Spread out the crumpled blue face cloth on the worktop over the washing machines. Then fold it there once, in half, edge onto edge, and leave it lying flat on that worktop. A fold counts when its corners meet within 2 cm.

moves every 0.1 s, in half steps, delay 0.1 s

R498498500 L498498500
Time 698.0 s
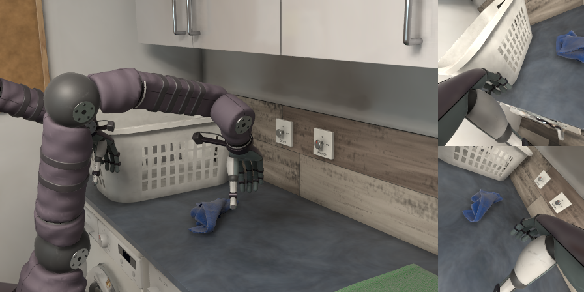C514 R511616567500600500526500597114t515476637i521609641m504609641r487610636l472611618e433542492 L416617626500600500474500403114t515524637i521391641m504391641r487390636l472389618e350542531

Le491496509
Le478490522
Le464484533
L496500500e457482541
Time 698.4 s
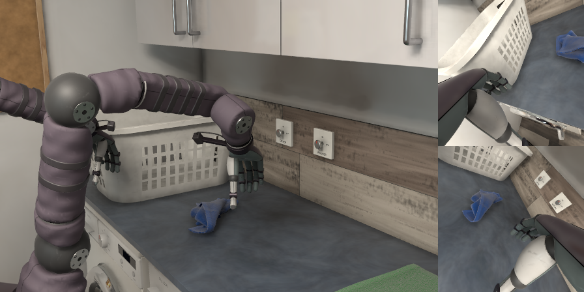C514 R511616567500600500526500597114t515476637i521609641m504609641r487610636l472611618e433542492 L416617626500600500474500403114t515524637i521391641m504391641r487390636l472389618e348541533

Le455484544
Le455486546
Le457488545
L498498498e460490547
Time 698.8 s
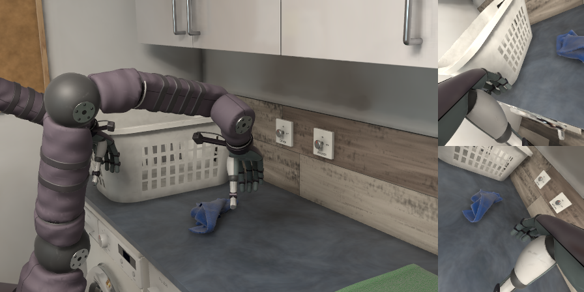C514 R511616567500600500526500597114t515476637i521609641m504609641r487610636l472611618e433542492 L416618626500600500474500403114t515524637i521391641m504391641r487390636l472389618e341538540

Le462492547
Le464494547
Le465498545
Le469500545
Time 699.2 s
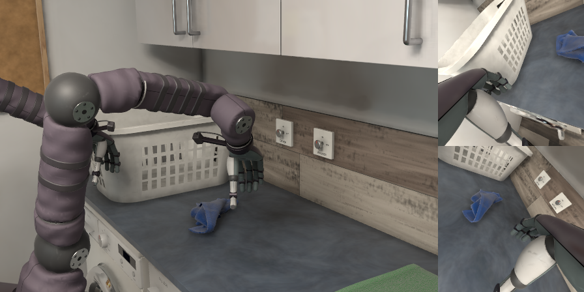C514 R511616567500600500526500596114t515476637i521609641m504609641r487610636l472611618e433542492 L416618626500600500474500403114t515524637i521391641m504391641r487390636l472389618e334537548

Le471500542
Le473502540
Le475502538
Le477504536
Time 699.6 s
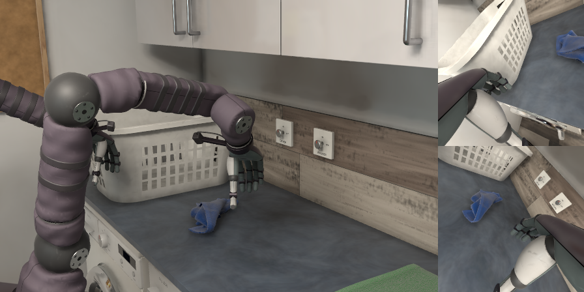C514 R511616567500600500526500597114t515476637i521609641m504609641r487610636l472611618e433542492 L416618626500600500474500403114t515524637i521391641m504391641r487390636l472389618e329537555

Le479504536
Le481506534
Le483506533
Le483506533
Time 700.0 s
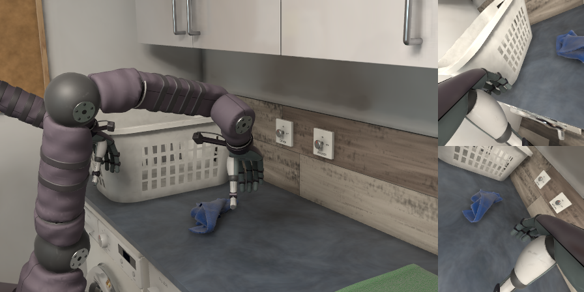C514 R511616567500600500526500597114t515476637i521609641m504609641r487610636l472611618e433542492 L416618626500600500474500403114t515524637i521391641m504391641r487390636l472389618e325538561

Le483508533
Le485508533
Le485510533
Le485510533
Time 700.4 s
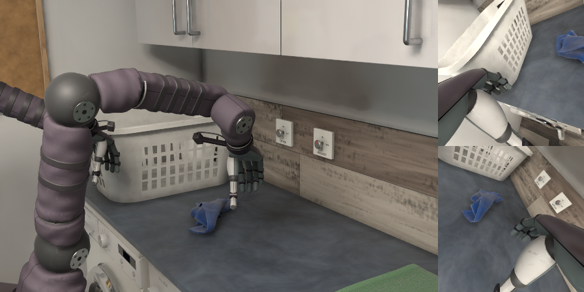C514 R511616567500600500526500596114t515476637i521609641m504609641r487610636l472611618e433542492 L416617626500600500474500403114t515524637i521391641m504391641r487390636l472389618e322539567

Le485510533
Le485512533
Le485512535
Le485514537
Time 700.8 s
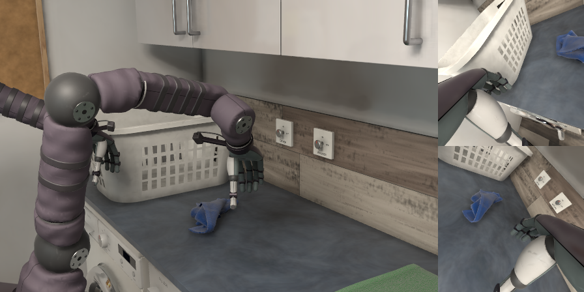C514 R511616567500600500526500597114t515476637i521609641m504609641r487610636l472611618e433542492 L416618626500600500474500403114t515524637i521391641m504391641r487390636l472389618e320541573

Le485516539
Le485520543
R496498500t500504502i500495500m500495500r500495500l500496502 Lt500496502i500505500m500505500r500505500l500504502e485520543
R491498509500492500500t500511502i500488500m500488500r500488500l501490502 L506498498504506498500t500489502i500512500m500512500r500512500l501510503
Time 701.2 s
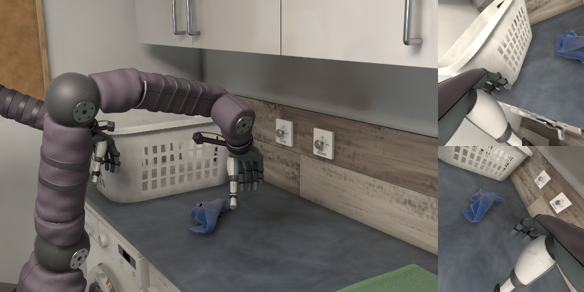C514 R511616567500600500526500597114t515476637i521609641m504609641r487610636l472611618e433542492 L416618626500600500474500403114t515524637i521391641m504391640r487390636l472389618e317543579

R484500521500482500500i500488500m500488500r500488500 L518500497510514497500i500512500m500512500r500512500
R473504536500470500500t500514501i500488500m500488500r500488500l500487500 L534504493517524493500t500486501i500512500m500512500r500512500l500513500
R466506551500462500500t500513500i500488500m500488500r500488500l500488500 L544508493521530490500t500487500i500512500m500512500r500512500l500510499e501506510
R460508557500456500500t500512500i500488500m500488500r500488500l500488500 L550512494525536488500t500488500i500512500m500512500r500512500l500510499
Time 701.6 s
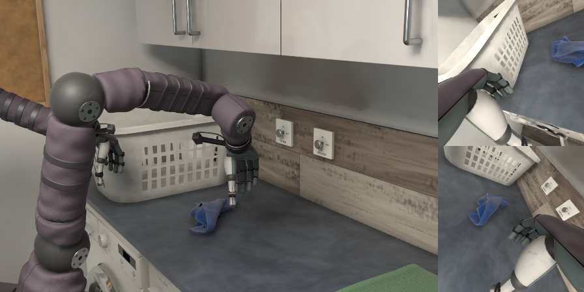C514 R508617572500600500515500599088t515491640i521594641m504594641r488595636l473596621e435542493 L420618626502600507465507407088t515509640i521406641m504406640r488405636l473404621e316545583

R459510561500454500500t500510500i500488500m500488500r500488500l500488500 L552512496525538486500t500490500i500512500m500512500r500512500l500511500
R459510561502454500500t500512500i500488500m500488500r500488500l500488500 L554514502525538484500t500488500i500512500m500512500r500512500l500512500
R458512559502454500500t500511500i500488500m500488500r500488500l500488500 L554516504525538484500t500489500i500512500m500512500r500512500l500512500
R458514559502454500500t500508500i500489500m500488500r500489500l500494500 L555520512525536482500t500492500i500512500m500512500r500512500l500512500
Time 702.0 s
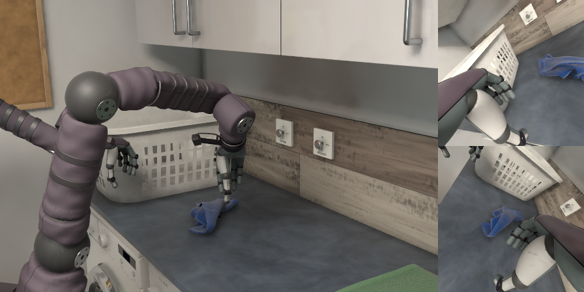C514 R501619582500600500488500599057t515506640i521578641m504578641r488579636l473580621e440542498 L430620627513597520447524419057t515494640i521422641m504422641r488421636l473419621e317547586

R458516557500454500500t500505500i500495500m500495500r500495500l500495500 L556522518523536480500t500495500i500510500m500511500r500510500l500511500
R460520557500454500500t500504500i500496500m500496500r500496500l500496500 L554524526522536478500t500496500i500505500m500505500r500505500l500505500
R460522557500452500500t500496500 L557528532520538476500t500495500i500503500m500503500r500503500l500503500
R460524557500452500500t500507499i500492498m500495499 L559532536520538474500t500503500i500502500
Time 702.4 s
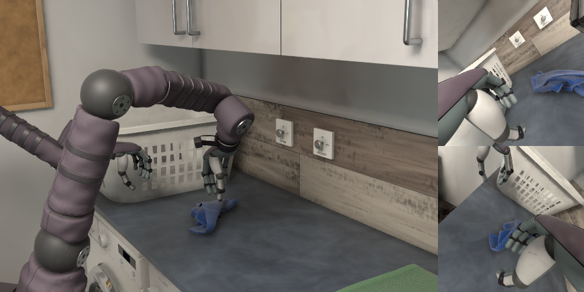C514 R495622592500600500461500592041t515513640i521569641m504570641r488570636l473573621e445542508 L441624630529591529434541436038t515487640i521433641m504433641r488432636l473430621e318552594

R460526555500454500500t500502500i500499500m500499500 L559534540518536475500t500491498i500508498m500505499
R465524545500462500500t500504500i500502500 L551530534514530477500t500496499i500502499m500501499e498614602
R472520532502472500500i500504501 L542528527511524481500t501485498i500506498m500503499e495622597
R478516524502478500500m500501500 L534522521509518483500t500501501i500496501m500498501e488654599
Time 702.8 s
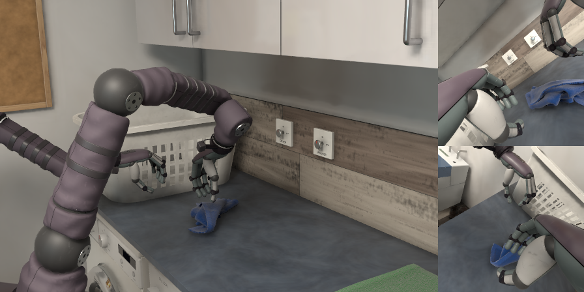C514 R489627601500600500438500579037t515515640i521568640m504568640r488569636l473572621e448543520 L452629637546584530429555455028t515481639i521438639m504436640r488434636l473431621e319567611

R482514521500480500500 L532520520507516485500e486694601
R482516521500480500500 L528516522507514485500e491728589
R482516521500482500500 L526514526505512486500m500499500e501746566
R483516519500482500500 L526516526505512486500e517742537
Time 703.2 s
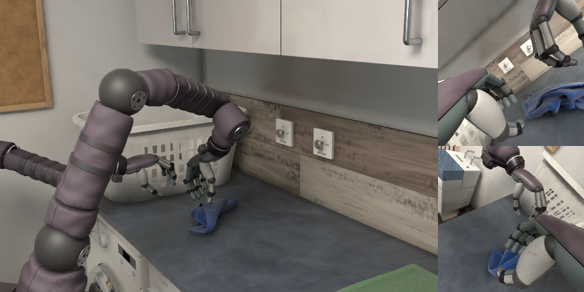C514 R486630606500600500429500570038t515515640i521569641m504568640r488569636l473572621e450544526 L459633640555578528430562465031t515481640i521435640m504435641r488434636l473431621e317596627

R483516517500482500500 L528518528505512488500e531724510
R483516517500482500500 L530522526505512488500e537696489
R483516519500482500500 L532524526505512488500e540660477
R482520521500480500500 L536528527507514485500e542632471
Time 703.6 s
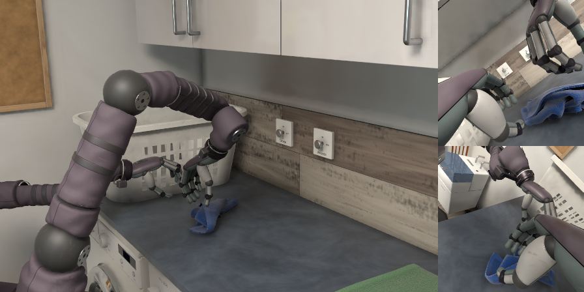C514 R483633609500600500422500562038t515516640i521569641m504568640r488569636l473572621e451545531 L464636644563573526432568472032t515482640i521435640m504434641r488434636l473431621e321634631

R480522522500480500500 L538530529507516483500e540600471
R483518515500484500500 L530524522e528566478
hold
hold
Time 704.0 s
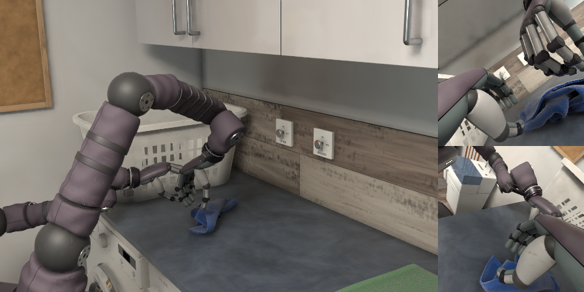C514 R481637613500600500416500553038t515516640i521569641m504568640r488569636l473572621e452547537 L471640649570568523436574479032t515482640i521435640m504434641r488434636l473431621e327652627

hold
hold
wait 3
R496496498 L496494496
hold
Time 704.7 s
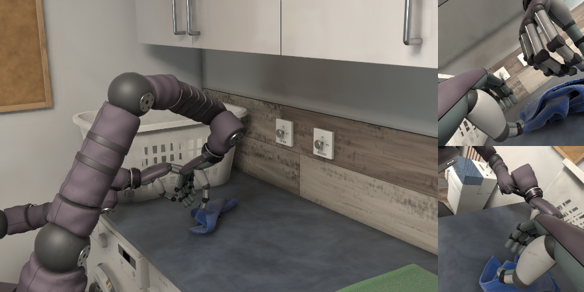C514 R481637613500600500415500553038t515516640i521569641m504568640r488569636l473572621e452547537 L471640649570567523436574479032t515482640i521435640m504434641r488434636l473431621e328654626

hold
hold
hold
R498496498t500504500i500498500m500499500r500497500l500497500 L511498491500506502500
Rt500513498i500493498m500497499 L527498482498512506500
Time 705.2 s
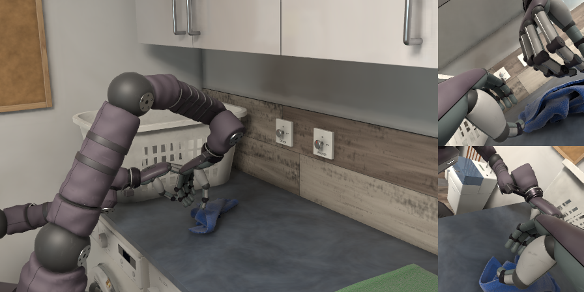C514 R480636613500600500415500553038t515516640i521569641m504568640r488569636l473572621e452547537 L471640649570567523436574479032t515482640i521435640m504434641r488434636l473431621e328654626

Rt500506499i500497499m500498499 L540498473497518512500
Rt501514497i500492498m500495499 L546500472497518514500
Rt500494501i500502501m500499501 L547508480495514516500
Rm500500501 L541516489495510518500
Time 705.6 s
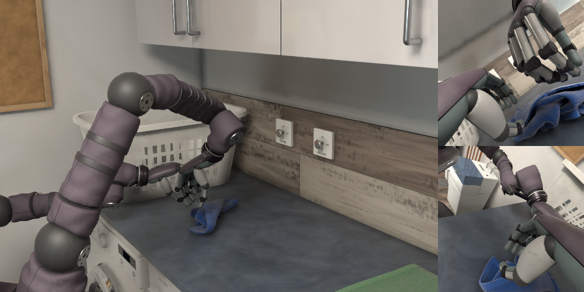C514 R480636613500600500415500553020t516528638i521561639m504564639r488566636l473569621e452547537 L478641644568572515429569485032t515482640i521435640m504434641r488434636l473431621e331644629

L530520496497504514500
L518520499499502510500
L512518501
L514514503500500504500
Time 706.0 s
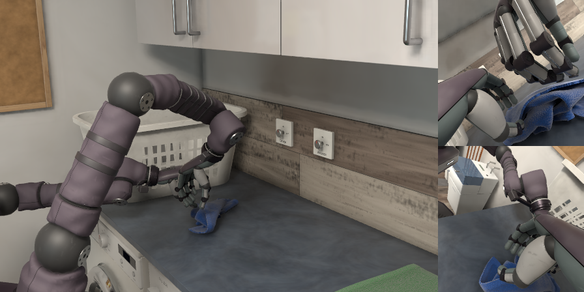C514 R480636613500600500415500553031t515519640i521565640m504565640r488566636l473569621e452547537 L483645643562578512423563486032t515482640i521435640m504434641r488434636l473431621e337635629

L516510505
L516506505
L510502503
R496500498 Lt500494500i500504500m500505500r500505500l500505500
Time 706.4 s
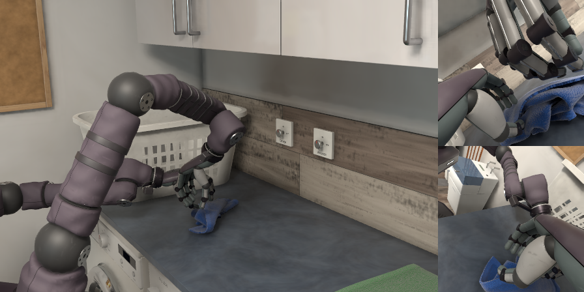C514 R480636613500600500415500553032t515519640i521565640m504565640r488566636l473569621e452547537 L486647644561579512423562486032t515482640i521435640m504434641r488434636l473431621e340634629

R496506498 L500496500
R496514498500498500500 L496494500i500505500m500505500r500505500l500505500
R496518498 Lt500496500i500505500m500505500r500505500l500505500
R496520500 L496494498t500496500m500505500r500505500l500505500
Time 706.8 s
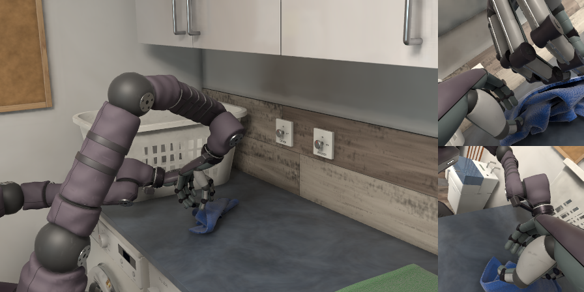C514 R480638613500600500415500553032t515519640i521565640m504565640r488566636l473569621e452547537 L487647644561579512423562486021t515476640i521440640m504440641r488439636l473437621e341634629

R494520500500498500500 L494494498t500496500i500505500m500505500r500505500l500505500
R494522498 Lt500495500i500505500m500505500r500505500l500505500
R494520498500498500500 L494494500t500495500i500505500m500505500r500505500l500505500
R496520498 L496494498t500495500i500505500m500505500r500505500l500505500
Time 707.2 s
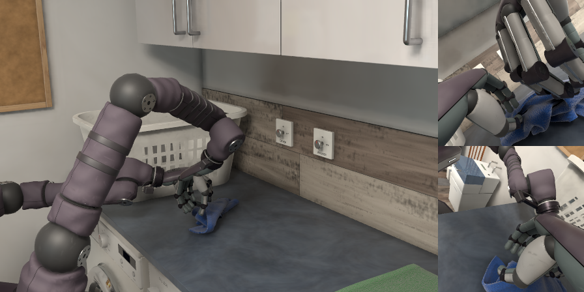C514 R480642613500600500414500552032t515519640i521565640m504565640r488566636l473569621e453548539 L486646645561579512423562486010t516471640i521446641m504446641r488446636l473443621e341634629

R496520500502498500500 L496494498t499495500i500505500m500505500r500505500l500505500
R496520500 L496494498t499494500i500506500m500506500r500505500l500505500
R496514498500498500500 Lt499493499i500506499m500507499r500505500l500505500
Lt499495499i500507499m500507499r500505500l500505500
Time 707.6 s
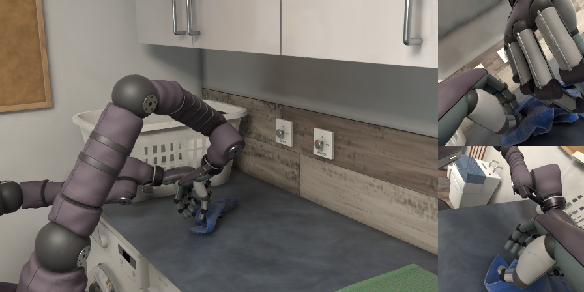C514 R479646613500600500414500551032t515519640i521565640m504565640r488566636l473569621e453548540 L486646645561579512423562486003t516468641i521450642m504451642r487452636l473450621e340633629

Lt499497499m500506499r500505500l500505500
Lt500484495i498509496m500505497
Lt502470489i497515492m501508495
Lt503460483i497520489m501510493
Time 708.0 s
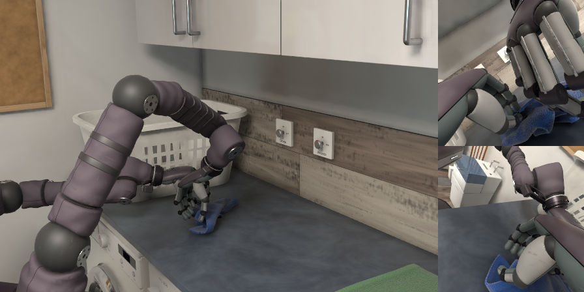C514 R479646613500600500414500551032t515519640i521565640m504565640r488566636l473569621e453549541 L486645645561579512423562486000t516468641i521452642m504454642r487457636l473455621e340633629

hold
Lt504463483
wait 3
R498504500
R498522500500498498500
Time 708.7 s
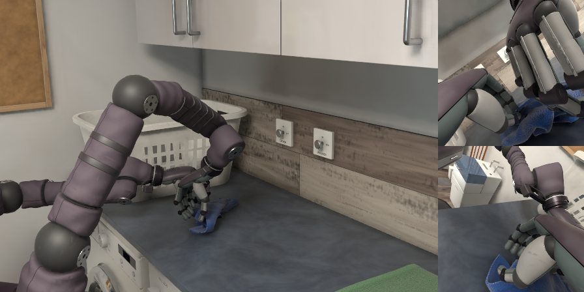C514 R479646613500600500414500551032t515519640i521565640m504565640r488566636l473569621e453549541 L486645645561579512423562486000t514466640i516450642m503454641r487458636l473455621e340633629

R498536500
R498542500
R498536500502500500500
R498524498
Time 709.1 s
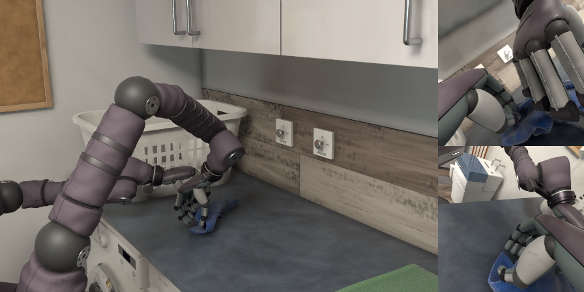C514 R479651613500600500413500550032t515519640i521565640m504565640r488566636l473569621e454550543 L486646645561579512423562486000t514466640i516450642m503454641r487458636l473455621e340633629

R498514498
R498508498
Rt499499500
R498504498
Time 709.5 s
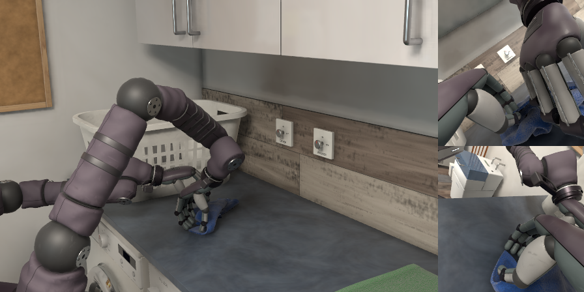C514 R479654613500600501413500550032t516519639i521565640m504565640r488566636l473569621e455551544 L486645645561579512423562486000t514466640i516450642m503454641r487458636l473455621e340633629

Rt499504500i500496500m500495500r500495500l500495500
hold
R498502498i500496500m500495500r500495500l500495500
Rt500504500i500496500m500495500r500495500l500495500
Ri500496500m500495500r500495500l500495500
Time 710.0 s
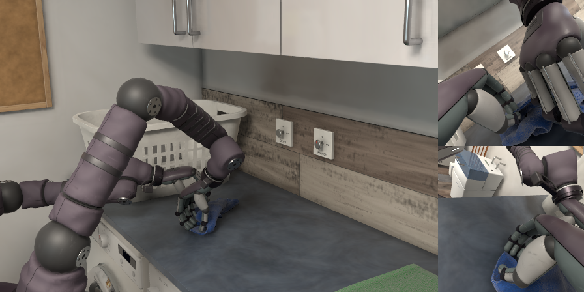C514 R480654613501600500413500550025t515521639i521562640m504560640r488561636l473564621e455551544 L486646645561579512423562486000t514466640i516450642m503454641r487458636l473455621e340633629

Rt500499500i500496500m500495500r500495500l500495500
Ri500496500m500495500r500495500l500495500
Ri500496500m500495500r500495500l500495500
Ri500496500m500495500r500495500l500495500
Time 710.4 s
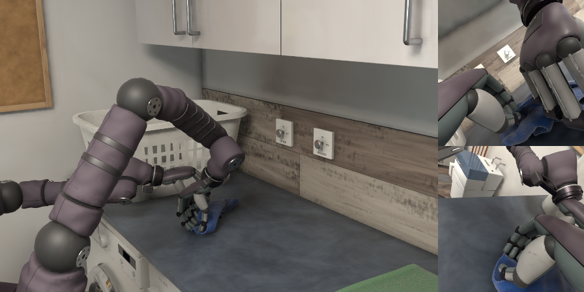C514 R480654613501600501413500550019t515522639i521557640m504554641r488555636l473558621e455551544 L486646645561579512423562486000t514466640i516450642m503454641r487458636l473455621e340633629

Ri500496501m500495500r500495500l500495500
R498504498i500496500m500495500r500495500l500495500
Ri500495500m500495500r500495500l500495500
Ri500494500m500495500r500495500l500495500
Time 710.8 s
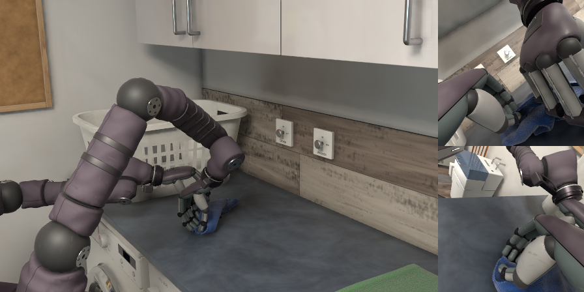C514 R480654613501600501413500550014t515521639i521552641m504548641r487549636l473551621e455551544 L486645645561579512423562486000t514466640i516450642m503454641r487458636l473455621e340633629

R498502498i500495500m500495500r500495500l500495500
Ri500494500
Rt500505500i500497499m500499499
Rt501518497i499492496m500496497
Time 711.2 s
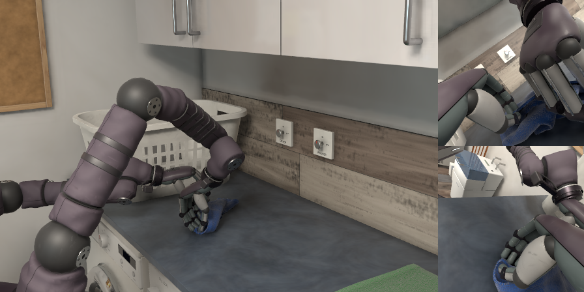C514 R480654613501600501413500550008t515521639i521545641m504542641r487543636l473546621e455551544 L486645645561579512423562486000t514466640i516450642m503454641r487458636l473455621e340633629

Rt502531491i498487492m501492495
R496504498t503534489i497484491m501490495
hold
Rt502532489
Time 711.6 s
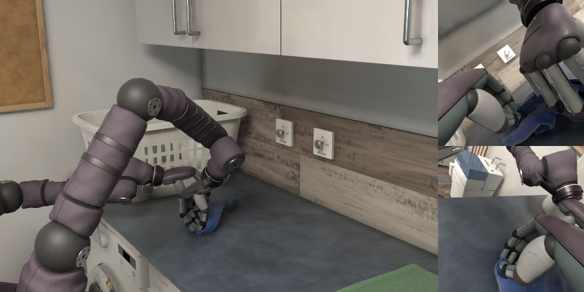C514 R480655613501600501413500550000t516527639i522543640m505542641r487542636l473545621e455551544 L486645645561579512423562486000t514466640i516450642m503454641r487458636l473455621e340633629

Rt503532488i496482491
Rt503533488
hold
Ri497481490
R498502498
R498492498 L496488498
R498476496500502502500t503534487 L496474496500498500500
R502452494500508502500 L495456490500494500500
R505430490500514504500 L493440485500492502500
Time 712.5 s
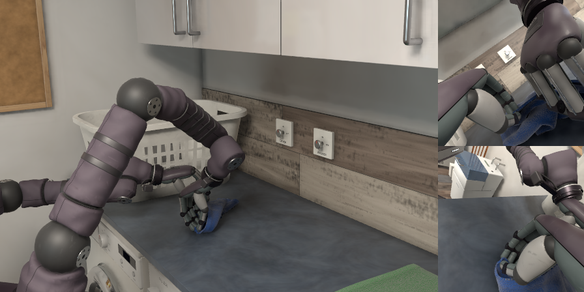C514 R480653613500600500414500550000t515528639i520544641m505543641r487542636l473545621e455551544 L486644645560579512423562485000t514466640i516450642m503454641r487458636l473455621e340632629

R513414483499522508500 L490428477498486504500
R518406475499530512500 L488420471498480506500
R524410468499538514500 L487420463498476506500
R527416464501542516500 L487426461498474506500
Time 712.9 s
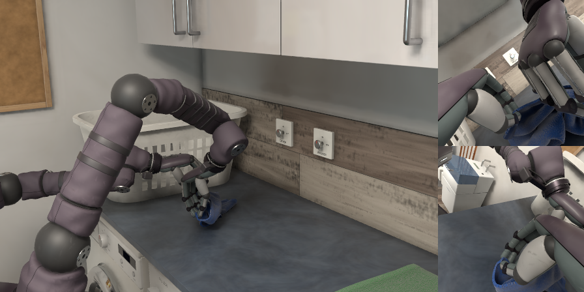C514 R481640611496600500420497560000t515528639i520544641m505543641r487542636l473545621e453547537 L484633642558580515423560479000t514466640i516450642m503454641r487458636l473455621e341626629

R527426462501544518500 L485432461497472508500
R527430462503544518500 L487438459497472508500
R529434460503544516500 L485440459497470508500
R529436458505542516500 L485442457496472506500
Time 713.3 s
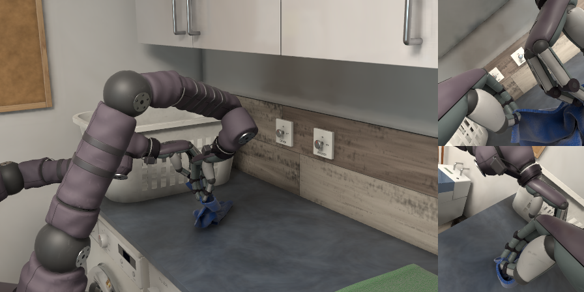C514 R486627605486599503438489578000t514529639i520544641m505543641r487542636l473545621e451545526 L482622636551583523424556466000t514466640i516450642m503454641r487458636l473455621e345617628

R531438457505542516500 L485442457496472506500
R531440457507542515500 L485444457495472508500
R533438455509544515500 L482442453495470508500
R532438451509544513500 L482440451495470508500e540444469
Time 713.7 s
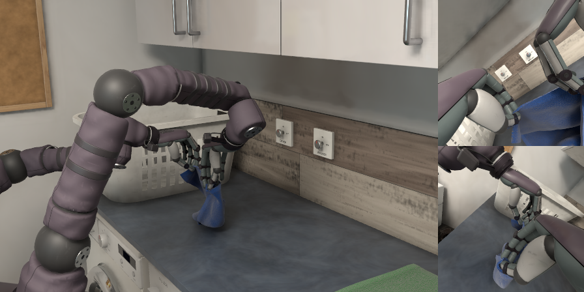C514 R491616598479597511462481590000t514529639i520544641m505543642r487542636l473545621e449543516 L480612629543585529429552452000t514466640i516450642m503454641r487458636l473455621e350608625

R532434447511544513500 L480438445494470506500e543446465
R536430445511544511500 L477438442494470506500e543446461
R540424441513542511500 L473432430494472506500e543438455
R543418436513540511500 L467426416494472506500e542434449
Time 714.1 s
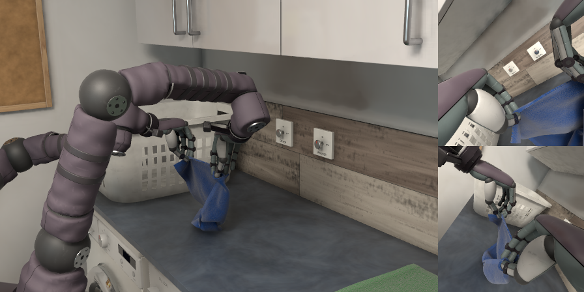C514 R497605591475594523488474596000t513530639i520544641m504544642r487543637l473545621e444542505 L476602620534588532437547438000t514466640i516450642m503454641r487458636l473455621e357598619

R545418436513536509500 L463424405496474506500e540434445
R545420436511534507500 L460428399496478504500e525418440
R544428440508528505500 L456432395496480504500e503398434
R542432443506524504500m500487492 L454438395496484504500e484382425
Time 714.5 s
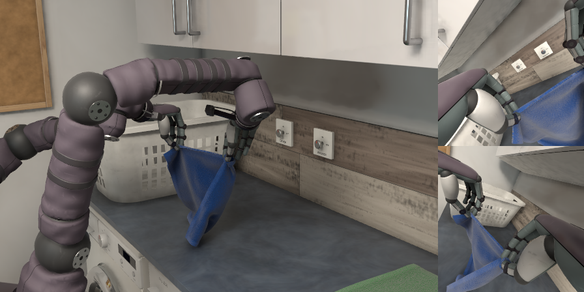C514 R505592581476590535511466593000t513530639i520544641m505545643r487542636l473545621e439542496 L471590605527590534446543428000t514466640i516450642m503454641r487458636l473455621e363586610

R534446451506518502500 L456448403496488502500e476390426
R529458462504512500500 L464462419498492502500e473408432
R518474475502506500500 L474476448e478438452
hold
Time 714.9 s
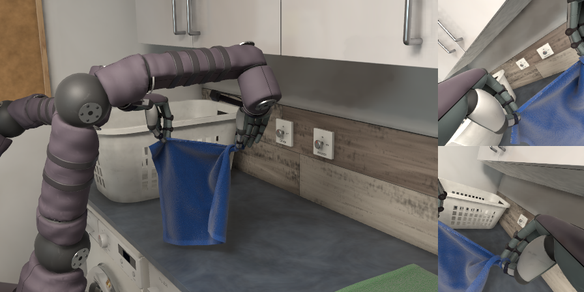C514 R512582573479588542523463590000t512530639i520544641m501545642r487542636l473545621e437542493 L464581588523591534451541423000t514466640i516450642m503454641r487458636l473455621e360568598

hold
R500498500
hold
hold
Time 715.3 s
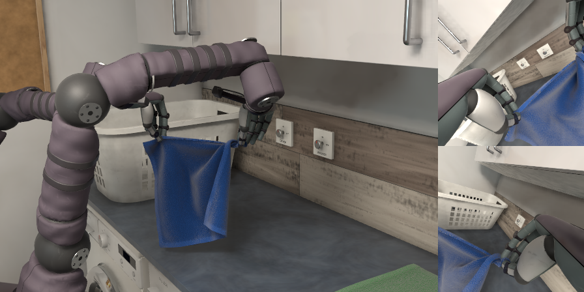C514 R513580571479588542524463590000t512530639i521544641m501544642r487542636l473545621e437542494 L462580585522591535451541423000t514466640i516450642m503454641r487458636l473455621e358563595

hold
hold
hold
hold
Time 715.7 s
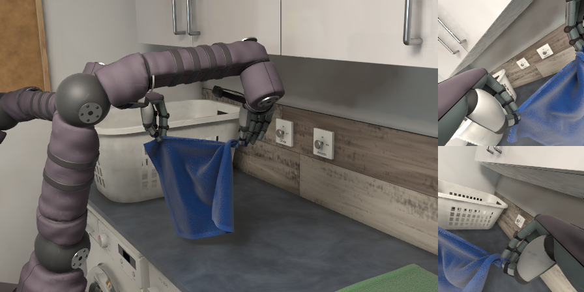C514 R513580571479588542524463590000t512530639i521544641m501544642r487542636l473545621e437542494 L462580585522591535451541423000t514466640i516450642m503454641r487458636l473455621e358563595

hold
hold
hold
hold
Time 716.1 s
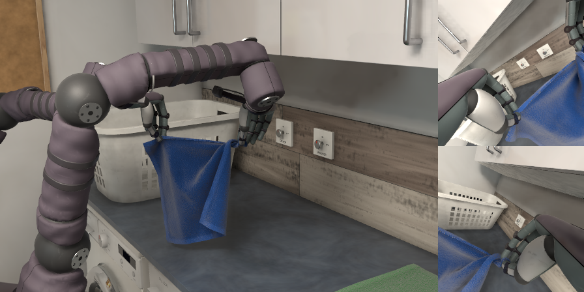C514 R513580571479588542524463590000t512530639i521544641m501544642r487542636l473545621e437542494 L462580585522591535451541423000t514466640i516450642m503454641r487458636l473455621e358563595

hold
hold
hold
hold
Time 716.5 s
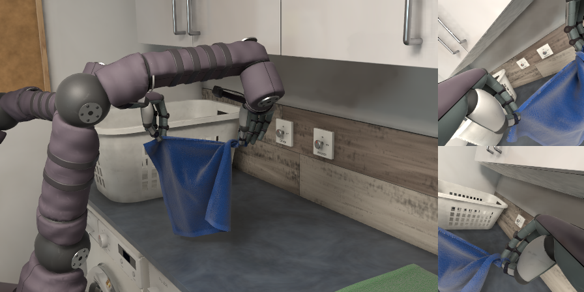C514 R513580571479588542524463590000t512530639i521544641m501544642r487542636l473545621e437542494 L462580585522591535451541423000t514466640i516450642m503454641r487458636l473455621e358563595

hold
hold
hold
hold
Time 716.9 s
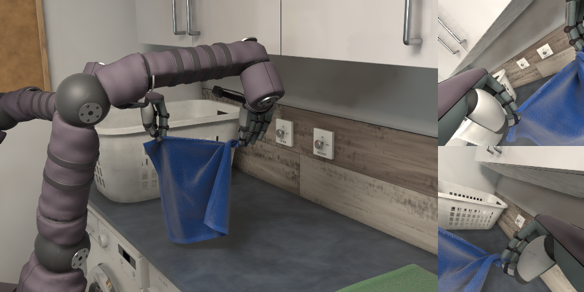C514 R513580571479588542524463590000t512530639i521544641m501544642r487542636l473545621e437542494 L462580585522591535451541423000t514466640i516450642m503454641r487458636l473455621e358563595

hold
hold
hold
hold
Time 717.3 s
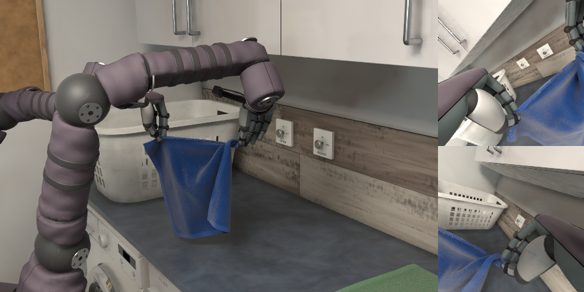C514 R513580571479588542524463590000t512530639i521544641m501544642r487542636l473545621e437542494 L462580585522591535451541423000t514466640i516450642m503454641r487458636l473455621e358563595

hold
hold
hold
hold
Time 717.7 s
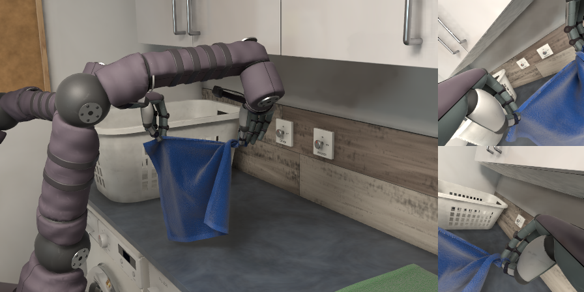C514 R513580571479588542524463590000t512530639i521544641m501544642r487542636l473545621e437542494 L462580585522591535451541423000t514466640i516450642m503454641r487458636l473455621e358563595

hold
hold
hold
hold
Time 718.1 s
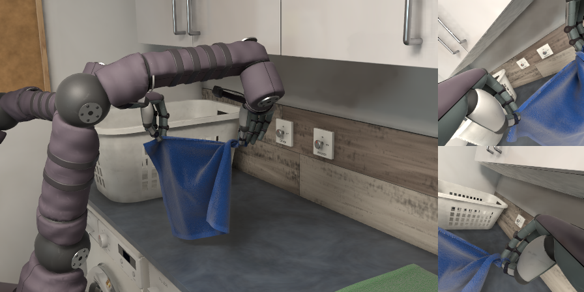C514 R513580571479588542524463590000t512530639i521544641m501544642r487542636l473545621e437542494 L462580585522591535451541423000t514466640i516450642m503454641r487458636l473455621e358563595

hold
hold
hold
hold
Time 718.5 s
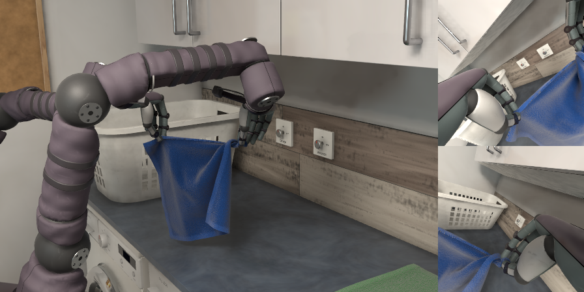C514 R513580571479588542524463590000t512530639i521544641m501544642r487542636l473545621e437542494 L462580585522591535451541423000t514466640i516450642m503454641r487458636l473455621e358563595

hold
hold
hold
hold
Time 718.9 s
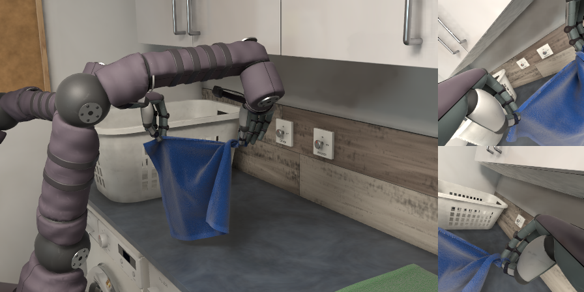C514 R513580571479588542524463590000t512530639i521544641m501544642r487542636l473545621e437542494 L462580585522591535451541423000t514466640i516450642m503454641r487458636l473455621e358563595

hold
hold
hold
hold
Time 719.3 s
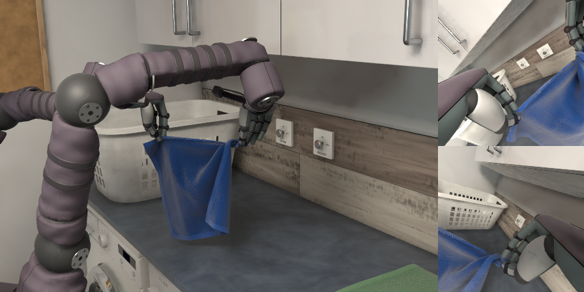C514 R513580571479588542524463590000t512530639i521544641m501544642r487542636l473545621e437542494 L462580585522591535451541423000t514466640i516450642m503454641r487458636l473455621e358563595

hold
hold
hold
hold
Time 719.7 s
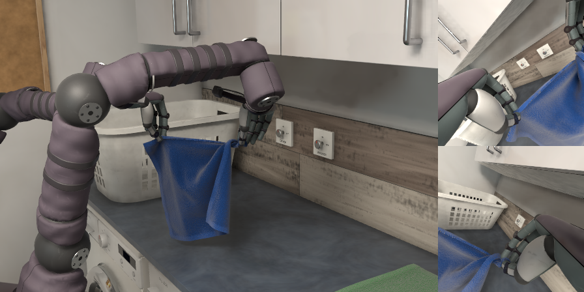C514 R513580571479588542524463590000t512530639i521544641m501544642r487542636l473545621e437542494 L462580585522591535451541423000t514466640i516450642m503454641r487458636l473455621e358563595

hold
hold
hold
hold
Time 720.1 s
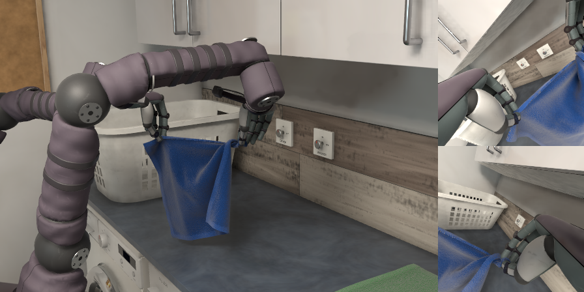C514 R513580571479588542524463590000t512530639i521544641m501544642r487542636l473545621e437542494 L462580585522591535451541423000t514466640i516450642m503454641r487458636l473455621e358563595

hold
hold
R501514518 L506506520
R505532540498500498500 L513514541498500500500
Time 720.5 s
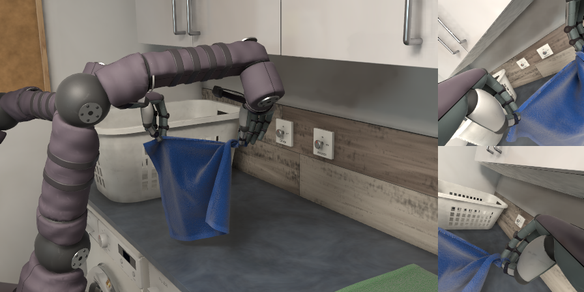C514 R513580571479588542524463590000t512530639i521544641m501544642r487542636l473545621e437542494 L462580585522591535451541423000t514466640i516450642m503454641r487458636l473455621e358563595

R511554565 L521526567496498502500
R514570583496500496500 L524536582e504530530
R517578591494502496500 L527544588496498502500
R517582591492502495500 L527550592494500502500
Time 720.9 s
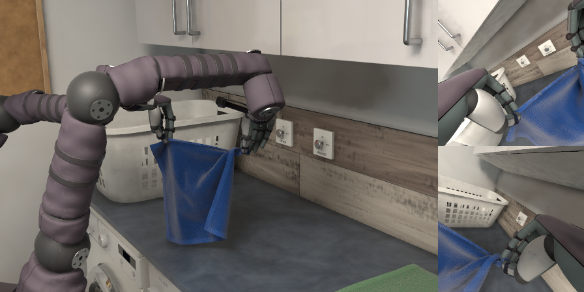C514 R516589582480589541524464590000t512530639i521544641m501544642r487542636l473545621e440542499 L466584595521592533452539422000t514466640i516450642m503454641r487458636l473455621e358566597

R517582591490502495500 L525560592492500505500
R517580591489502493500 L523566594490498505500e509546535
R519576591487504493500 L523576594490498507500e513552535
R521572589487504493500 L523580594488498507500
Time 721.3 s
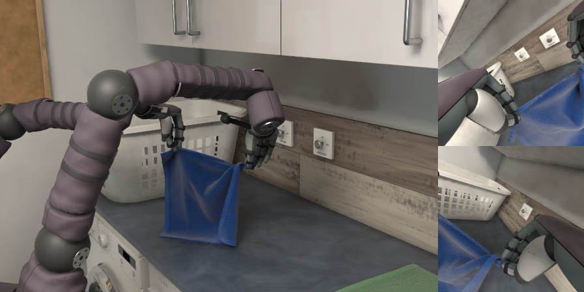C514 R519604598482592535524469592000t512530639i521544641m501544642r487542636l473545621e447543511 L471594610518594529451534419000t514466640i516450642m503454641r487458636l473455621e359572603

R521570585485504491500 L521586591488498507500
R520570583483504491500 L519590589487496507500
R520570581483504489500 L519592587487496507500e520558525
R520570581483504489500 L519594585487496507500e524558520
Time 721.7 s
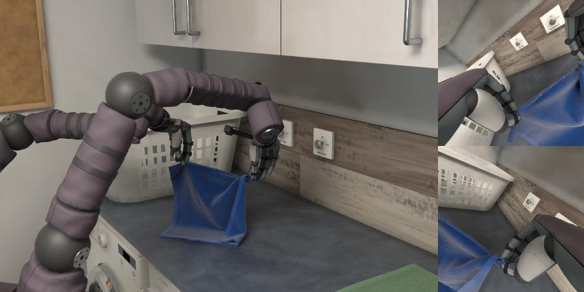C514 R523617613487595527525477594000t512530639i520544641m501544642r487542636l473545621e453545524 L474609625513597522452525416000t514466640i516451642m503454641r487458636l473455621e361580607

R518570577483502489500 L518598581487498507500e525562518
R516572573483502491500 L518602579487498507500e527562514
R515572569483502489500 L516604575485498507500e531562510
R515574567481502489500 L516606573485496509500e536562501
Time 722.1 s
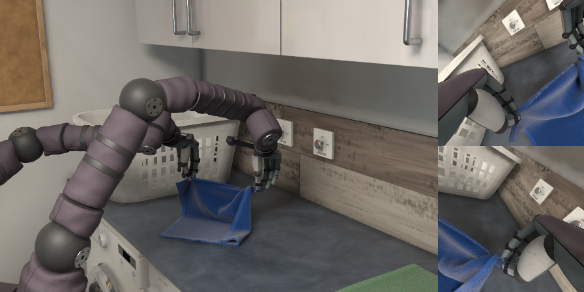C514 R527630626492598517525486596000t512530639i520543641m501544642r487542636l473545621e457550539 L478626638508599514452516414000t514466640i516451642m503454641r487458636l473455621e366590610

R515570567481502489500 L516604571485496509500e540566495
R513566565483502491500 L515598569487496507500e545562488
R513556559485502491500 L513584563488498505500e543560487
R510546549487500491500 L510568553490498505500
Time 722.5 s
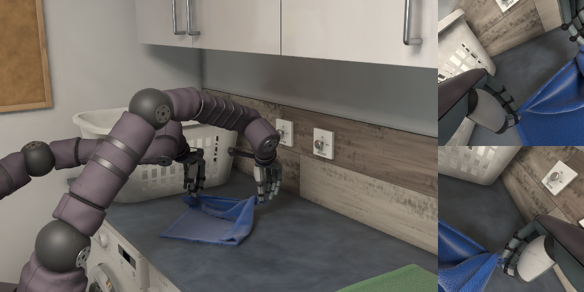C514 R530642637497600506526495596000t512530639i520543641m501544642r487542636l473545621e459558554 L481643649502600504454505411000t514466640i516451641m503454641r487458636l473455621e372600610

R507532540491500493500 L505552544
R506524528494500494500 L504538532496498502500
R503512518 L500524522
L499512512
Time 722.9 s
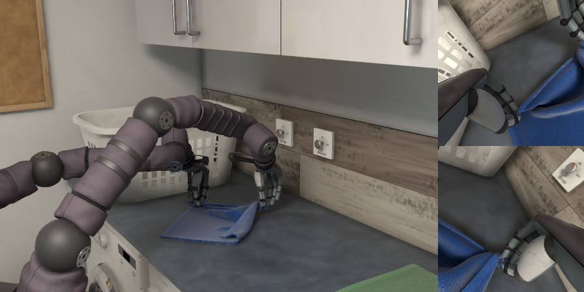C514 R532648644500600501526499597000t512530639i520543641m501544642r487542636l473545621e460564563 L483651656500600500455500411000t514466640i516451641m503454641r487458636l473455621e378606607

hold
hold
hold
Rt505529489i498484491m503491494r500502500l500502500 Lt504468485i502519490m501508495r500498500l500498500
Rt504515495i500497496m503501497r499509500l500507500 Lt503484493i503508495m501499498r499491500l499491501
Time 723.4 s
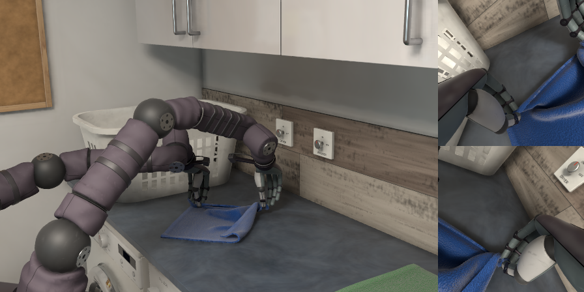C514 R532649644501600500526499597000t512530639i520543641m501544642r487542636l473545621e460565565 L483652657500600500455500411000t514466640i517451641m503454641r487458636l473455621e380607606

Rt503498500i501514500m502512499r499515500l499517501 Lt501504498i503493498m501488499r500489500l500487500
Rt503492501i501516500m501515499r500512500l500514500 Lt500512500i503488500m500487500r500485500l500483500
Rt502489502i500516500m501514499r501510500l500508499 Lt499514500i502488500m500486501r501488500l500489499
R496498498i500508500m500508500r501507500l500505499 Lm500493501r500492500l500493500
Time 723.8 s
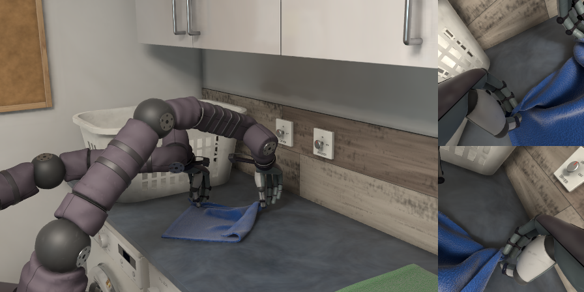C514 R532649644501600500526499597011t515529639i521555641m504555641r487555636l472559621e460565565 L483652657500600500455500411010t515469639i520445640m504444640r487446636l472442621e380608606

Rt500497500i500502500m500502500l500504500 Lt500503500i500498500m500498500
Rm500499500 Lt500499500i500501500
R496492498t500498500i500502500m500502500r500503500l500504500 L498494498t500501500i500498500m500498500r500497500l500497500
R498482498m500502500r500503500 L498484498t500502500i500498500
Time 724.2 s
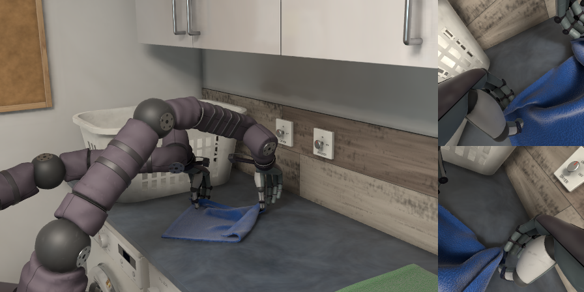C514 R532649644501600500526499597026t515522640i521562641m504562641r488562636l472565621e460565565 L483652657500600500455500411026t515478639i521438640m504438640r487438636l472435621e380608606

R498472498 L496474498r500497500
R498466500 L492464499500500500500
R498464504t500494500i500505500m500505500r500505500l500505500 L482460503t500505500i500495500m500495500r500494500l500495500
R501464510498500500500 L467460511500498500500t500505500r500495500
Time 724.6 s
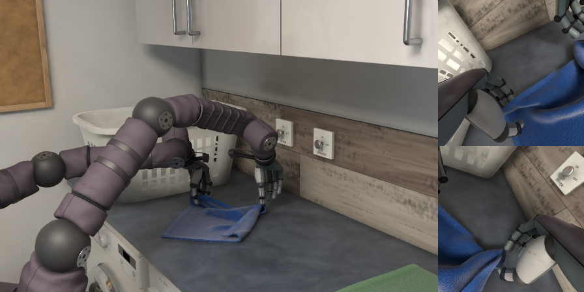C514 R532645644501600500526499597030t515520640i521565641m504564641r488565636l472568621e459564564 L482648657500600500455500411030t515481639i521436640m504435641r487435636l472432621e380606605

R503468512 L457462515500496500500
R503476512 L453470518
R503484508l500501500 L463478513500496502500l500499500
R502490504 L477488508
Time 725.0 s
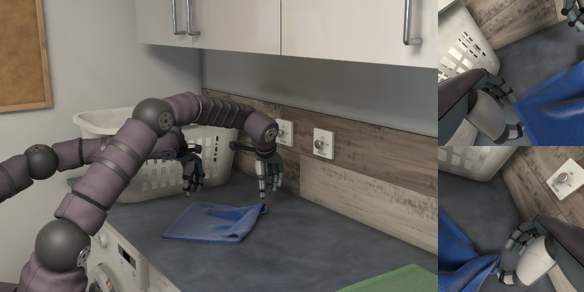C514 R533640646501600499526501597040t515514640i521570641m504569641r488570636l472572621e459565565 L476643660500600500457500410040t515485639i521431640m504431641r487430636l472428621e374602609

hold
L494498498500500500500
hold
hold
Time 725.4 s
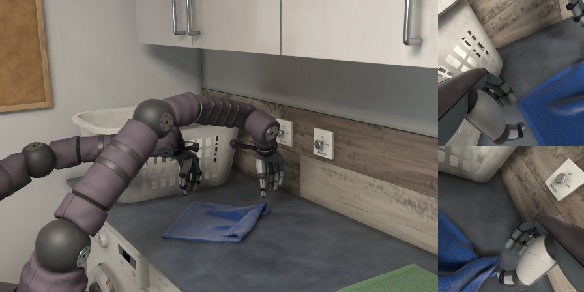C514 R534640647500600499526500597040t515514640i521570641m504569641r488570636l472573621e459566566 L474642661499600500457500410040t515485639i521431640m504431641r487430636l472427621e373601610

hold
R488492481504500500500t500501500i500499500r500496500l500496500 L498498498
R477486460508500499500t500510499i500495499m500497499 L500500498
R463480431516500497500t500504500i500496500m500496500 L500502498
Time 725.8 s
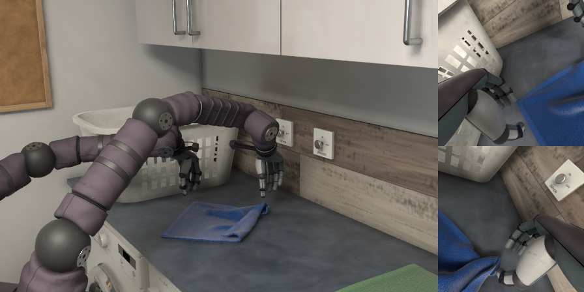C514 R533639646501600500526500597040t515515640i521569641m504569641r488568636l472571621e459565565 L474642661499600500457500410040t515485639i521431640m504431641r487430636l472427621e372601610

R451480410522498494500t501512498i500493498m500496499 L500502498e506514498
R444482394526498494500t500499500i500501500m500501500 L500504500
R439486388526498494500t500497500i500501500m500500501 L500504502500500498500
R439492386528498494500i500502501m500500501 L502506502
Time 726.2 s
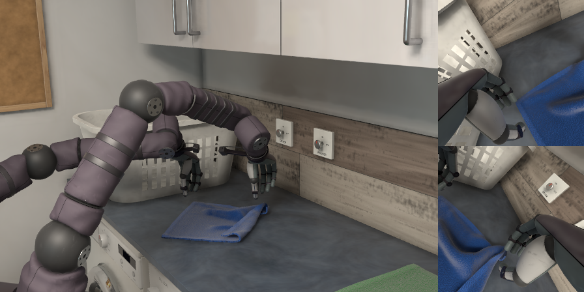C514 R525636631504599514525486596028t516523639i521564640m504566640r488566636l472569621e456552547 L475643661499600500457500410040t515485639i521431640m504431641r487430636l472427621e373602610

R437498387530498494500m500499500 L502506502
R437506387532500494500 L502508502
R435514387534500493500 L502508502
R435522391534500493500 L502510502
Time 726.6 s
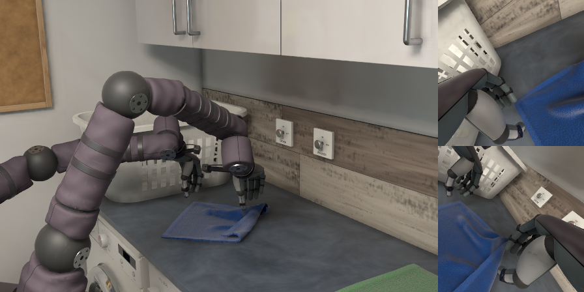C514 R515637612508595531523468592032t515518639i521565640m504566640r488566636l472569621e452545522 L476644662500600500457500410040t515485639i521431640m504431641r487430636l472427621e374603610

R440526396535500491500 L502510504
R451526416531500492500 L502510502
R465522435526500494500 L502506502
R481512461516500497500
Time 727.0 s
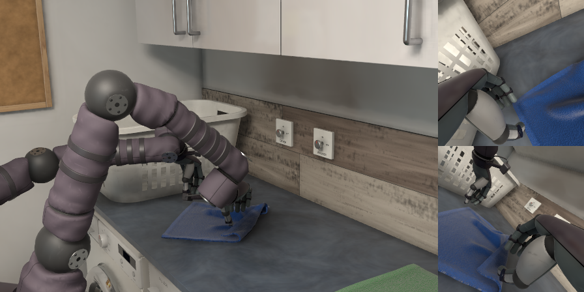C514 R506641597513587548521450584032t515518639i521565640m504566640r488566636l472569621e446543509 L476646662500600500457500410040t515485639i521431640m504431641r487430636l472427621e375604609

R490506481 L498500500
hold
hold
L498498498
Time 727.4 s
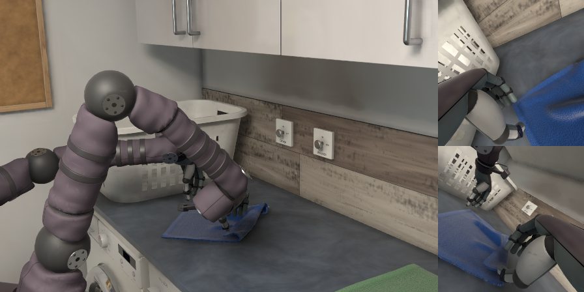C514 R504642594514584553521446581032t515518639i521565640m504566640r488566636l472569621e446543508 L477647663500600500457500410040t515485639i521431640m504431641r487430636l472427621e375605609

hold
R500506500
R504524500502502500500
R506538504
R509542509
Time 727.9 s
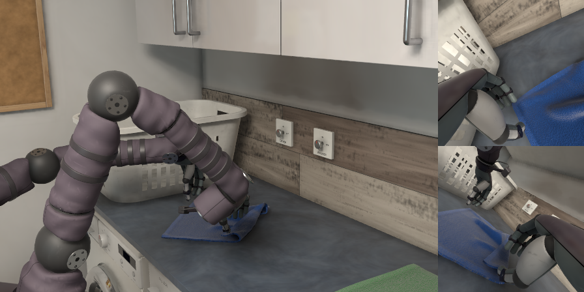C514 R505644594514584553522445581032t515518639i521565640m504566640r488566636l472569621e448543509 L477647663500600500457500410040t515485639i521431640m504431641r487430636l472427621e375605609

R509532515
R510520519
R510508521
R508502523
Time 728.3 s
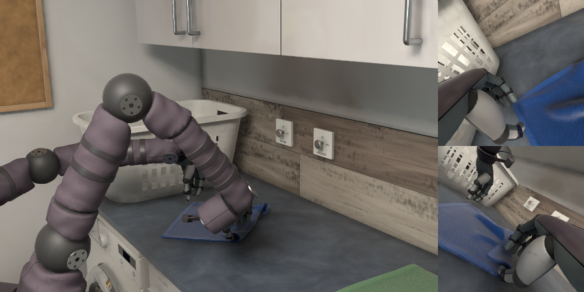C514 R507650597514584553522445581032t515518639i521565640m504566640r488566636l472569621e453545516 L477647663500600500457500410040t515485639i521431640m504431641r487430636l472427621e375605609

R506498520
hold
hold
R498498500
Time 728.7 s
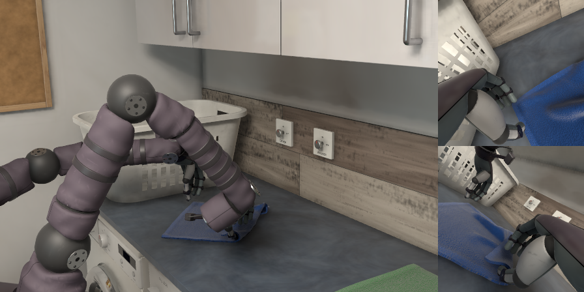C514 R508650600514584553522445581032t515518639i521565640m504566640r488566636l472569621e455546519 L477647663500600500457500410040t515485639i521431640m504431641r487430636l472427621e375605609

Rt500505500i500495500m500495500r500495500l500495500
hold
Ri500495500m500495500r500495500l500495500
Rt500504500i500495500m500495500r500495500l500495500
Ri500495500m500495500r500495500l500495500
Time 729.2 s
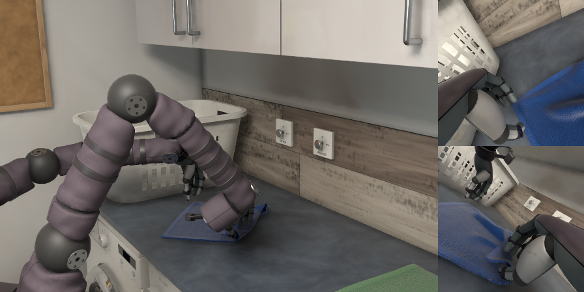C514 R508650600514584553522445581023t515523639i521560640m504561640r488561636l472564621e455546519 L477647663500600500457500410040t515485639i521431640m504431641r487430636l472427621e375605609

Rt500504500i500495500m500495500r500495500l500495500
Rt500504500i500495500m500495500r500495500l500495500
Rt499504500i500495500m500495500r500495500l500495500
Rt499504500i500495500m500495500r500494500l500495500
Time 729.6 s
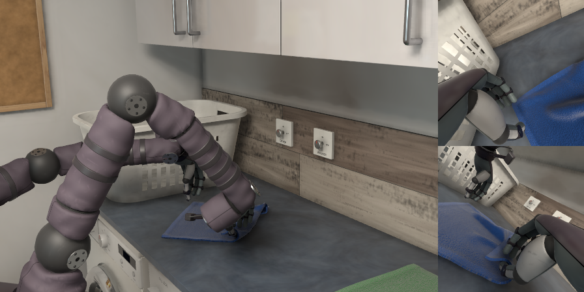C514 R508650600514584553522445581013t516527639i521554641m504555640r488555636l472558621e455546519 L477647663500600500457500410040t515485639i521431640m504431641r487430636l472427621e375605609

Rt500504500i500495500m500495500r500494500l500495500
Rt500505500i500495500m500495500r500494500l500495500
Rt500505500i500495500m500495500r500494500l500495500
Rt500505500i500494500m500495500r500495500l500495500
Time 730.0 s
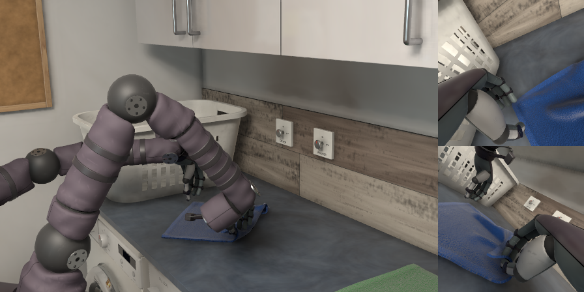C514 R508650600514584553522445581002t515531640i521548641m504548641r488547636l472551621e455546519 L477647663500600500457500410040t515485639i521431640m504431641r487430636l472427621e375605609

Rt500506499i500494499m500494499l500495500
Rt501509497i499494497m500497498
Rt502523492i498488493m501493496
Rt504534486i496482490m501491494
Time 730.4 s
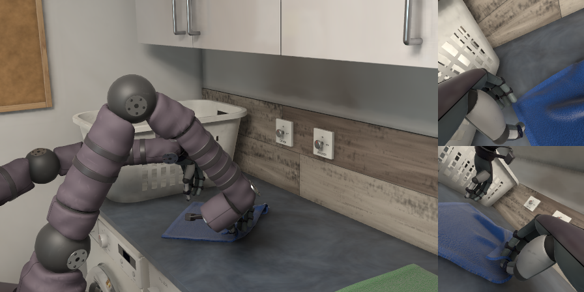C514 R508650600514584553522445581000t515531641i522546642m504545641r488542636l472545621e455546519 L477647663500600500457500410040t515485639i521431640m504431641r487430636l472427621e375605609

Rt504537484i496480489m501489494
R498496498i494481490
R502490498500496504500i491484491
R508482493501492512500t504533485i494481490
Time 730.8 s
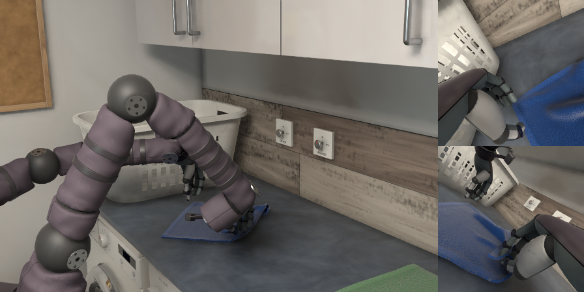C514 R508650600514584553522445581000t515536639i524545641m504546641r488542636l472545621e455546519 L477647663500600500457500410040t515485639i521431640m504431641r487430636l472427621e375605609

R517478491500488520500
R527476486500484528500t503534485
R535478481499480534500m500488494e529518542
R540482479499478538500
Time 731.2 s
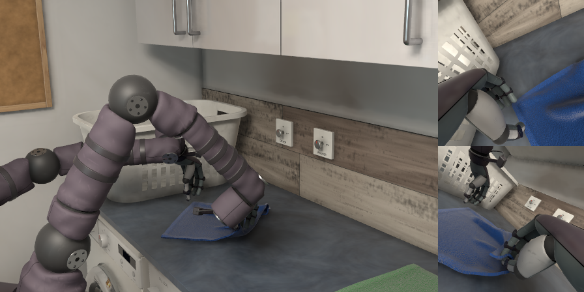C514 R510647599502584554522447582000t515536640i523545641m504546641r488542636l472545621e456547520 L477647663500600500457500410040t515485639i521431640m504431641r487430636l472427621e375605609

R540486477497478540500i495480490
R538490473497480540500
R532496467497480540500i495479489
R527500462497482542500t505534484m503487493
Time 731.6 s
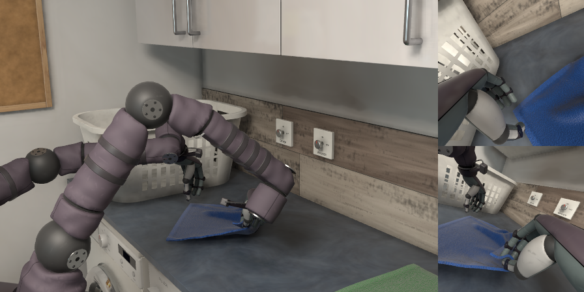C514 R516645595476582552523453585000t514536640i522545642m502546642r488542636l472545621e463552529 L477647663500600500457500410040t515485639i521431640m504431641r487430636l472427621e375605609

R523504458495484542500
R520506452495486542500
R517510438495488540500
R518512426493490539500
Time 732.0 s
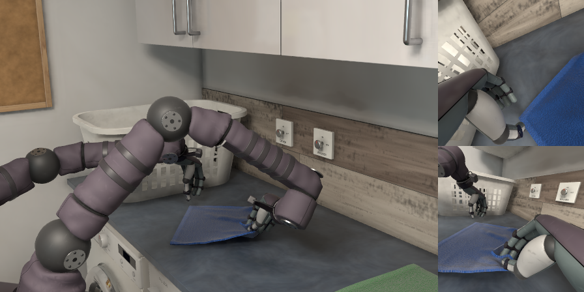C514 R520645588451574546525461589000t515536640i523545642m506546642r488542636l472545621e473561535 L477647663500600500457500410040t515485639i521431640m504431641r487430636l472427621e375604609

R516512423492494531500
R511510431492498521500
R504504454
hold
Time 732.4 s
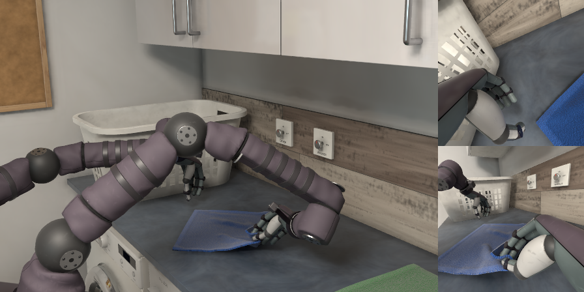C514 R522647575435565540528471591000t515536640i523545642m506546642r488542636l472545621e481569535 L477647663500600500457500410040t515485639i521431640m504431641r487430636l472427621e375604609

hold
hold
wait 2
Rt504533485i495480489m499487493
Rt503523490i496488493m499494495r499505500l500505501
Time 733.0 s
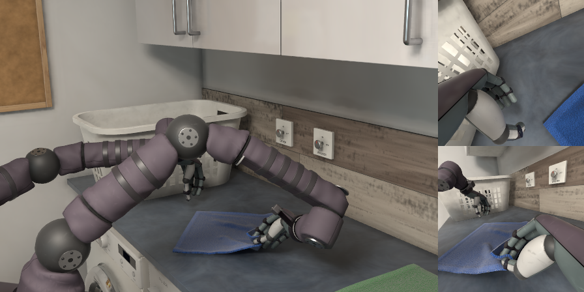C514 R522647573434564540528472592000t515536640i523545642m506546642r488542636l472545621e481570534 L477647663500600500457500410040t515485639i521431640m504431641r487430636l472427621e375604609

Rt501502498i499505498m499507498r500512500l500512500
Rt501487500i499514499m500512499r500516500l500516500
Rt502483500i500516499m500514499r501511499l501512499
Rt501483501i499514500m500511500r500510500l501508500
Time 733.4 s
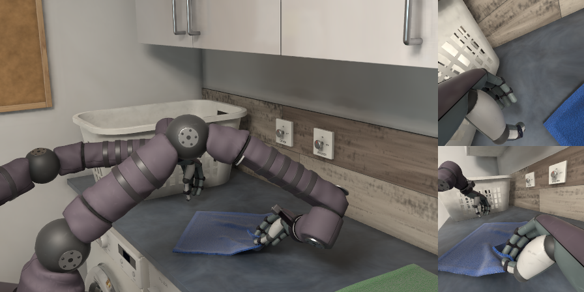C514 R522647573434564540528472592009t515531639i521555640m504555640r487556636l472558621e481570534 L477647663500600500457500410040t515485639i521431640m504431641r487430636l472427621e375604609

Rt500494500i500506500m500505500l500506500
Ri500500501
R500496496t500499500i500501500m500502500r500504500l500505500
R505490488 L498496496
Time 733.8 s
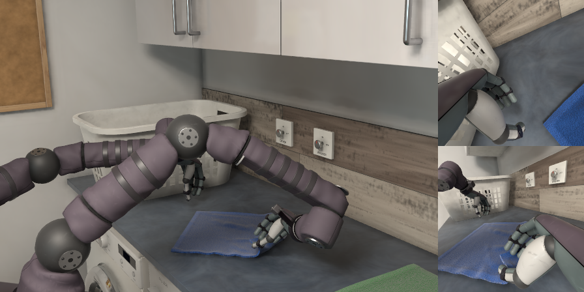C514 R522647573434564540528472592028t515520639i521563641m504563640r487563636l473566621e481570534 L477647663500600500457500410040t515485639i521431640m504431641r487430636l472427621e375604609

R514480479498500498500
R526466474493502492500 L501494490502498500500
R535452479489504485500t500495500i500504500m500505500r500504500l500504500 L503494486
R534444497484506475500 L505492482
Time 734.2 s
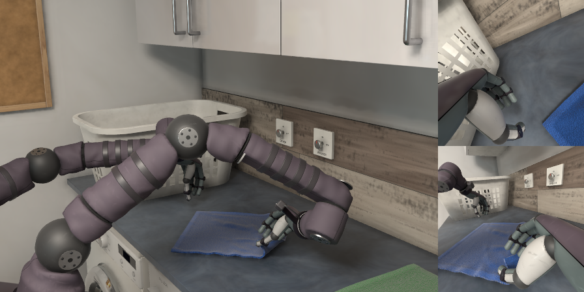C514 R526644569436567539528473592032t515519639i521565640m504565640r487566636l473569621e481570533 L477646662500600500458500409040t515485639i521431640m504431641r487430636l472427621e375604609

R530442520479508467500 L505492482500496500500
R527446538477508462500t500499500 L506492479
R530454548477508460500 L508492477500494500500
R533468562475506460500e456468525 L508494475500494500500
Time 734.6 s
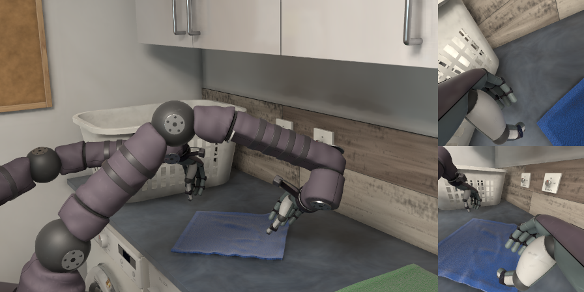C514 R532636573452581532528480594040t515514639i521569640m504570640r487570636l473572621e474562533 L479645659500600500459500409040t515485639i521431640m504431641r487430636l472427621e377604607

R538480577475504460500 L510496473500494500500
R536490598473502460500 L510496473500494500500
R535496614475502460500 L510496473500494500500
R528502624477500464500 L510496473500494500500
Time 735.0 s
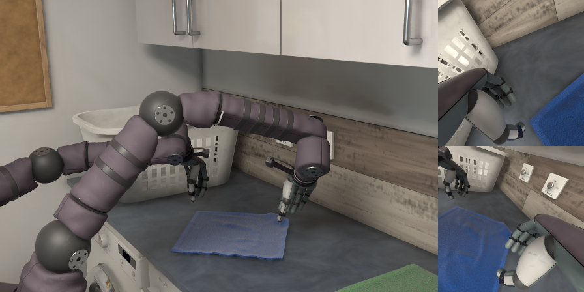C514 R539634584470593521526487596040t515514639i521569640m504570640r487570636l473572621e468557538 L481645655500600500462500407040t515485639i521431640m504431641r487430636l472427621e379603605

R522508629479500467500 L508496473
R518514633482498471500 L506498477500496500500
R514520633484498475500 L504498480500496500500
R512526631486498481500e499556596 L505498482
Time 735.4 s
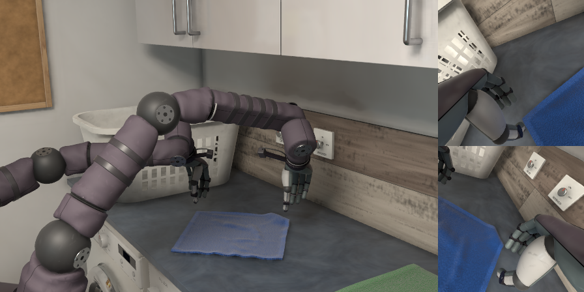C514 R546636607491599507524495597040t515514639i521569640m504570640r487570636l473572621e464559549 L483645651500600500466500406040t515485639i521431640m504431641r487430636l472427621e381603603

R508530628489498485500e503566594 L503498484500496500500
R505530610493498490500e506568580 L501498488
R503526588495498492500e509560560 L499498490
R500514552
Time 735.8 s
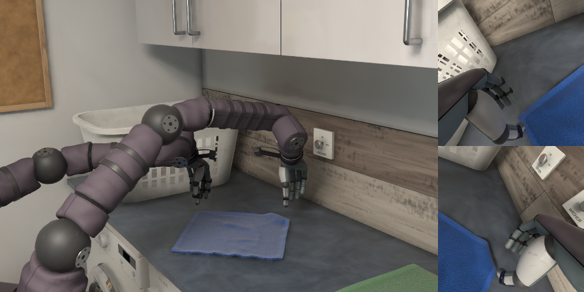C514 R548641628498600500523500597040t515514639i521569640m504570640r487570636l473572621e464569565 L484645648500600500467500405040t515485639i521431640m504431641r487430636l472427621e382603601

R498506524 L498496494
hold
hold
hold
R494498498
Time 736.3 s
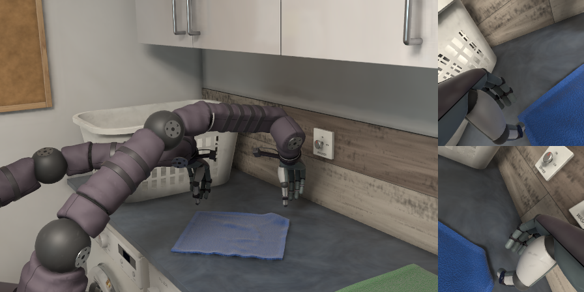C514 R548642633500600500523500597040t515514639i521569640m504570640r487570636l473572621e465574569 L484645648500600500468500405040t515485639i521431640m504431641r487430636l472427621e383602601

R476502502
R452510506500502500500
R431522511
R419534514500502500500
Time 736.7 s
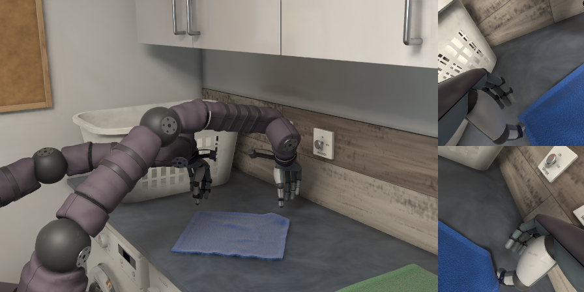C514 R544644634500600500523500597040t515514639i521569640m504570640r487570636l473572621e463571569 L484645648500600500467500405040t515485639i521431640m504431641r487430636l472427621e383602601

R425544516
R439550515
R463550509
R480544504
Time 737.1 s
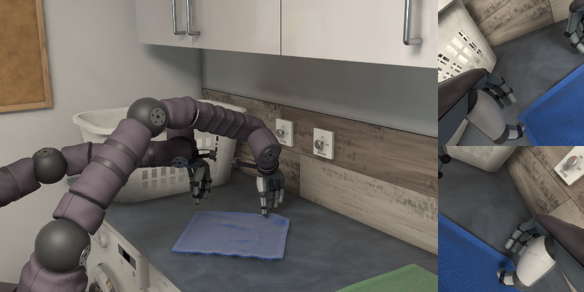C514 R532652637500600500524500597040t515514639i521569640m504570640r487570636l473572621e456565569 L484645648500600500467500405040t515485639i521431640m504431641r487430636l472427621e383602601

R492532501
R496520498
R496516498
R496510498t501501501
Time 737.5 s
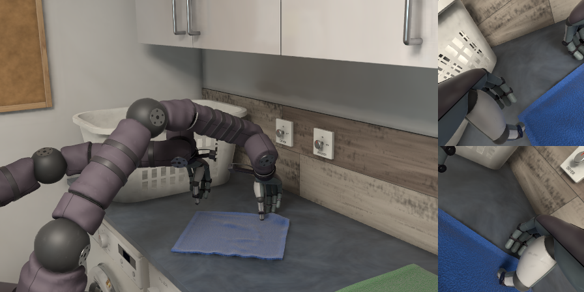C514 R531655637500600500524500597041t514514639i521569640m504570640r487570636l473572621e455566570 L484644648500600500467500405040t515485639i521431640m504431641r487430636l472427621e383602601

R496508498
R496506498502500500500t501505501i500496500m500495500r500495500l500495500
R496504498
Ri500496500r500495500l500495500
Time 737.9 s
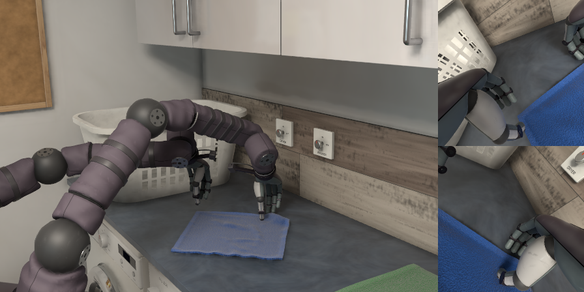C514 R531655637500600499524501597038t514514639i521567640m504567640r487567636l473570621e455566570 L484645648500600500467500405040t515485639i521431640m504431641r487430636l472427621e383603601

R496502498t501500500i500496500m500495500r500495500l500495500
Ri500496500r500495500l500495500
Ri500496500m500495500r500495500l500495500
Ri500496500m500495500r500494500l500495500
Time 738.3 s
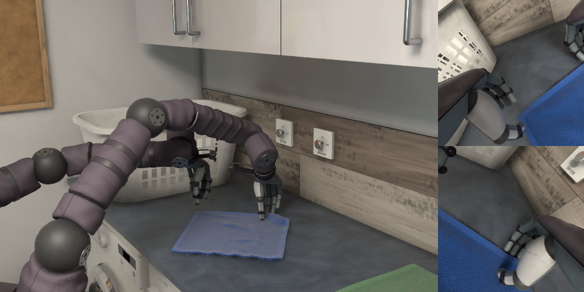C514 R531655637500600499524501597032t514515639i521562640m504562640r487561636l473563621e455566570 L484645648500600500467500405040t515485639i521431640m504431641r487430636l472427621e383603601

Ri500496500m500495500r500495500l500495500
Ri500496500m500495500r500494500l500495500
Ri500496500m500495500r500494500l500495500
R496504498i500496500m500495500r500494500l500495500
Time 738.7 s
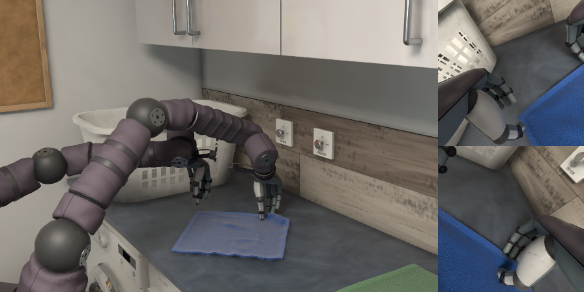C514 R531654637500600500524500597027t514515639i521557640m504555640r487554636l473557621e455566569 L484645648500600500468500405040t515485639i521431640m504431641r487430636l472427621e383602601

Ri500496500m500495500r500494500l500495500
Ri500496500m500495500r500494500l500495500
Ri500496500m500495500r500494500l500495500
Ri500496500m500495500r500495499l500495500
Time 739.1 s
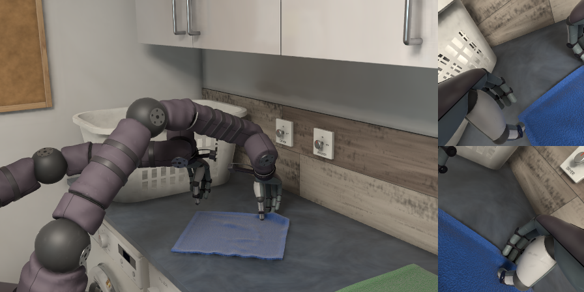C514 R531655637500600500524500597021t514515639i521552640m504549640r487546636l473551621e455566569 L484645648500600500467500405040t515485639i521431640m504431641r487430636l472427621e383602601

Ri500495500m500495500l500495500
Ri500495500m500495500
Ri500495500
Ri500495500
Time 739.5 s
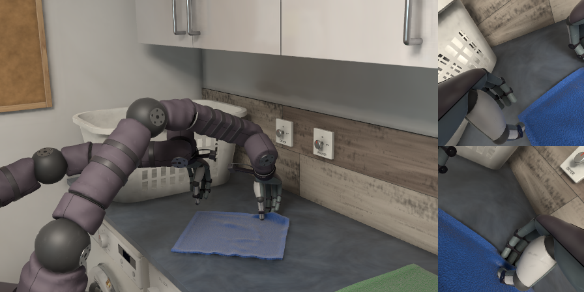C514 R531655637500600500524500597015t514515639i521546641m504543641r487542636l473545621e455566569 L484645648500600500467500405040t515485639i521431640m504431641r487430636l472427621e383602601

Rt501510500i500498499m500498499
Rt502524496i499492495m501495497
Rt504536491i498487492m501492495
Rt504535489i497485492m501492495
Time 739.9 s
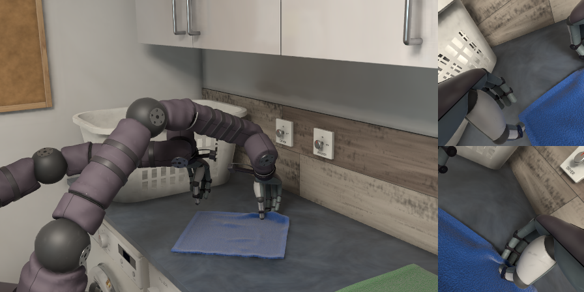C514 R531655637500600500524500597005t515522639i521542639m504541640r487542636l473545621e455566569 L484645648500600500467500405040t515485639i521431640m504431641r487430636l472427621e383602601

R498502500
Rt503532489i496484493
Rt503533489
Rt503533488
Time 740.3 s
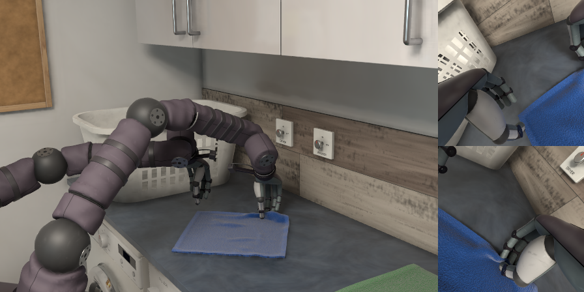C514 R531655637500600500524500597000t515526639i522541640m505540639r487542636l473545621e455566569 L484645648500600500467500405040t515485639i521431640m504431641r487430636l472427621e383603601

Rt504534488i497484491
hold
R498490498
R496478498500502498500
R494460494499502490500
R489438491497500482500
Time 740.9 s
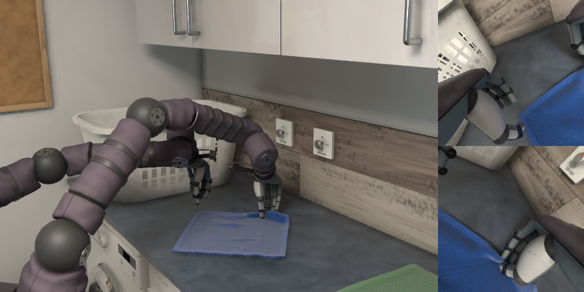C514 R531654637500600500524500597000t515526639i520541640m505540640r487542636l473545621e455565569 L484645648500600500467500405040t515485639i521431640m504431641r487430636l472427621e383603601

R485428485494500474500
R481432483494500470500
R483450485494500474500
R489470491495500482500
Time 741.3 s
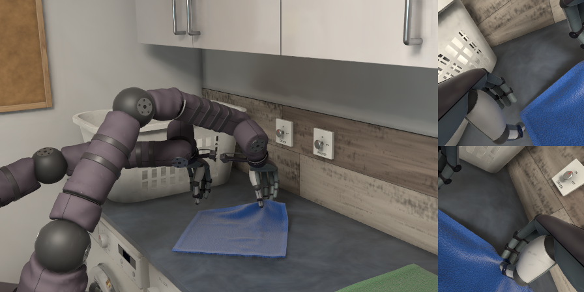C514 R530643635513599497525499597000t515526639i520541640m505540640r487542636l473545621e447558566 L484645648500600500467500405040t515485639i521431640m504431641r487430636l472427621e383602601

R492488497497500492500
hold
hold
hold
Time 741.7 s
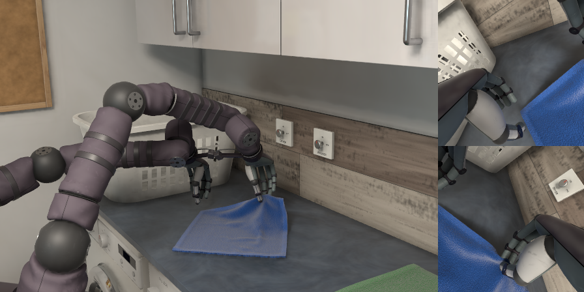C514 R529640634519598496524499597000t515527639i520541640m505540640r487542635l473545621e443555564 L484644648502600500466500406040t515485639i521431640m504431641r487430636l472427621e381602603

R496496500
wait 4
R505506508501502508500
R511512513504502520500
R521520516504502526500
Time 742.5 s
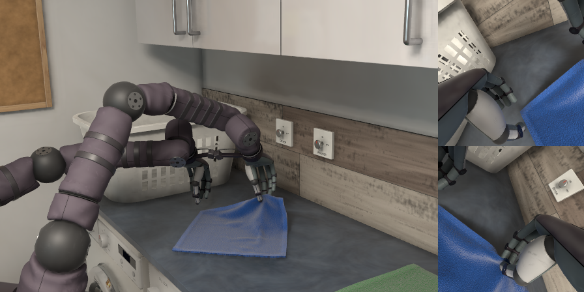C514 R529640634518598496524499597000t515527639i520541640m505540640r487542635l473545621e443555565 L484644648501600499467500406040t515485639i521431640m504431641r487430636l472427621e381602602

R521518516506502530500
R513512511506500522500t503524492i499492495m500500498r500505501l499506500
Rt501507498i500510499m499513500r499513501l499515501
Rt500494500i500519501m499523502r500516501l500520501
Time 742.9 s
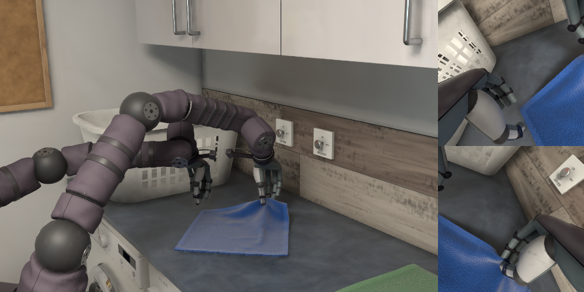C514 R532643637502600498525501597000t515527639i521542640m505541639r487543636l473546621e452562568 L484645648500600500467500405040t515485639i521431640m504431641r487430636l472427621e383602601

Rt500490501i499518500m500520501r501511499l501513499
R498496500t500488501i500517500m500513500r501510499l501507499
Rt500495500i500507500m500504500r500507500l500504499
Rt500499500i500502500
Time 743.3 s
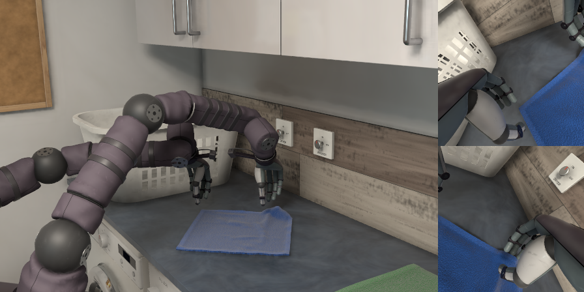C514 R532644638501600500525500597029t515520640i521563640m504564640r488560635l473564621e453563567 L484645648500600500468500405040t515485639i521431640m504431641r487430636l472427621e383602601

R498496498t500499500i500500501m500501500r500504500l500504500
R500486502m500501500r500503500l500503500 L498498500
R504474506 L498498500502500502500
R521470508 L502500502
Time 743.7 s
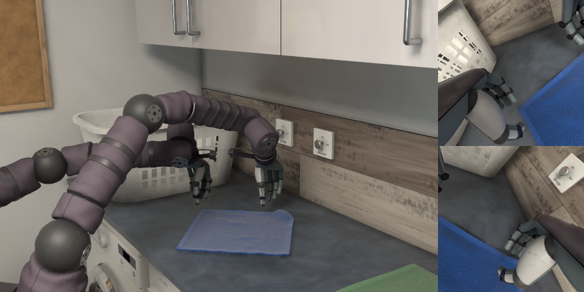C514 R532643638501600499525500597033t515518639i521566641m504566640r487566636l473569621e454563568 L484645648500600500467500405040t515485639i521431640m504431641r487430636l472427621e383602601

R539474507t500497500i500503500m500503500r500503500l500503500 L504500502500502502500
R564486493 L510500501
R580498476t500497500 L510498501
R582506466m500501500r500501500 L512496499
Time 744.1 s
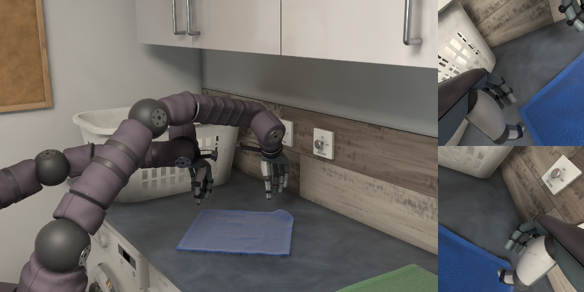C514 R538639639501600499525501597038t515516639i521569641m504568640r487569636l473572621e457567569 L485645649498600500467500406040t515485639i521431640m504431641r487430636l472427621e385603598

R571510464e552554502 L508498497
R544506477e534540503
hold
L496498498
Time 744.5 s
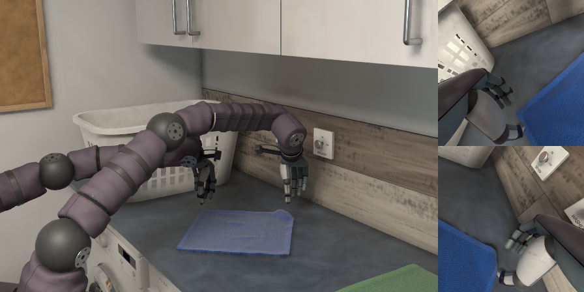C514 R551641634501600499525500597040t515515639i521569641m504569640r487570636l473572620e466575569 L487645649498600500467500406040t515485639i521431640m504431641r487430636l472427621e389605594

hold
hold
hold
hold
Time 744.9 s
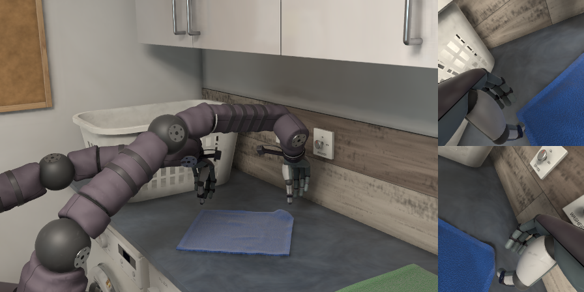C514 R552641634501600499525500597040t515515639i521569641m504569640r487570636l473572620e467576569 L487645649498600500467500406040t515485639i521431640m504431641r487430636l472427621e389605594

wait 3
R488500503500494500500
R473504510500484500500
R457508519500472500500
R446512524500462500500
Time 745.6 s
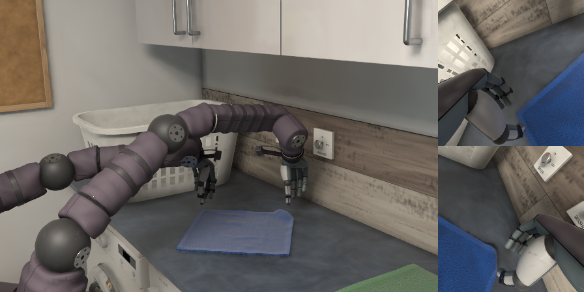C514 R550642635501600499519500598040t515514639i521569641m504569640r487570636l473572620e467576569 L487645649498600500467500406040t515485639i521431640m504431641r487430636l472427621e389605594

R440516527500456502500
R442522525500454502500
R446526522500454502500
R451532518500454500500
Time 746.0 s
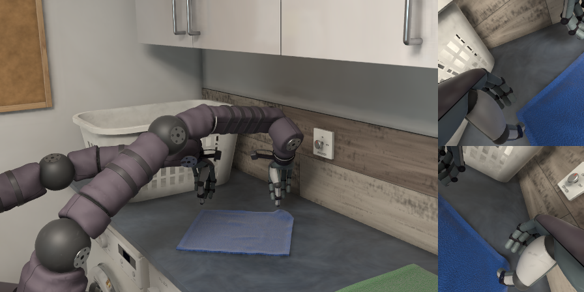C514 R540645640500600499494501600040t515514639i521569641m504569640r487570636l473572620e467577570 L487645649498600500467500406040t515485639i521431640m504431641r487430636l472427621e389605594

R457538515502456500500
R465544511500462500500
R474548506500472502500
R484546503500484500500
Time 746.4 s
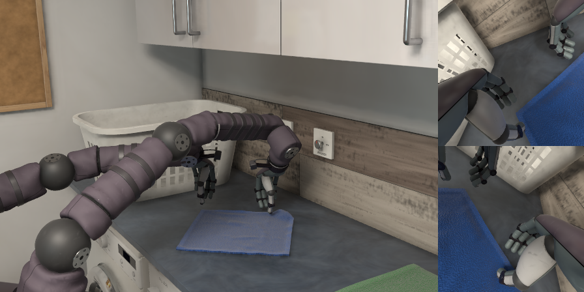C514 R534652642501600500469501595040t515514639i521569641m504569640r487570636l473572620e469581571 L487645649498600500467500406040t515485639i521431640m504431641r487430636l472427621e389605594

R492538499
hold
R496522496
R498516496t501502501i501501500
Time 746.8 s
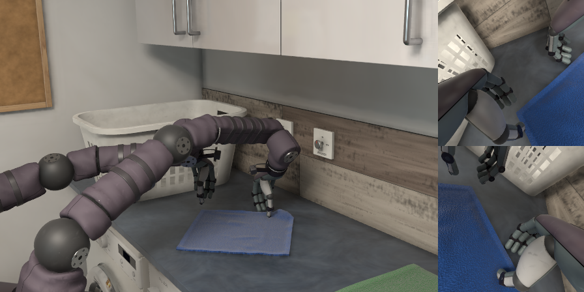C514 R533655643502600500465501594041t515513639i520569640m504569640r487570636l473572620e470583572 L487645648499600500467500406040t515485639i521431640m504431641r487430636l472427621e389605594

R498512496
R498508496 L496498498
R496506498t500505501i500496500m500495500r500495500l500495500
R496506498502500502500
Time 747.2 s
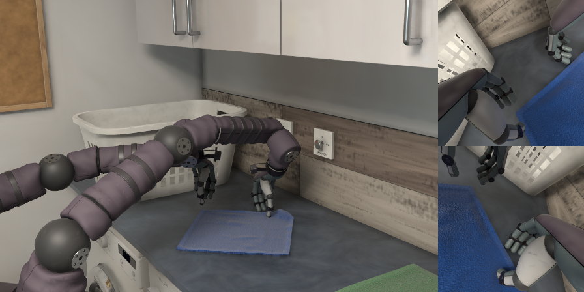C514 R533655643501600499465501593040t515514639i521569640m504569640r487570636l473572621e470584573 L487645649498600500467500406040t515485639i521431640m504431641r487430636l472427621e389605594

R496504498i500495500m500495500r500495500l500495500
Rt501500500i500496500m500495500r500495500l500495500
R498504498i500496500m500495500r500495500l500495500
Ri500495500m500495500r500495500l500495500
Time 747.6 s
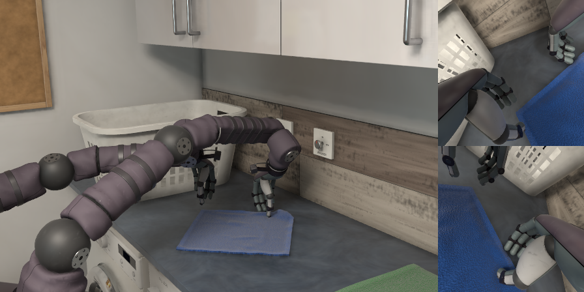C514 R533654643501600499464501593034t514514640i521563640m504562641r487563636l473565621e470583572 L487645649498600500467500406040t515485639i521431640m504431641r487430636l472427621e389605594

R498502498i500495500m500495500r500495500l500495500
Ri500495500m500495500r500495500l500495500
Ri500495500m500495500r500495500l500495500
Ri500495500m500495500r500495500l500495500
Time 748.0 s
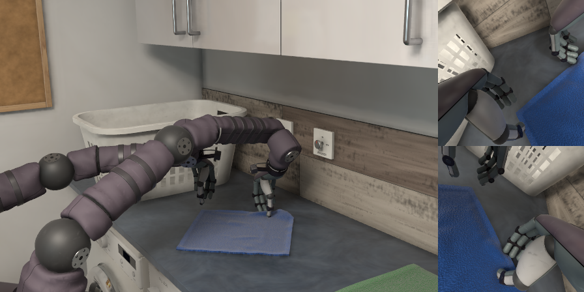C514 R533654643501600499464501593028t515514640i521557640m504556641r487556636l473559621e470583572 L487645649498600500467500406040t515485639i521431640m504431641r487430636l472427621e389605594

Ri500495500m500495500r500495500l500495500
R496504498i500495500m500495500r500495500l500495500
Ri500495500m500495500r500495500l500495500
Ri500495500m500495500r500495500l500495500
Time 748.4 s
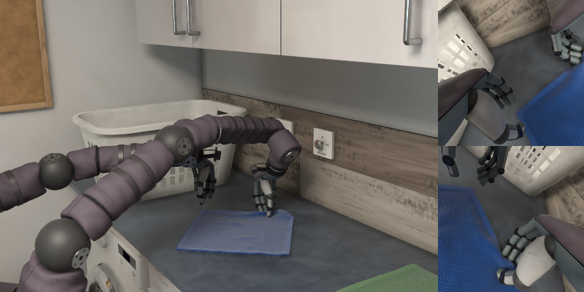C514 R533654643501600500464501593022t514514640i521551641m504549641r487550636l473552621e470583572 L487645649498600500467500406040t515485639i521431640m504431641r487430636l472427621e389605594

Ri500495500m500495500r500494500l500495500
Ri500495500m500495500r500494500l500495500
R498504496i500495500m500496500
Rt502518498i499494497m500497498
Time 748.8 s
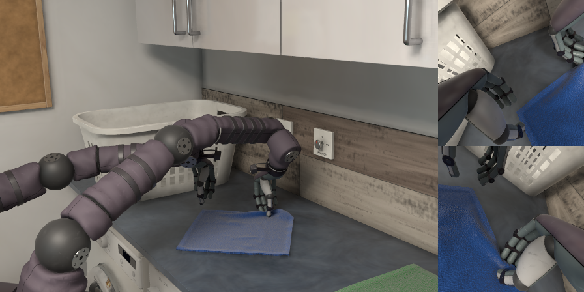C514 R533654643501600500464501593016t514514640i521545641m504543641r487543636l473546621e470583572 L487645649498600500467500406040t515485639i521431640m504431641r487430636l472427621e389605594

Rt503531493i498488493m501494496
Rt504540488i497484491m501491495
Rt503532489i497485492
hold
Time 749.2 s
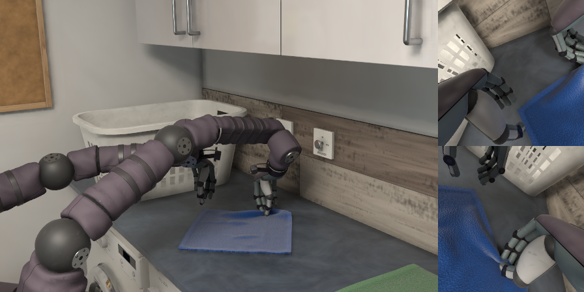C514 R533655642501600500464501593000t515526638i521541639m505540639r487542636l473545621e470583572 L487645649498600500467500406040t515485639i521431640m504431641r487430636l472427621e389605594

Rt503531490i497484492
Rt503532489
hold
Rt503532488
R498496498500500500500
R498484498
R496468496
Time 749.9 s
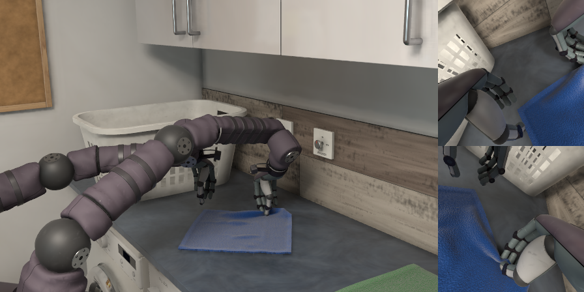C514 R533654642500600500464501593000t515527639i521541640m505541640r487542636l473545621e470583572 L487645649498600500467500406040t515485639i521431640m504431641r487430636l472427621e389605594

R493444490504502498500
R491424483505502492500t503532488
R490422475507502483500
R488430473508500477500
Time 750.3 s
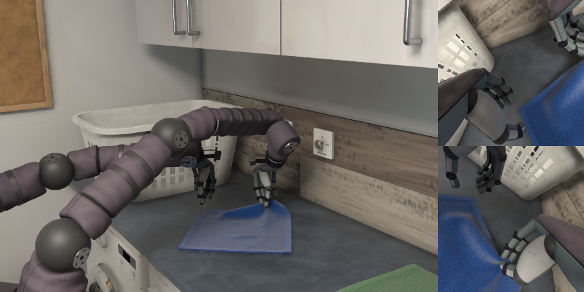C514 R532645641503600502465500594000t515528639i521541640m505541640r487542636l473545621e468578570 L487645649498600500467500406040t515485639i521431640m504431641r487430636l472427621e389605594

R488454477507500481500
hold
hold
hold
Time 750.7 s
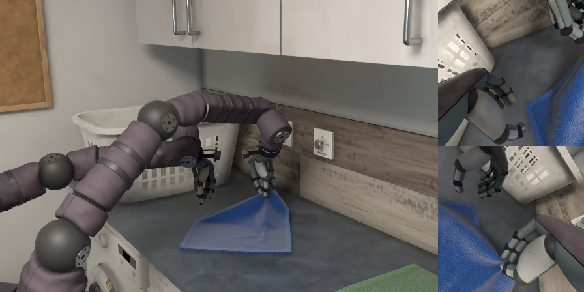C514 R531638638513599505465500594000t515528639i521541640m505541640r487542636l473545621e462567564 L487645649498600500467500406040t515485639i521431640m504431641r487430636l472427621e389605594

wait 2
R498496498
L502500498502506500500
L510506497500516500500
L518514499500528498500
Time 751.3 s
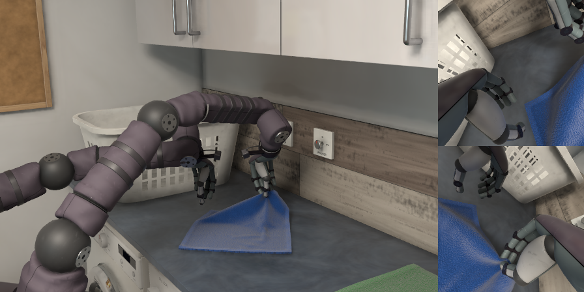C514 R532638638513599505465500594000t515528639i521541640m505541640r487542636l473545621e462567564 L487645649498600501466500406040t515485639i521431640m504431641r487430636l472427621e389605594

L526520498500536498500
L526528498500540498500
L526536498500536498500
L518540499500528498500
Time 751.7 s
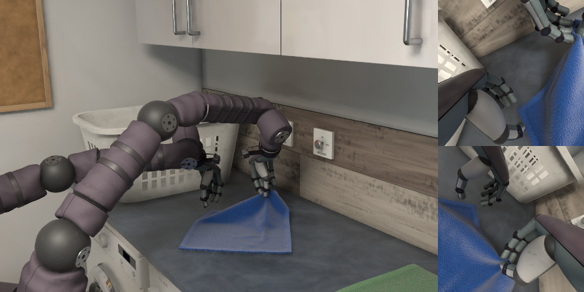C514 R532638638513599505465500594000t515528639i521541640m505541640r487542636l473545621e462567564 L492648649499600501449500414040t515485639i521431640m504431641r487430636l472427621e390607594

L510542499
L502534500
L496522500
L496518498
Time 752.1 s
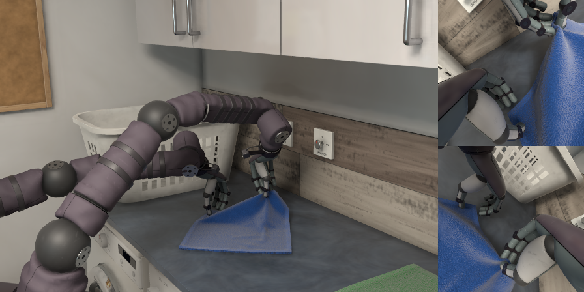C514 R531638638513599505465500594000t515528639i521541640m505541640r487542636l473545621e462567564 L495655649500600501439500421041t515486639i521431640m504431641r487430636l472427621e390610595

L496514498
L498510498t500500501
L498508498
L498506500t500496501i500505500m500505500r500505500l500505500
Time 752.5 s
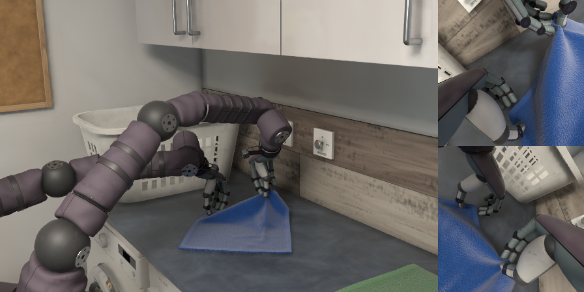C514 R532638638513599505465500594000t515528639i521541640m505541640r487542636l473545621e462567564 L494655649500600500439500421039t515485639i521431640m504431641r487430636l472427621e390610595

L498506500
L498504500m500505500r500505500l500505500
Lt500495500i500505500m500505500r500505500l500505500
Lm500505500r500505500l500505500
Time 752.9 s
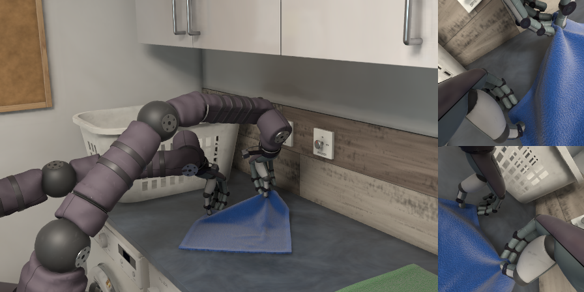C514 R531638638513599505465500594000t515528639i521541640m505541640r487542636l473545621e462567564 L495655649499600500438500421034t515484640i521435640m504435641r487435636l472432621e390610594

Lt500500499i500505500m500505500r500505500l500506500
Lt500501500i500505500m500505500r500506500l500506500
Li500505500m500505500r500505500l500506500
L496502498i500505500m500505500r500506500l500506500
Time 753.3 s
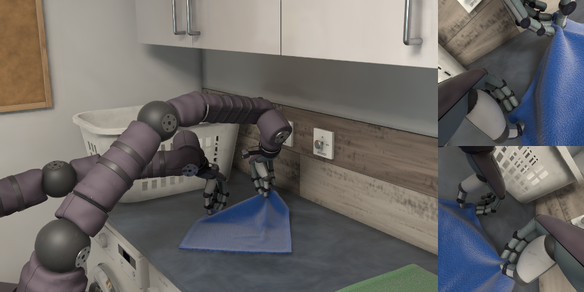C514 R532638638513599505465500594000t515528639i521541640m505541640r487542636l473545621e462567564 L495655649499600500438500421027t515483639i521441641m504442641r487441636l472439621e390610594

Li500505500m500505500r500506500l500506500
L496504498i500505500m500505500r500506500l500506500
Li500505500m500506500r500506500l500506500
Li500505500m500506500r500506500l500506500
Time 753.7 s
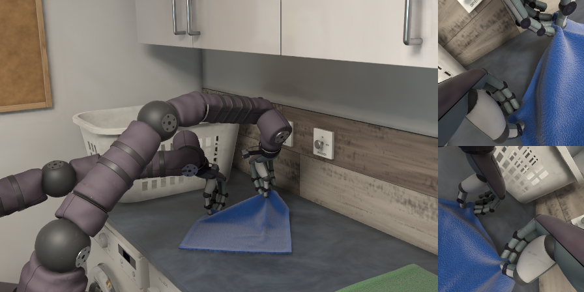C514 R532638638513599505465500594000t515528639i521541640m505541640r487542636l473545621e462567564 L495655649500600500438500421021t515483639i521448641m504448641r487449636l472447621e390610595

Li500505500m500506500r500506500l500506500
Li500505500m500506500r500505500
Li500505500
Lt500491500i499503499m500502499
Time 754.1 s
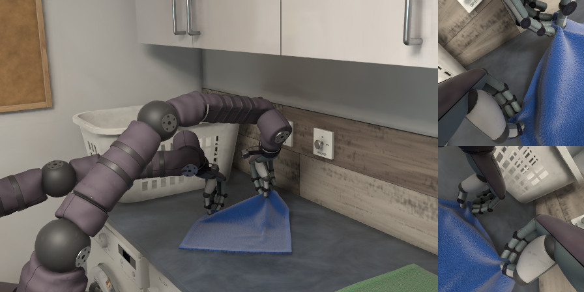C514 R532638638513599505465500594000t515528639i521541640m505541640r487542636l473545621e462567564 L495655649500600500438500421014t515483639i521454641m504456641r487456636l472454621e390610595

Lt501477496i498509495m500505497
Lt503465491i498514492m501508495
Lt503466488i498516491m501510494
Lt502468489i496517492m501509495
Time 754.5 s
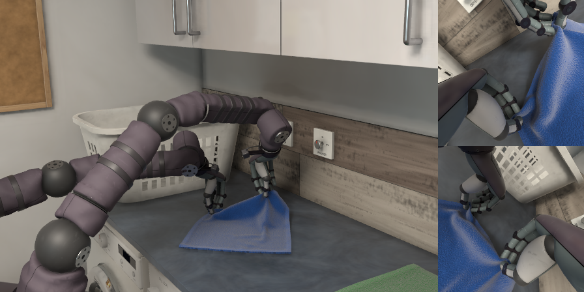C514 R532638638513599505465500594000t515528639i521541640m505541640r487542636l473545621e462567564 L495655649500600500438500421001t516474639i522458639m504458640r487458636l472455621e390610595

hold
Lt503469489
Lt503467488i496517491
hold
Lm499510494
hold
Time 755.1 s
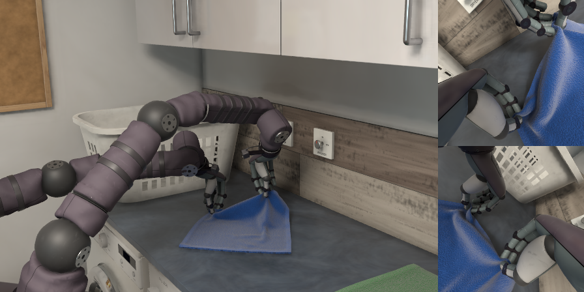C514 R532638638513599505465500594000t515528639i521541640m505541640r487542636l473545621e462567564 L495655649500600500438500421000t515473639i521458640m506458641r487458636l472455621e390610595

L494502498
R496496496 L490482495500494500500
R495494492498498500500 L481458489500488498500
R493488483498498504500 L470430476500478498500t503467487
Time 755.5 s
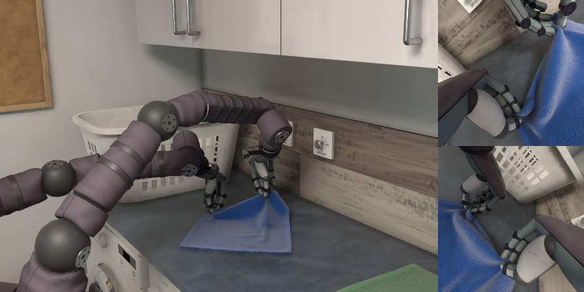C514 R532638638512599505465500594000t515528639i521541640m505541640r487542636l473545621e462567564 L494654649500600500439500421000t515472639i521458640m504458641r487458636l472455621e389609595

R490482469496496506500 L459412461500470500500
R486476451497494508500 L453412443500466500500
R485474435495494510500 L452422429500466500500e469444512
R482478419495498514500 L455442413500474500500
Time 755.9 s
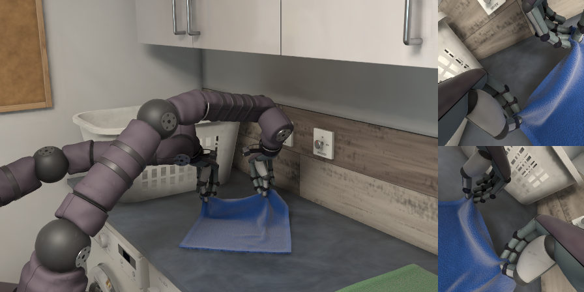C514 R530636634509599504463500593000t515528639i521541640m505541640r487542636l473545621e462565562 L489642643501600500452501412000t515472639i521458640m504458641r487458636l472455621e383599599

R479484409493500515500 L460462403500482500500
R478498401495502510500e490466453 L468486394
R478510397496502506500e486464449 L472508394498496502500
R478530399e488468451 L474534400
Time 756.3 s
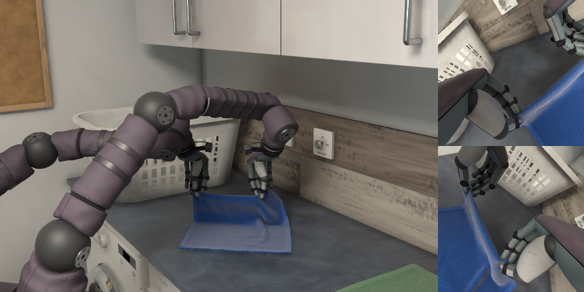C514 R527634619502600501462500592000t515528639i521542640m505541640r487542636l473545621e462559554 L483634627501600501463501407000t514472639i521458641m504458641r487458636l472455621e377591602

R480548403 L477550406
R481558409 L479560409e499510508
R483558413 L479558415e502514506
R484548423 L482550425
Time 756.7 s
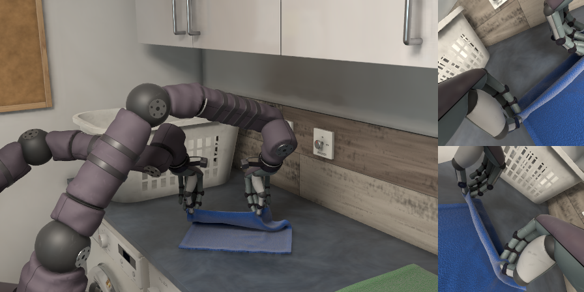C514 R523641602500600500463500593000t515528639i521542640m505541640r487542636l473545621e459554545 L479641611501600500464501407000t514472639i521458641m504458641r487458636l472455621e375590603

R487538437 L485540439
R490528453 L488528455
R493520464 L489520467
R496512476 L492512479
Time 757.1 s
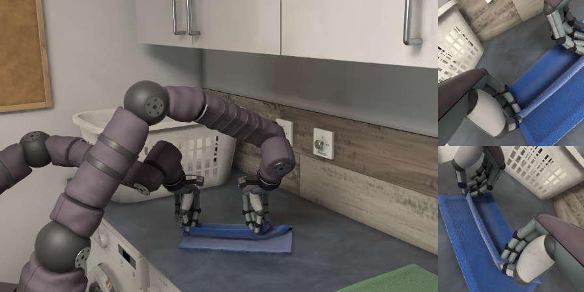C514 R521648591500600500463500593000t515528639i521542640m505541640r487542636l473545621e459552540 L477649600500600500464500407000t514472639i521458641m504458641r487458636l472455621e375591603

hold
hold
hold
hold
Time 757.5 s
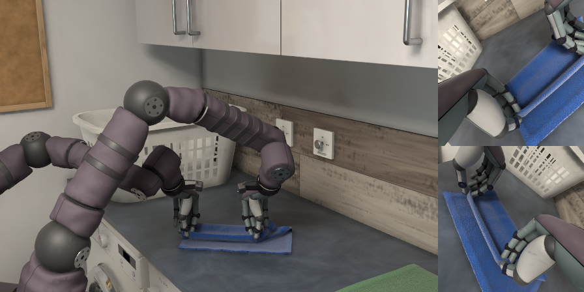C514 R521650588500600500463500593000t515528639i521542640m505541640r487542636l473545621e459552538 L477651597500600500464500407000t514472639i521458641m504458641r487458636l472455621e376592603

R498480494500508500500 L498480494
R497468488500518500500 L497468488500502500500
R497474482500524500500 L496472480502504500500
R494494478500526500500 L496492478500506500500e504502498
R495514482500522500500 L497512482e504510502
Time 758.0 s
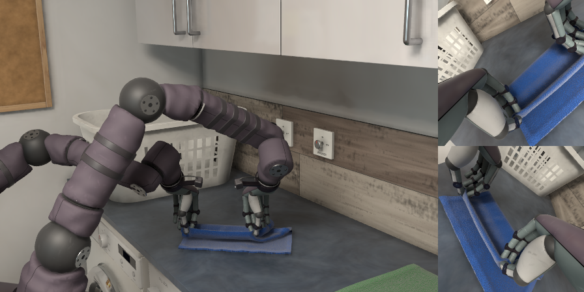C514 R521647587500600500470500595000t515528639i521542640m505541640r487542636l473545621e457549535 L477648595500600500463500407000t514472639i521458641m504458641r487458636l472455621e376590602

R497522486500516500500 L497520488500504500500e504514504
R498516494t504532488
hold
L498500498
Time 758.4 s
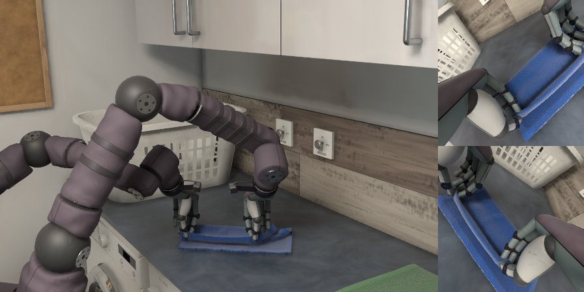C514 R520650584500600500480500598000t515528639i521542640m505541640r487542636l473545621e456548533 L477650593500600500461500408000t514472639i521458641m504458641r487458636l472455621e376591603

R496498498
hold
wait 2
R498498498t503529490i497486492m500494496r500502500l500502500
Rt502515496i499500497m500505499r500509500l500507500
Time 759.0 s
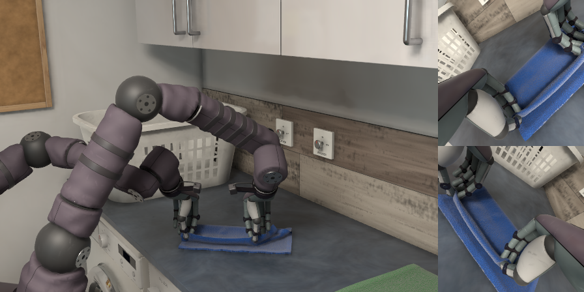C514 R520650584500600500481500598000t515528639i521542640m505541640r487542636l473545621e456548532 L477651593500600500461500408000t514472639i521458640m504458641r487458636l472455621e376591603

Rt500499500i499515500m500512500r500518500l500518501
Rt499492501i498517501m500518501r500514500l500514500
Rt500488501i498517500m500517500r501510499
Rt500492501i499510500m500511500r500506500l500506499
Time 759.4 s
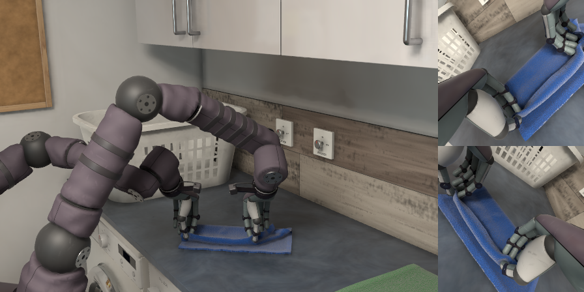C514 R520650584500600500481500598016t515526639i522557641m504557641r487558636l473561621e456548533 L477651593500600500461500408000t514472639i521458640m504458641r487458636l472455621e376591603

Rt500498500i500504500m500503500
Ri501499500
R498490498t500499500i500501500m500501500r500503500l500503500
R498478500i500501500
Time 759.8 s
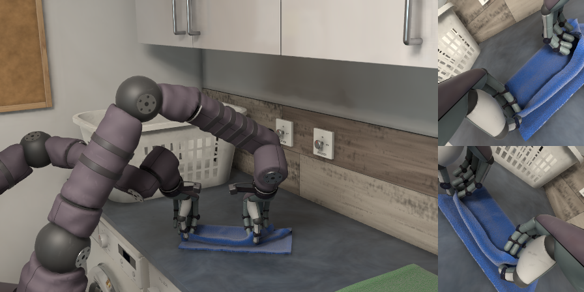C514 R520650584500600500481500598027t515521639i521563641m504563641r487563636l473566620e456548533 L477651593500600500461500408000t514472639i521458640m504458641r487458636l472455621e376591603

R498460500m500501500
R500444500
R518432497500504498500t500495500i500505500m500505500r500505500l500505500
R542426497500510498500
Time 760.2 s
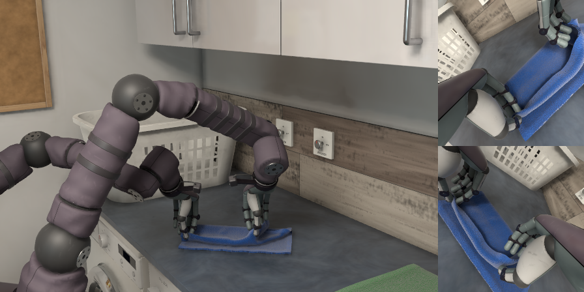C514 R521644585500600500481500598030t515520640i521564641m504565641r487565636l473568620e455547530 L477651593500600500461500408000t514472639i521458640m504458641r487458636l472455621e376591603

R562432497500514500500
R568446497500514500500
R554464496500510500500
R530480496
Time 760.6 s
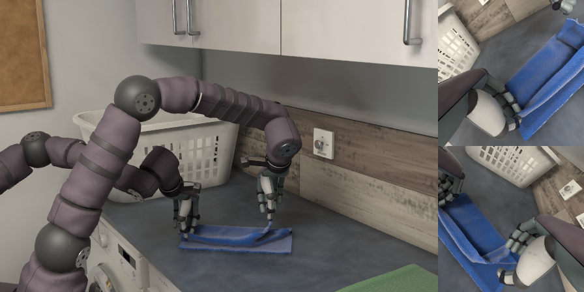C514 R531633584500600500488500599039t515515640i521569641m504570641r487570636l473572620e456548531 L477651593500600500461500408000t514472639i521458640m504458641r487458636l472455621e376591603

R510490497
hold
hold
hold
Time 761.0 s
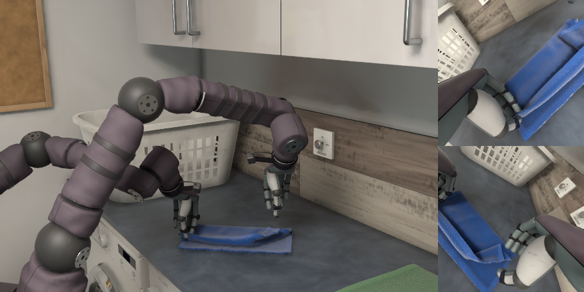C514 R534631584500600500489500599039t515515640i521569641m504570641r487570636l473572620e458549533 L477651593500600500461500408000t514472639i521458640m504458641r487458636l472455621e376591603

hold
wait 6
R500500498508494499500t500505500i500495500m500495500r500495500l500495500
R502502496518488501500
R506506494528482504500i500495500m500495500r500495500l500495500
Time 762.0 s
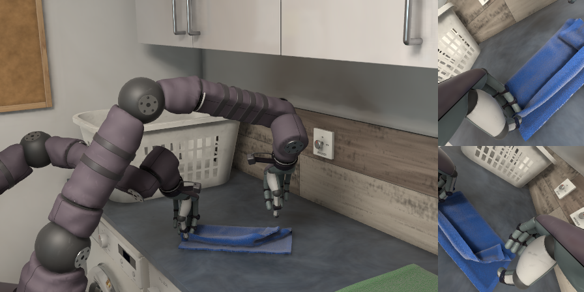C514 R534632584500600502488498599034t515517640i521567641m504567641r487568636l473570620e458549533 L477651593500600500461500408000t514472639i521458640m504458641r487458636l472455621e376591603

R506508494535476507500t501508499i500497499m500499499
R506510494537474509500t501500500i500499500m500499500
R508512493537472509500t501507499i500496499m500498500
R508512493537472511500t500497501i500500501m500499501
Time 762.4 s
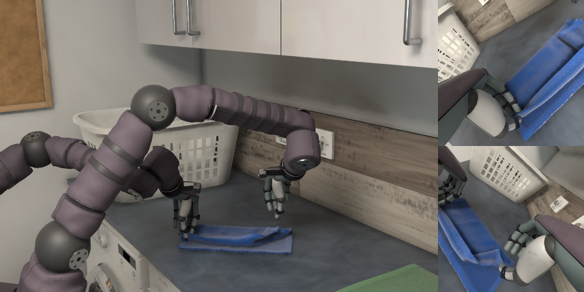C514 R535633584494598521475478594026t515523639i521563640m504564640r487564636l473567620e464553534 L477651593500600500461500408000t514472639i521458640m504458641r487458636l472455621e376591603

R508514493537472513500
R508518493537472515500
R508520493535472515500t500498500i500501500
R508524495533472517500
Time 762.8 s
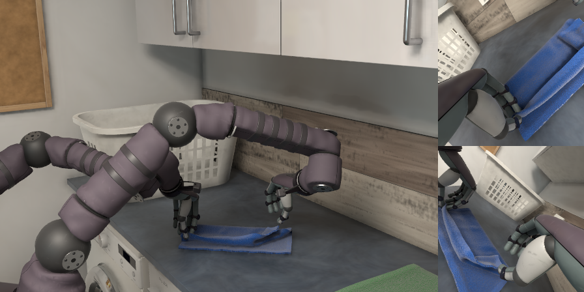C514 R536636585482590540462457582027t515521640i521563641m504563641r487564636l473567620e475563536 L477651593500600500461500408000t514472639i521458640m504458641r487458636l472455621e376591603

R506530498534472519500
R506542498530474520500
R504550500525478516500e561596485
R494548506517486511500e539566485
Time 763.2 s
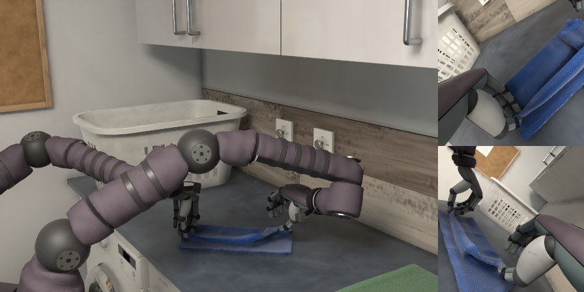C514 R537641585465579551456438565028t515520640i521563641m504563641r487564636l473567620e487579536 L477651593500600500461500408000t514472639i521458640m504458641r487458636l472455621e376591603

R485540515e521534486 L496498498
R479532520e506512496
R482524521e502504498
R487514513
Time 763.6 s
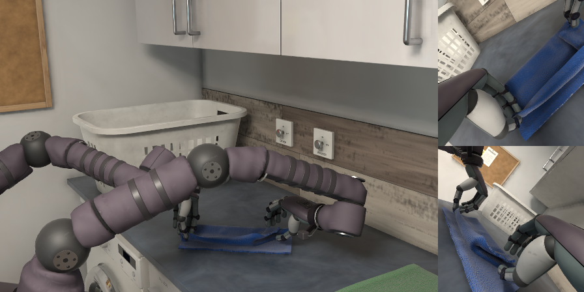C514 R535648588460574554455433559028t515520640i521563641m504563641r487564636l473567620e492586534 L476651593500600500461500408000t514472639i521458640m504458641r487458636l472455621e376591603

hold
L498498498
hold
Rt500506500i500495500m500494500r500495500l500496500
hold
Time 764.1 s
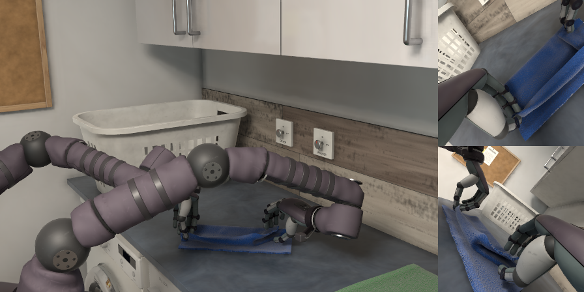C514 R534650589460574554455433560028t515520640i521563641m504563641r487564636l473567620e492586534 L476651593500600500461500408000t514472639i521458640m504458641r487458636l472455621e376591603

Ri500494500m500494500r500495500l500496500
Rt500505500i500494500m500494500r500495500l500496500
Rt500505500i500494500m500494500r500495500l500496500
Ri500494500m500494500r500495500l500496500
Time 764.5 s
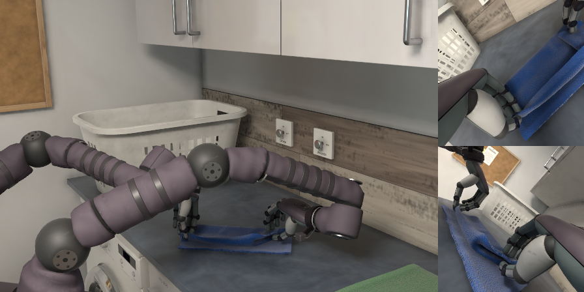C514 R534650589460574554455433560012t515528640i521555641m504555641r487557636l473561620e492586534 L476651593500600500461500408000t514472639i521458640m504458641r487458636l472455621e376591603

Rt500505500i500494500m500494500r500495500l500496500
Rt500505500i500494500m500494500r500495500l500496500
Rt500505500i500494500m500494500r500495500l500496500
Rt500506499i500494499m500494499r500495500l500496500
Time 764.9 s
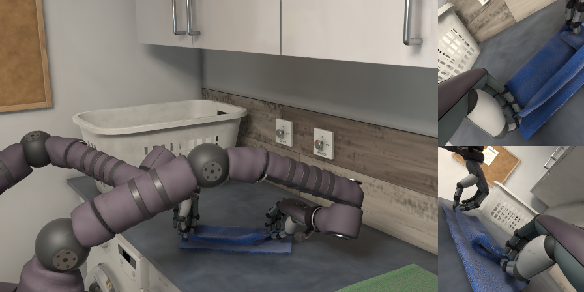C514 R534650589460574554455433560001t516532640i521549641m504547641r487550636l473556620e492586534 L476651593500600500461500408000t514472639i521458640m504458641r487458636l472455621e376591603

Rt500507499i500493499m500495499r500495500l500496500
Rt500510497i499494497m500497498r500494500l500491500
Rt501523492i497487494m500494496
Rt503535485i496481490m501490494
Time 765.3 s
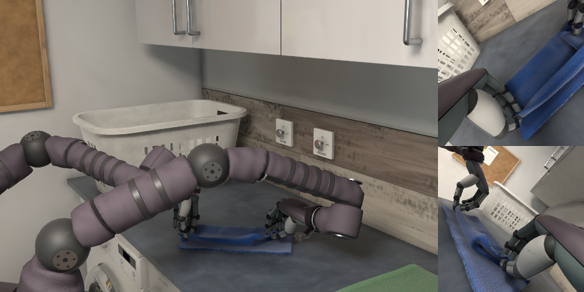C514 R534650589460574554455433560000t516532641i522547642m504545641r487544636l472548621e492586534 L476651593500600500461500408000t514472639i521458640m504458641r487458636l472455621e376591603

Rt503537484i497479489m501489494
Ri496479489
Rt503535484
hold
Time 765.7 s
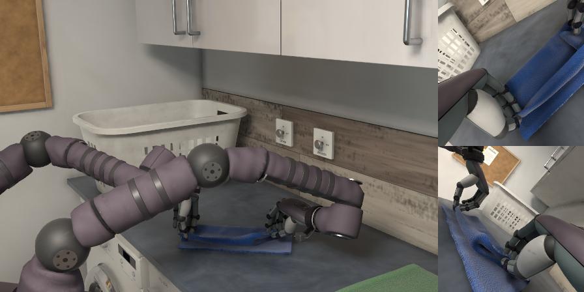C514 R534650589460574554455433560000t515535640i522547642m504544641r487542636l473545620e492586534 L476651593500600500461500408000t514472639i521458640m504458641r487458636l472455621e376591603

hold
R498482496498504500500
R497468492498510498500
R499460486496520496500
R501464482494530496500
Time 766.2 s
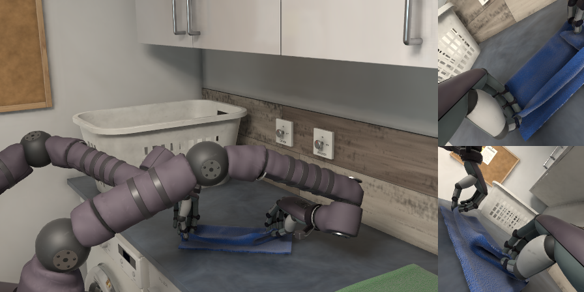C514 R534648589462575554457434561000t516535640i523547642m504544641r487542636l473545620e491584533 L477651593500600500461500408000t514472639i521458640m504458641r487458636l472455621e376591603

R504476480492536497500t503535484
R506486477494540496500
R506492475494542496500
R508494475494542496500m501489494
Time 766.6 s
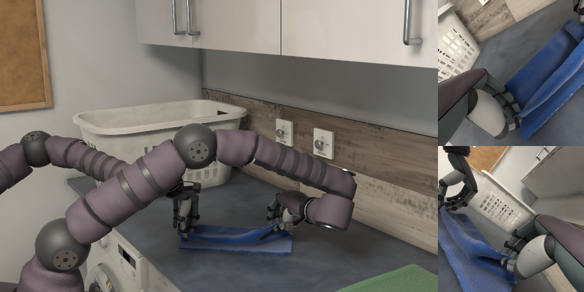C514 R536644586474578557468437571000t516535640i523547642m504544641r487542636l473545620e485573529 L476651593500600500461500408000t514472639i521458640m504458641r487458636l472455621e376591603

R506494475494542498500
R506498477494542498500
R504506474492542499500
R500514474490540499500
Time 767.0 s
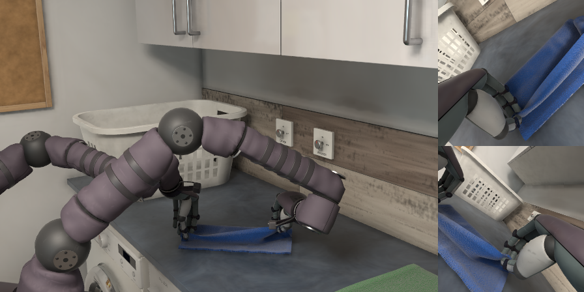C514 R538643582490580559487440579000t516535640i523547642m505544641r487542636l473545620e478564525 L476651593500600500461500408000t514472639i521458640m504458641r487458636l472455621e376591603

R496524474490534499500
R494530476492528499500
R492530479492522501500
R493524483494516500500
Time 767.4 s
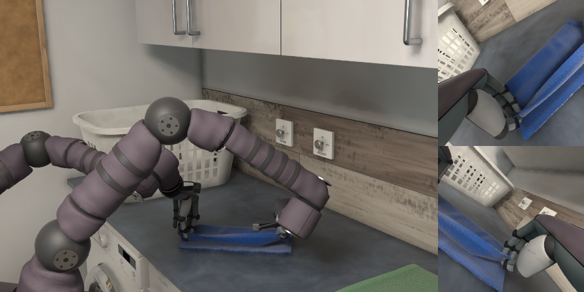C514 R539647578503583555504445583000t516535640i523547642m505544641r487542636l473545620e472558522 L476650593500600500461500408000t514472639i521458641m504458641r487458636l472455621e376591603

R495514488496510500500
hold
R498500498
hold
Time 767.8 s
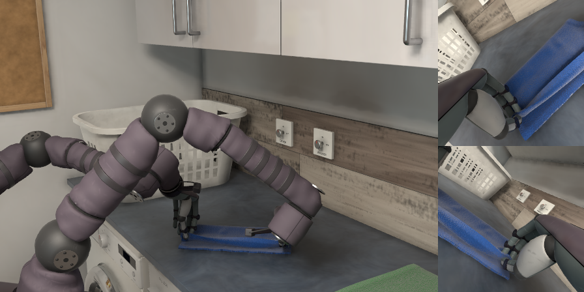C514 R538651576506585553511447584000t516535640i523547642m505544641r487542636l473545620e471557521 L476651593500600500461500408000t514472639i521458641m504458641r487458636l472455621e376591603

hold
Rt503531487i495482491m500491495r500502500l500502501 Lt504470489i497515492m501507495r500498500l500499500
Rt501514494i497495495m499502498r500509500l500508501 Lt502483495i499502497m500497498r500491500l500493500
Rt500494499i500509498m499512499r500511500l500517501 Lt501499499i500486500m500484500r500489500l500483501
Rt501486500i502513499m500512499r500515500l500514500 Lt500506500i499483500m499484500r500485500l500486500
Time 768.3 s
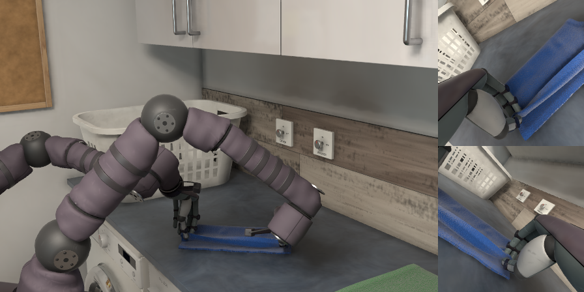C514 R538651576506585553511447584000t514536640i519549642m504545641r487545636l473548621e471557521 L476651593500600500461500408000t515472639i522457641m505456641r487455636l472453621e376591603

Rt500483501i501512499m501515500r500512500l500507499 Lt501509501i499483500m500485499r500488500l501492499
Rt500489501m501508501l500505499 Li500491500m500493499l500495499
Rt500497500i500502500m500504501 Lt500502501i500497500m500498500
Rt500501500r500501500 Li500501500
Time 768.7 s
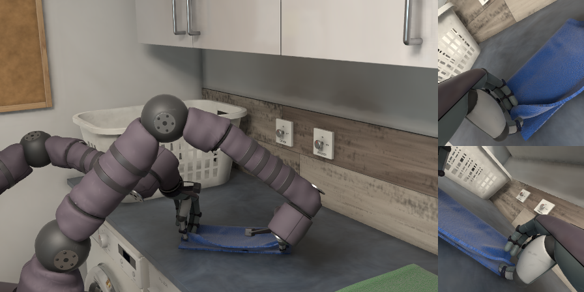C514 R538651576506585553511447584026t515521640i521562640m504562640r487561636l473561621e471557521 L476651593500600500461500408026t515478639i521437640m504437640r487439636l473438621e376591603

R496494494t500498500i500502501m500502500r500504500l500504500 L498494498t500502500i500499500m500498500r500497500l500496500
R495486484i500502500 L498488498i500498500m500498500
R494474476t500498500m500502500 L498476498
R494462470 L498464498t500501500
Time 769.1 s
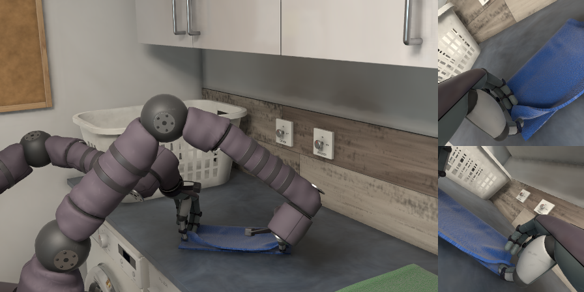C514 R538650575506585553511447584029t515520640i521564641m504564641r487565636l473567621e470556520 L476650593500600500461500408028t515479640i521436640m504436640r487436636l472433621e376591603

R496448472494500500500t500495500i500505500m500505500r500505500l500505500 L498448502t500506500i500495500m500495500r500494500l500495500
R500434480482498501500 L499436510e499482490
R503426490470494502500m500504500 L499430518e499482490
R506426500462494503500 L502434522e499484490
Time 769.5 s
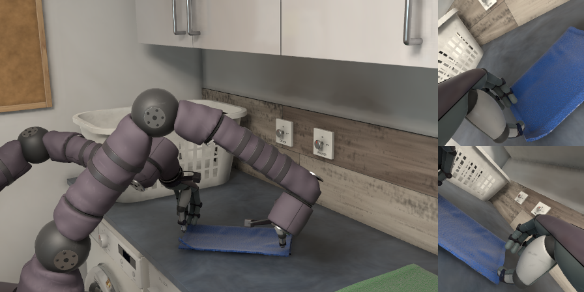C514 R538643570506587550511450586037t515516640i521568640m504568641r487569636l473571621e466553518 L477642593500600500461500408037t515484640i521432640m504432640r487431636l472429621e375588601

R506436502462494503500l500501500 L502442522e501484490
R506446504466496503500 L501452518
R504462504474496502500 L501466512500500500500
L498480506
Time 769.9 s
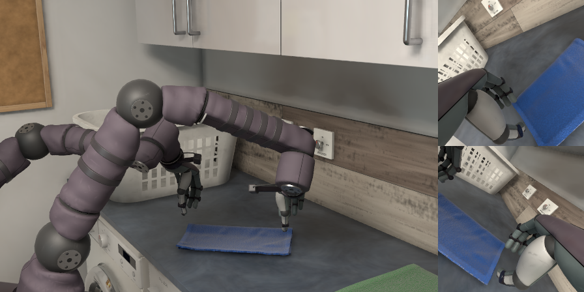C514 R539632570502595530508470595040t515515640i521569640m504569641r487570636l473573620e459548518 L477632597500600500461500408040t515486640i521431640m504431640r487429636l472428621e375585600

R498490500
hold
hold
hold
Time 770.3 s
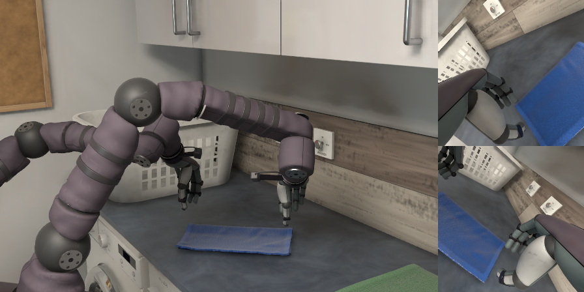C514 R540630570502597524507476597040t515515640i521569641m504569641r487570636l473573620e458548518 L477630598500600500461500408040t515486640i521431640m504431640r487429636l472428621e375584600

hold
hold
hold
hold
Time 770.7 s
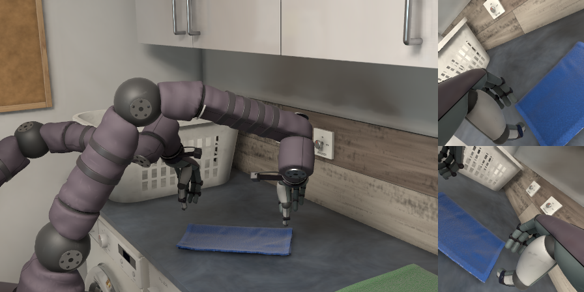C514 R539630570502597524507476597040t515515640i521569641m504569641r487570636l473573620e458548518 L477630598500600500461500408040t515486640i521431640m504431640r487429636l472428621e375584600

hold
L498498498
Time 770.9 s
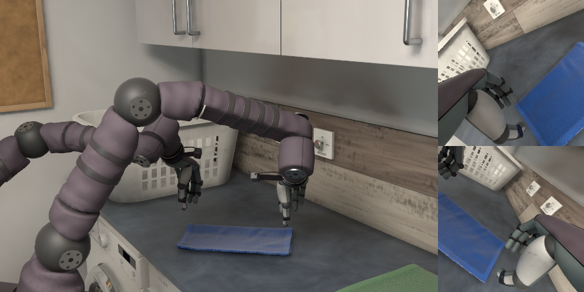C514 R539630570502597524507476597040t515515640i521569641m504569641r487570636l473573620e458548518 L477630598500600500461500408040t515486640i521431640m504431640r487429636l472428621e375584600

done
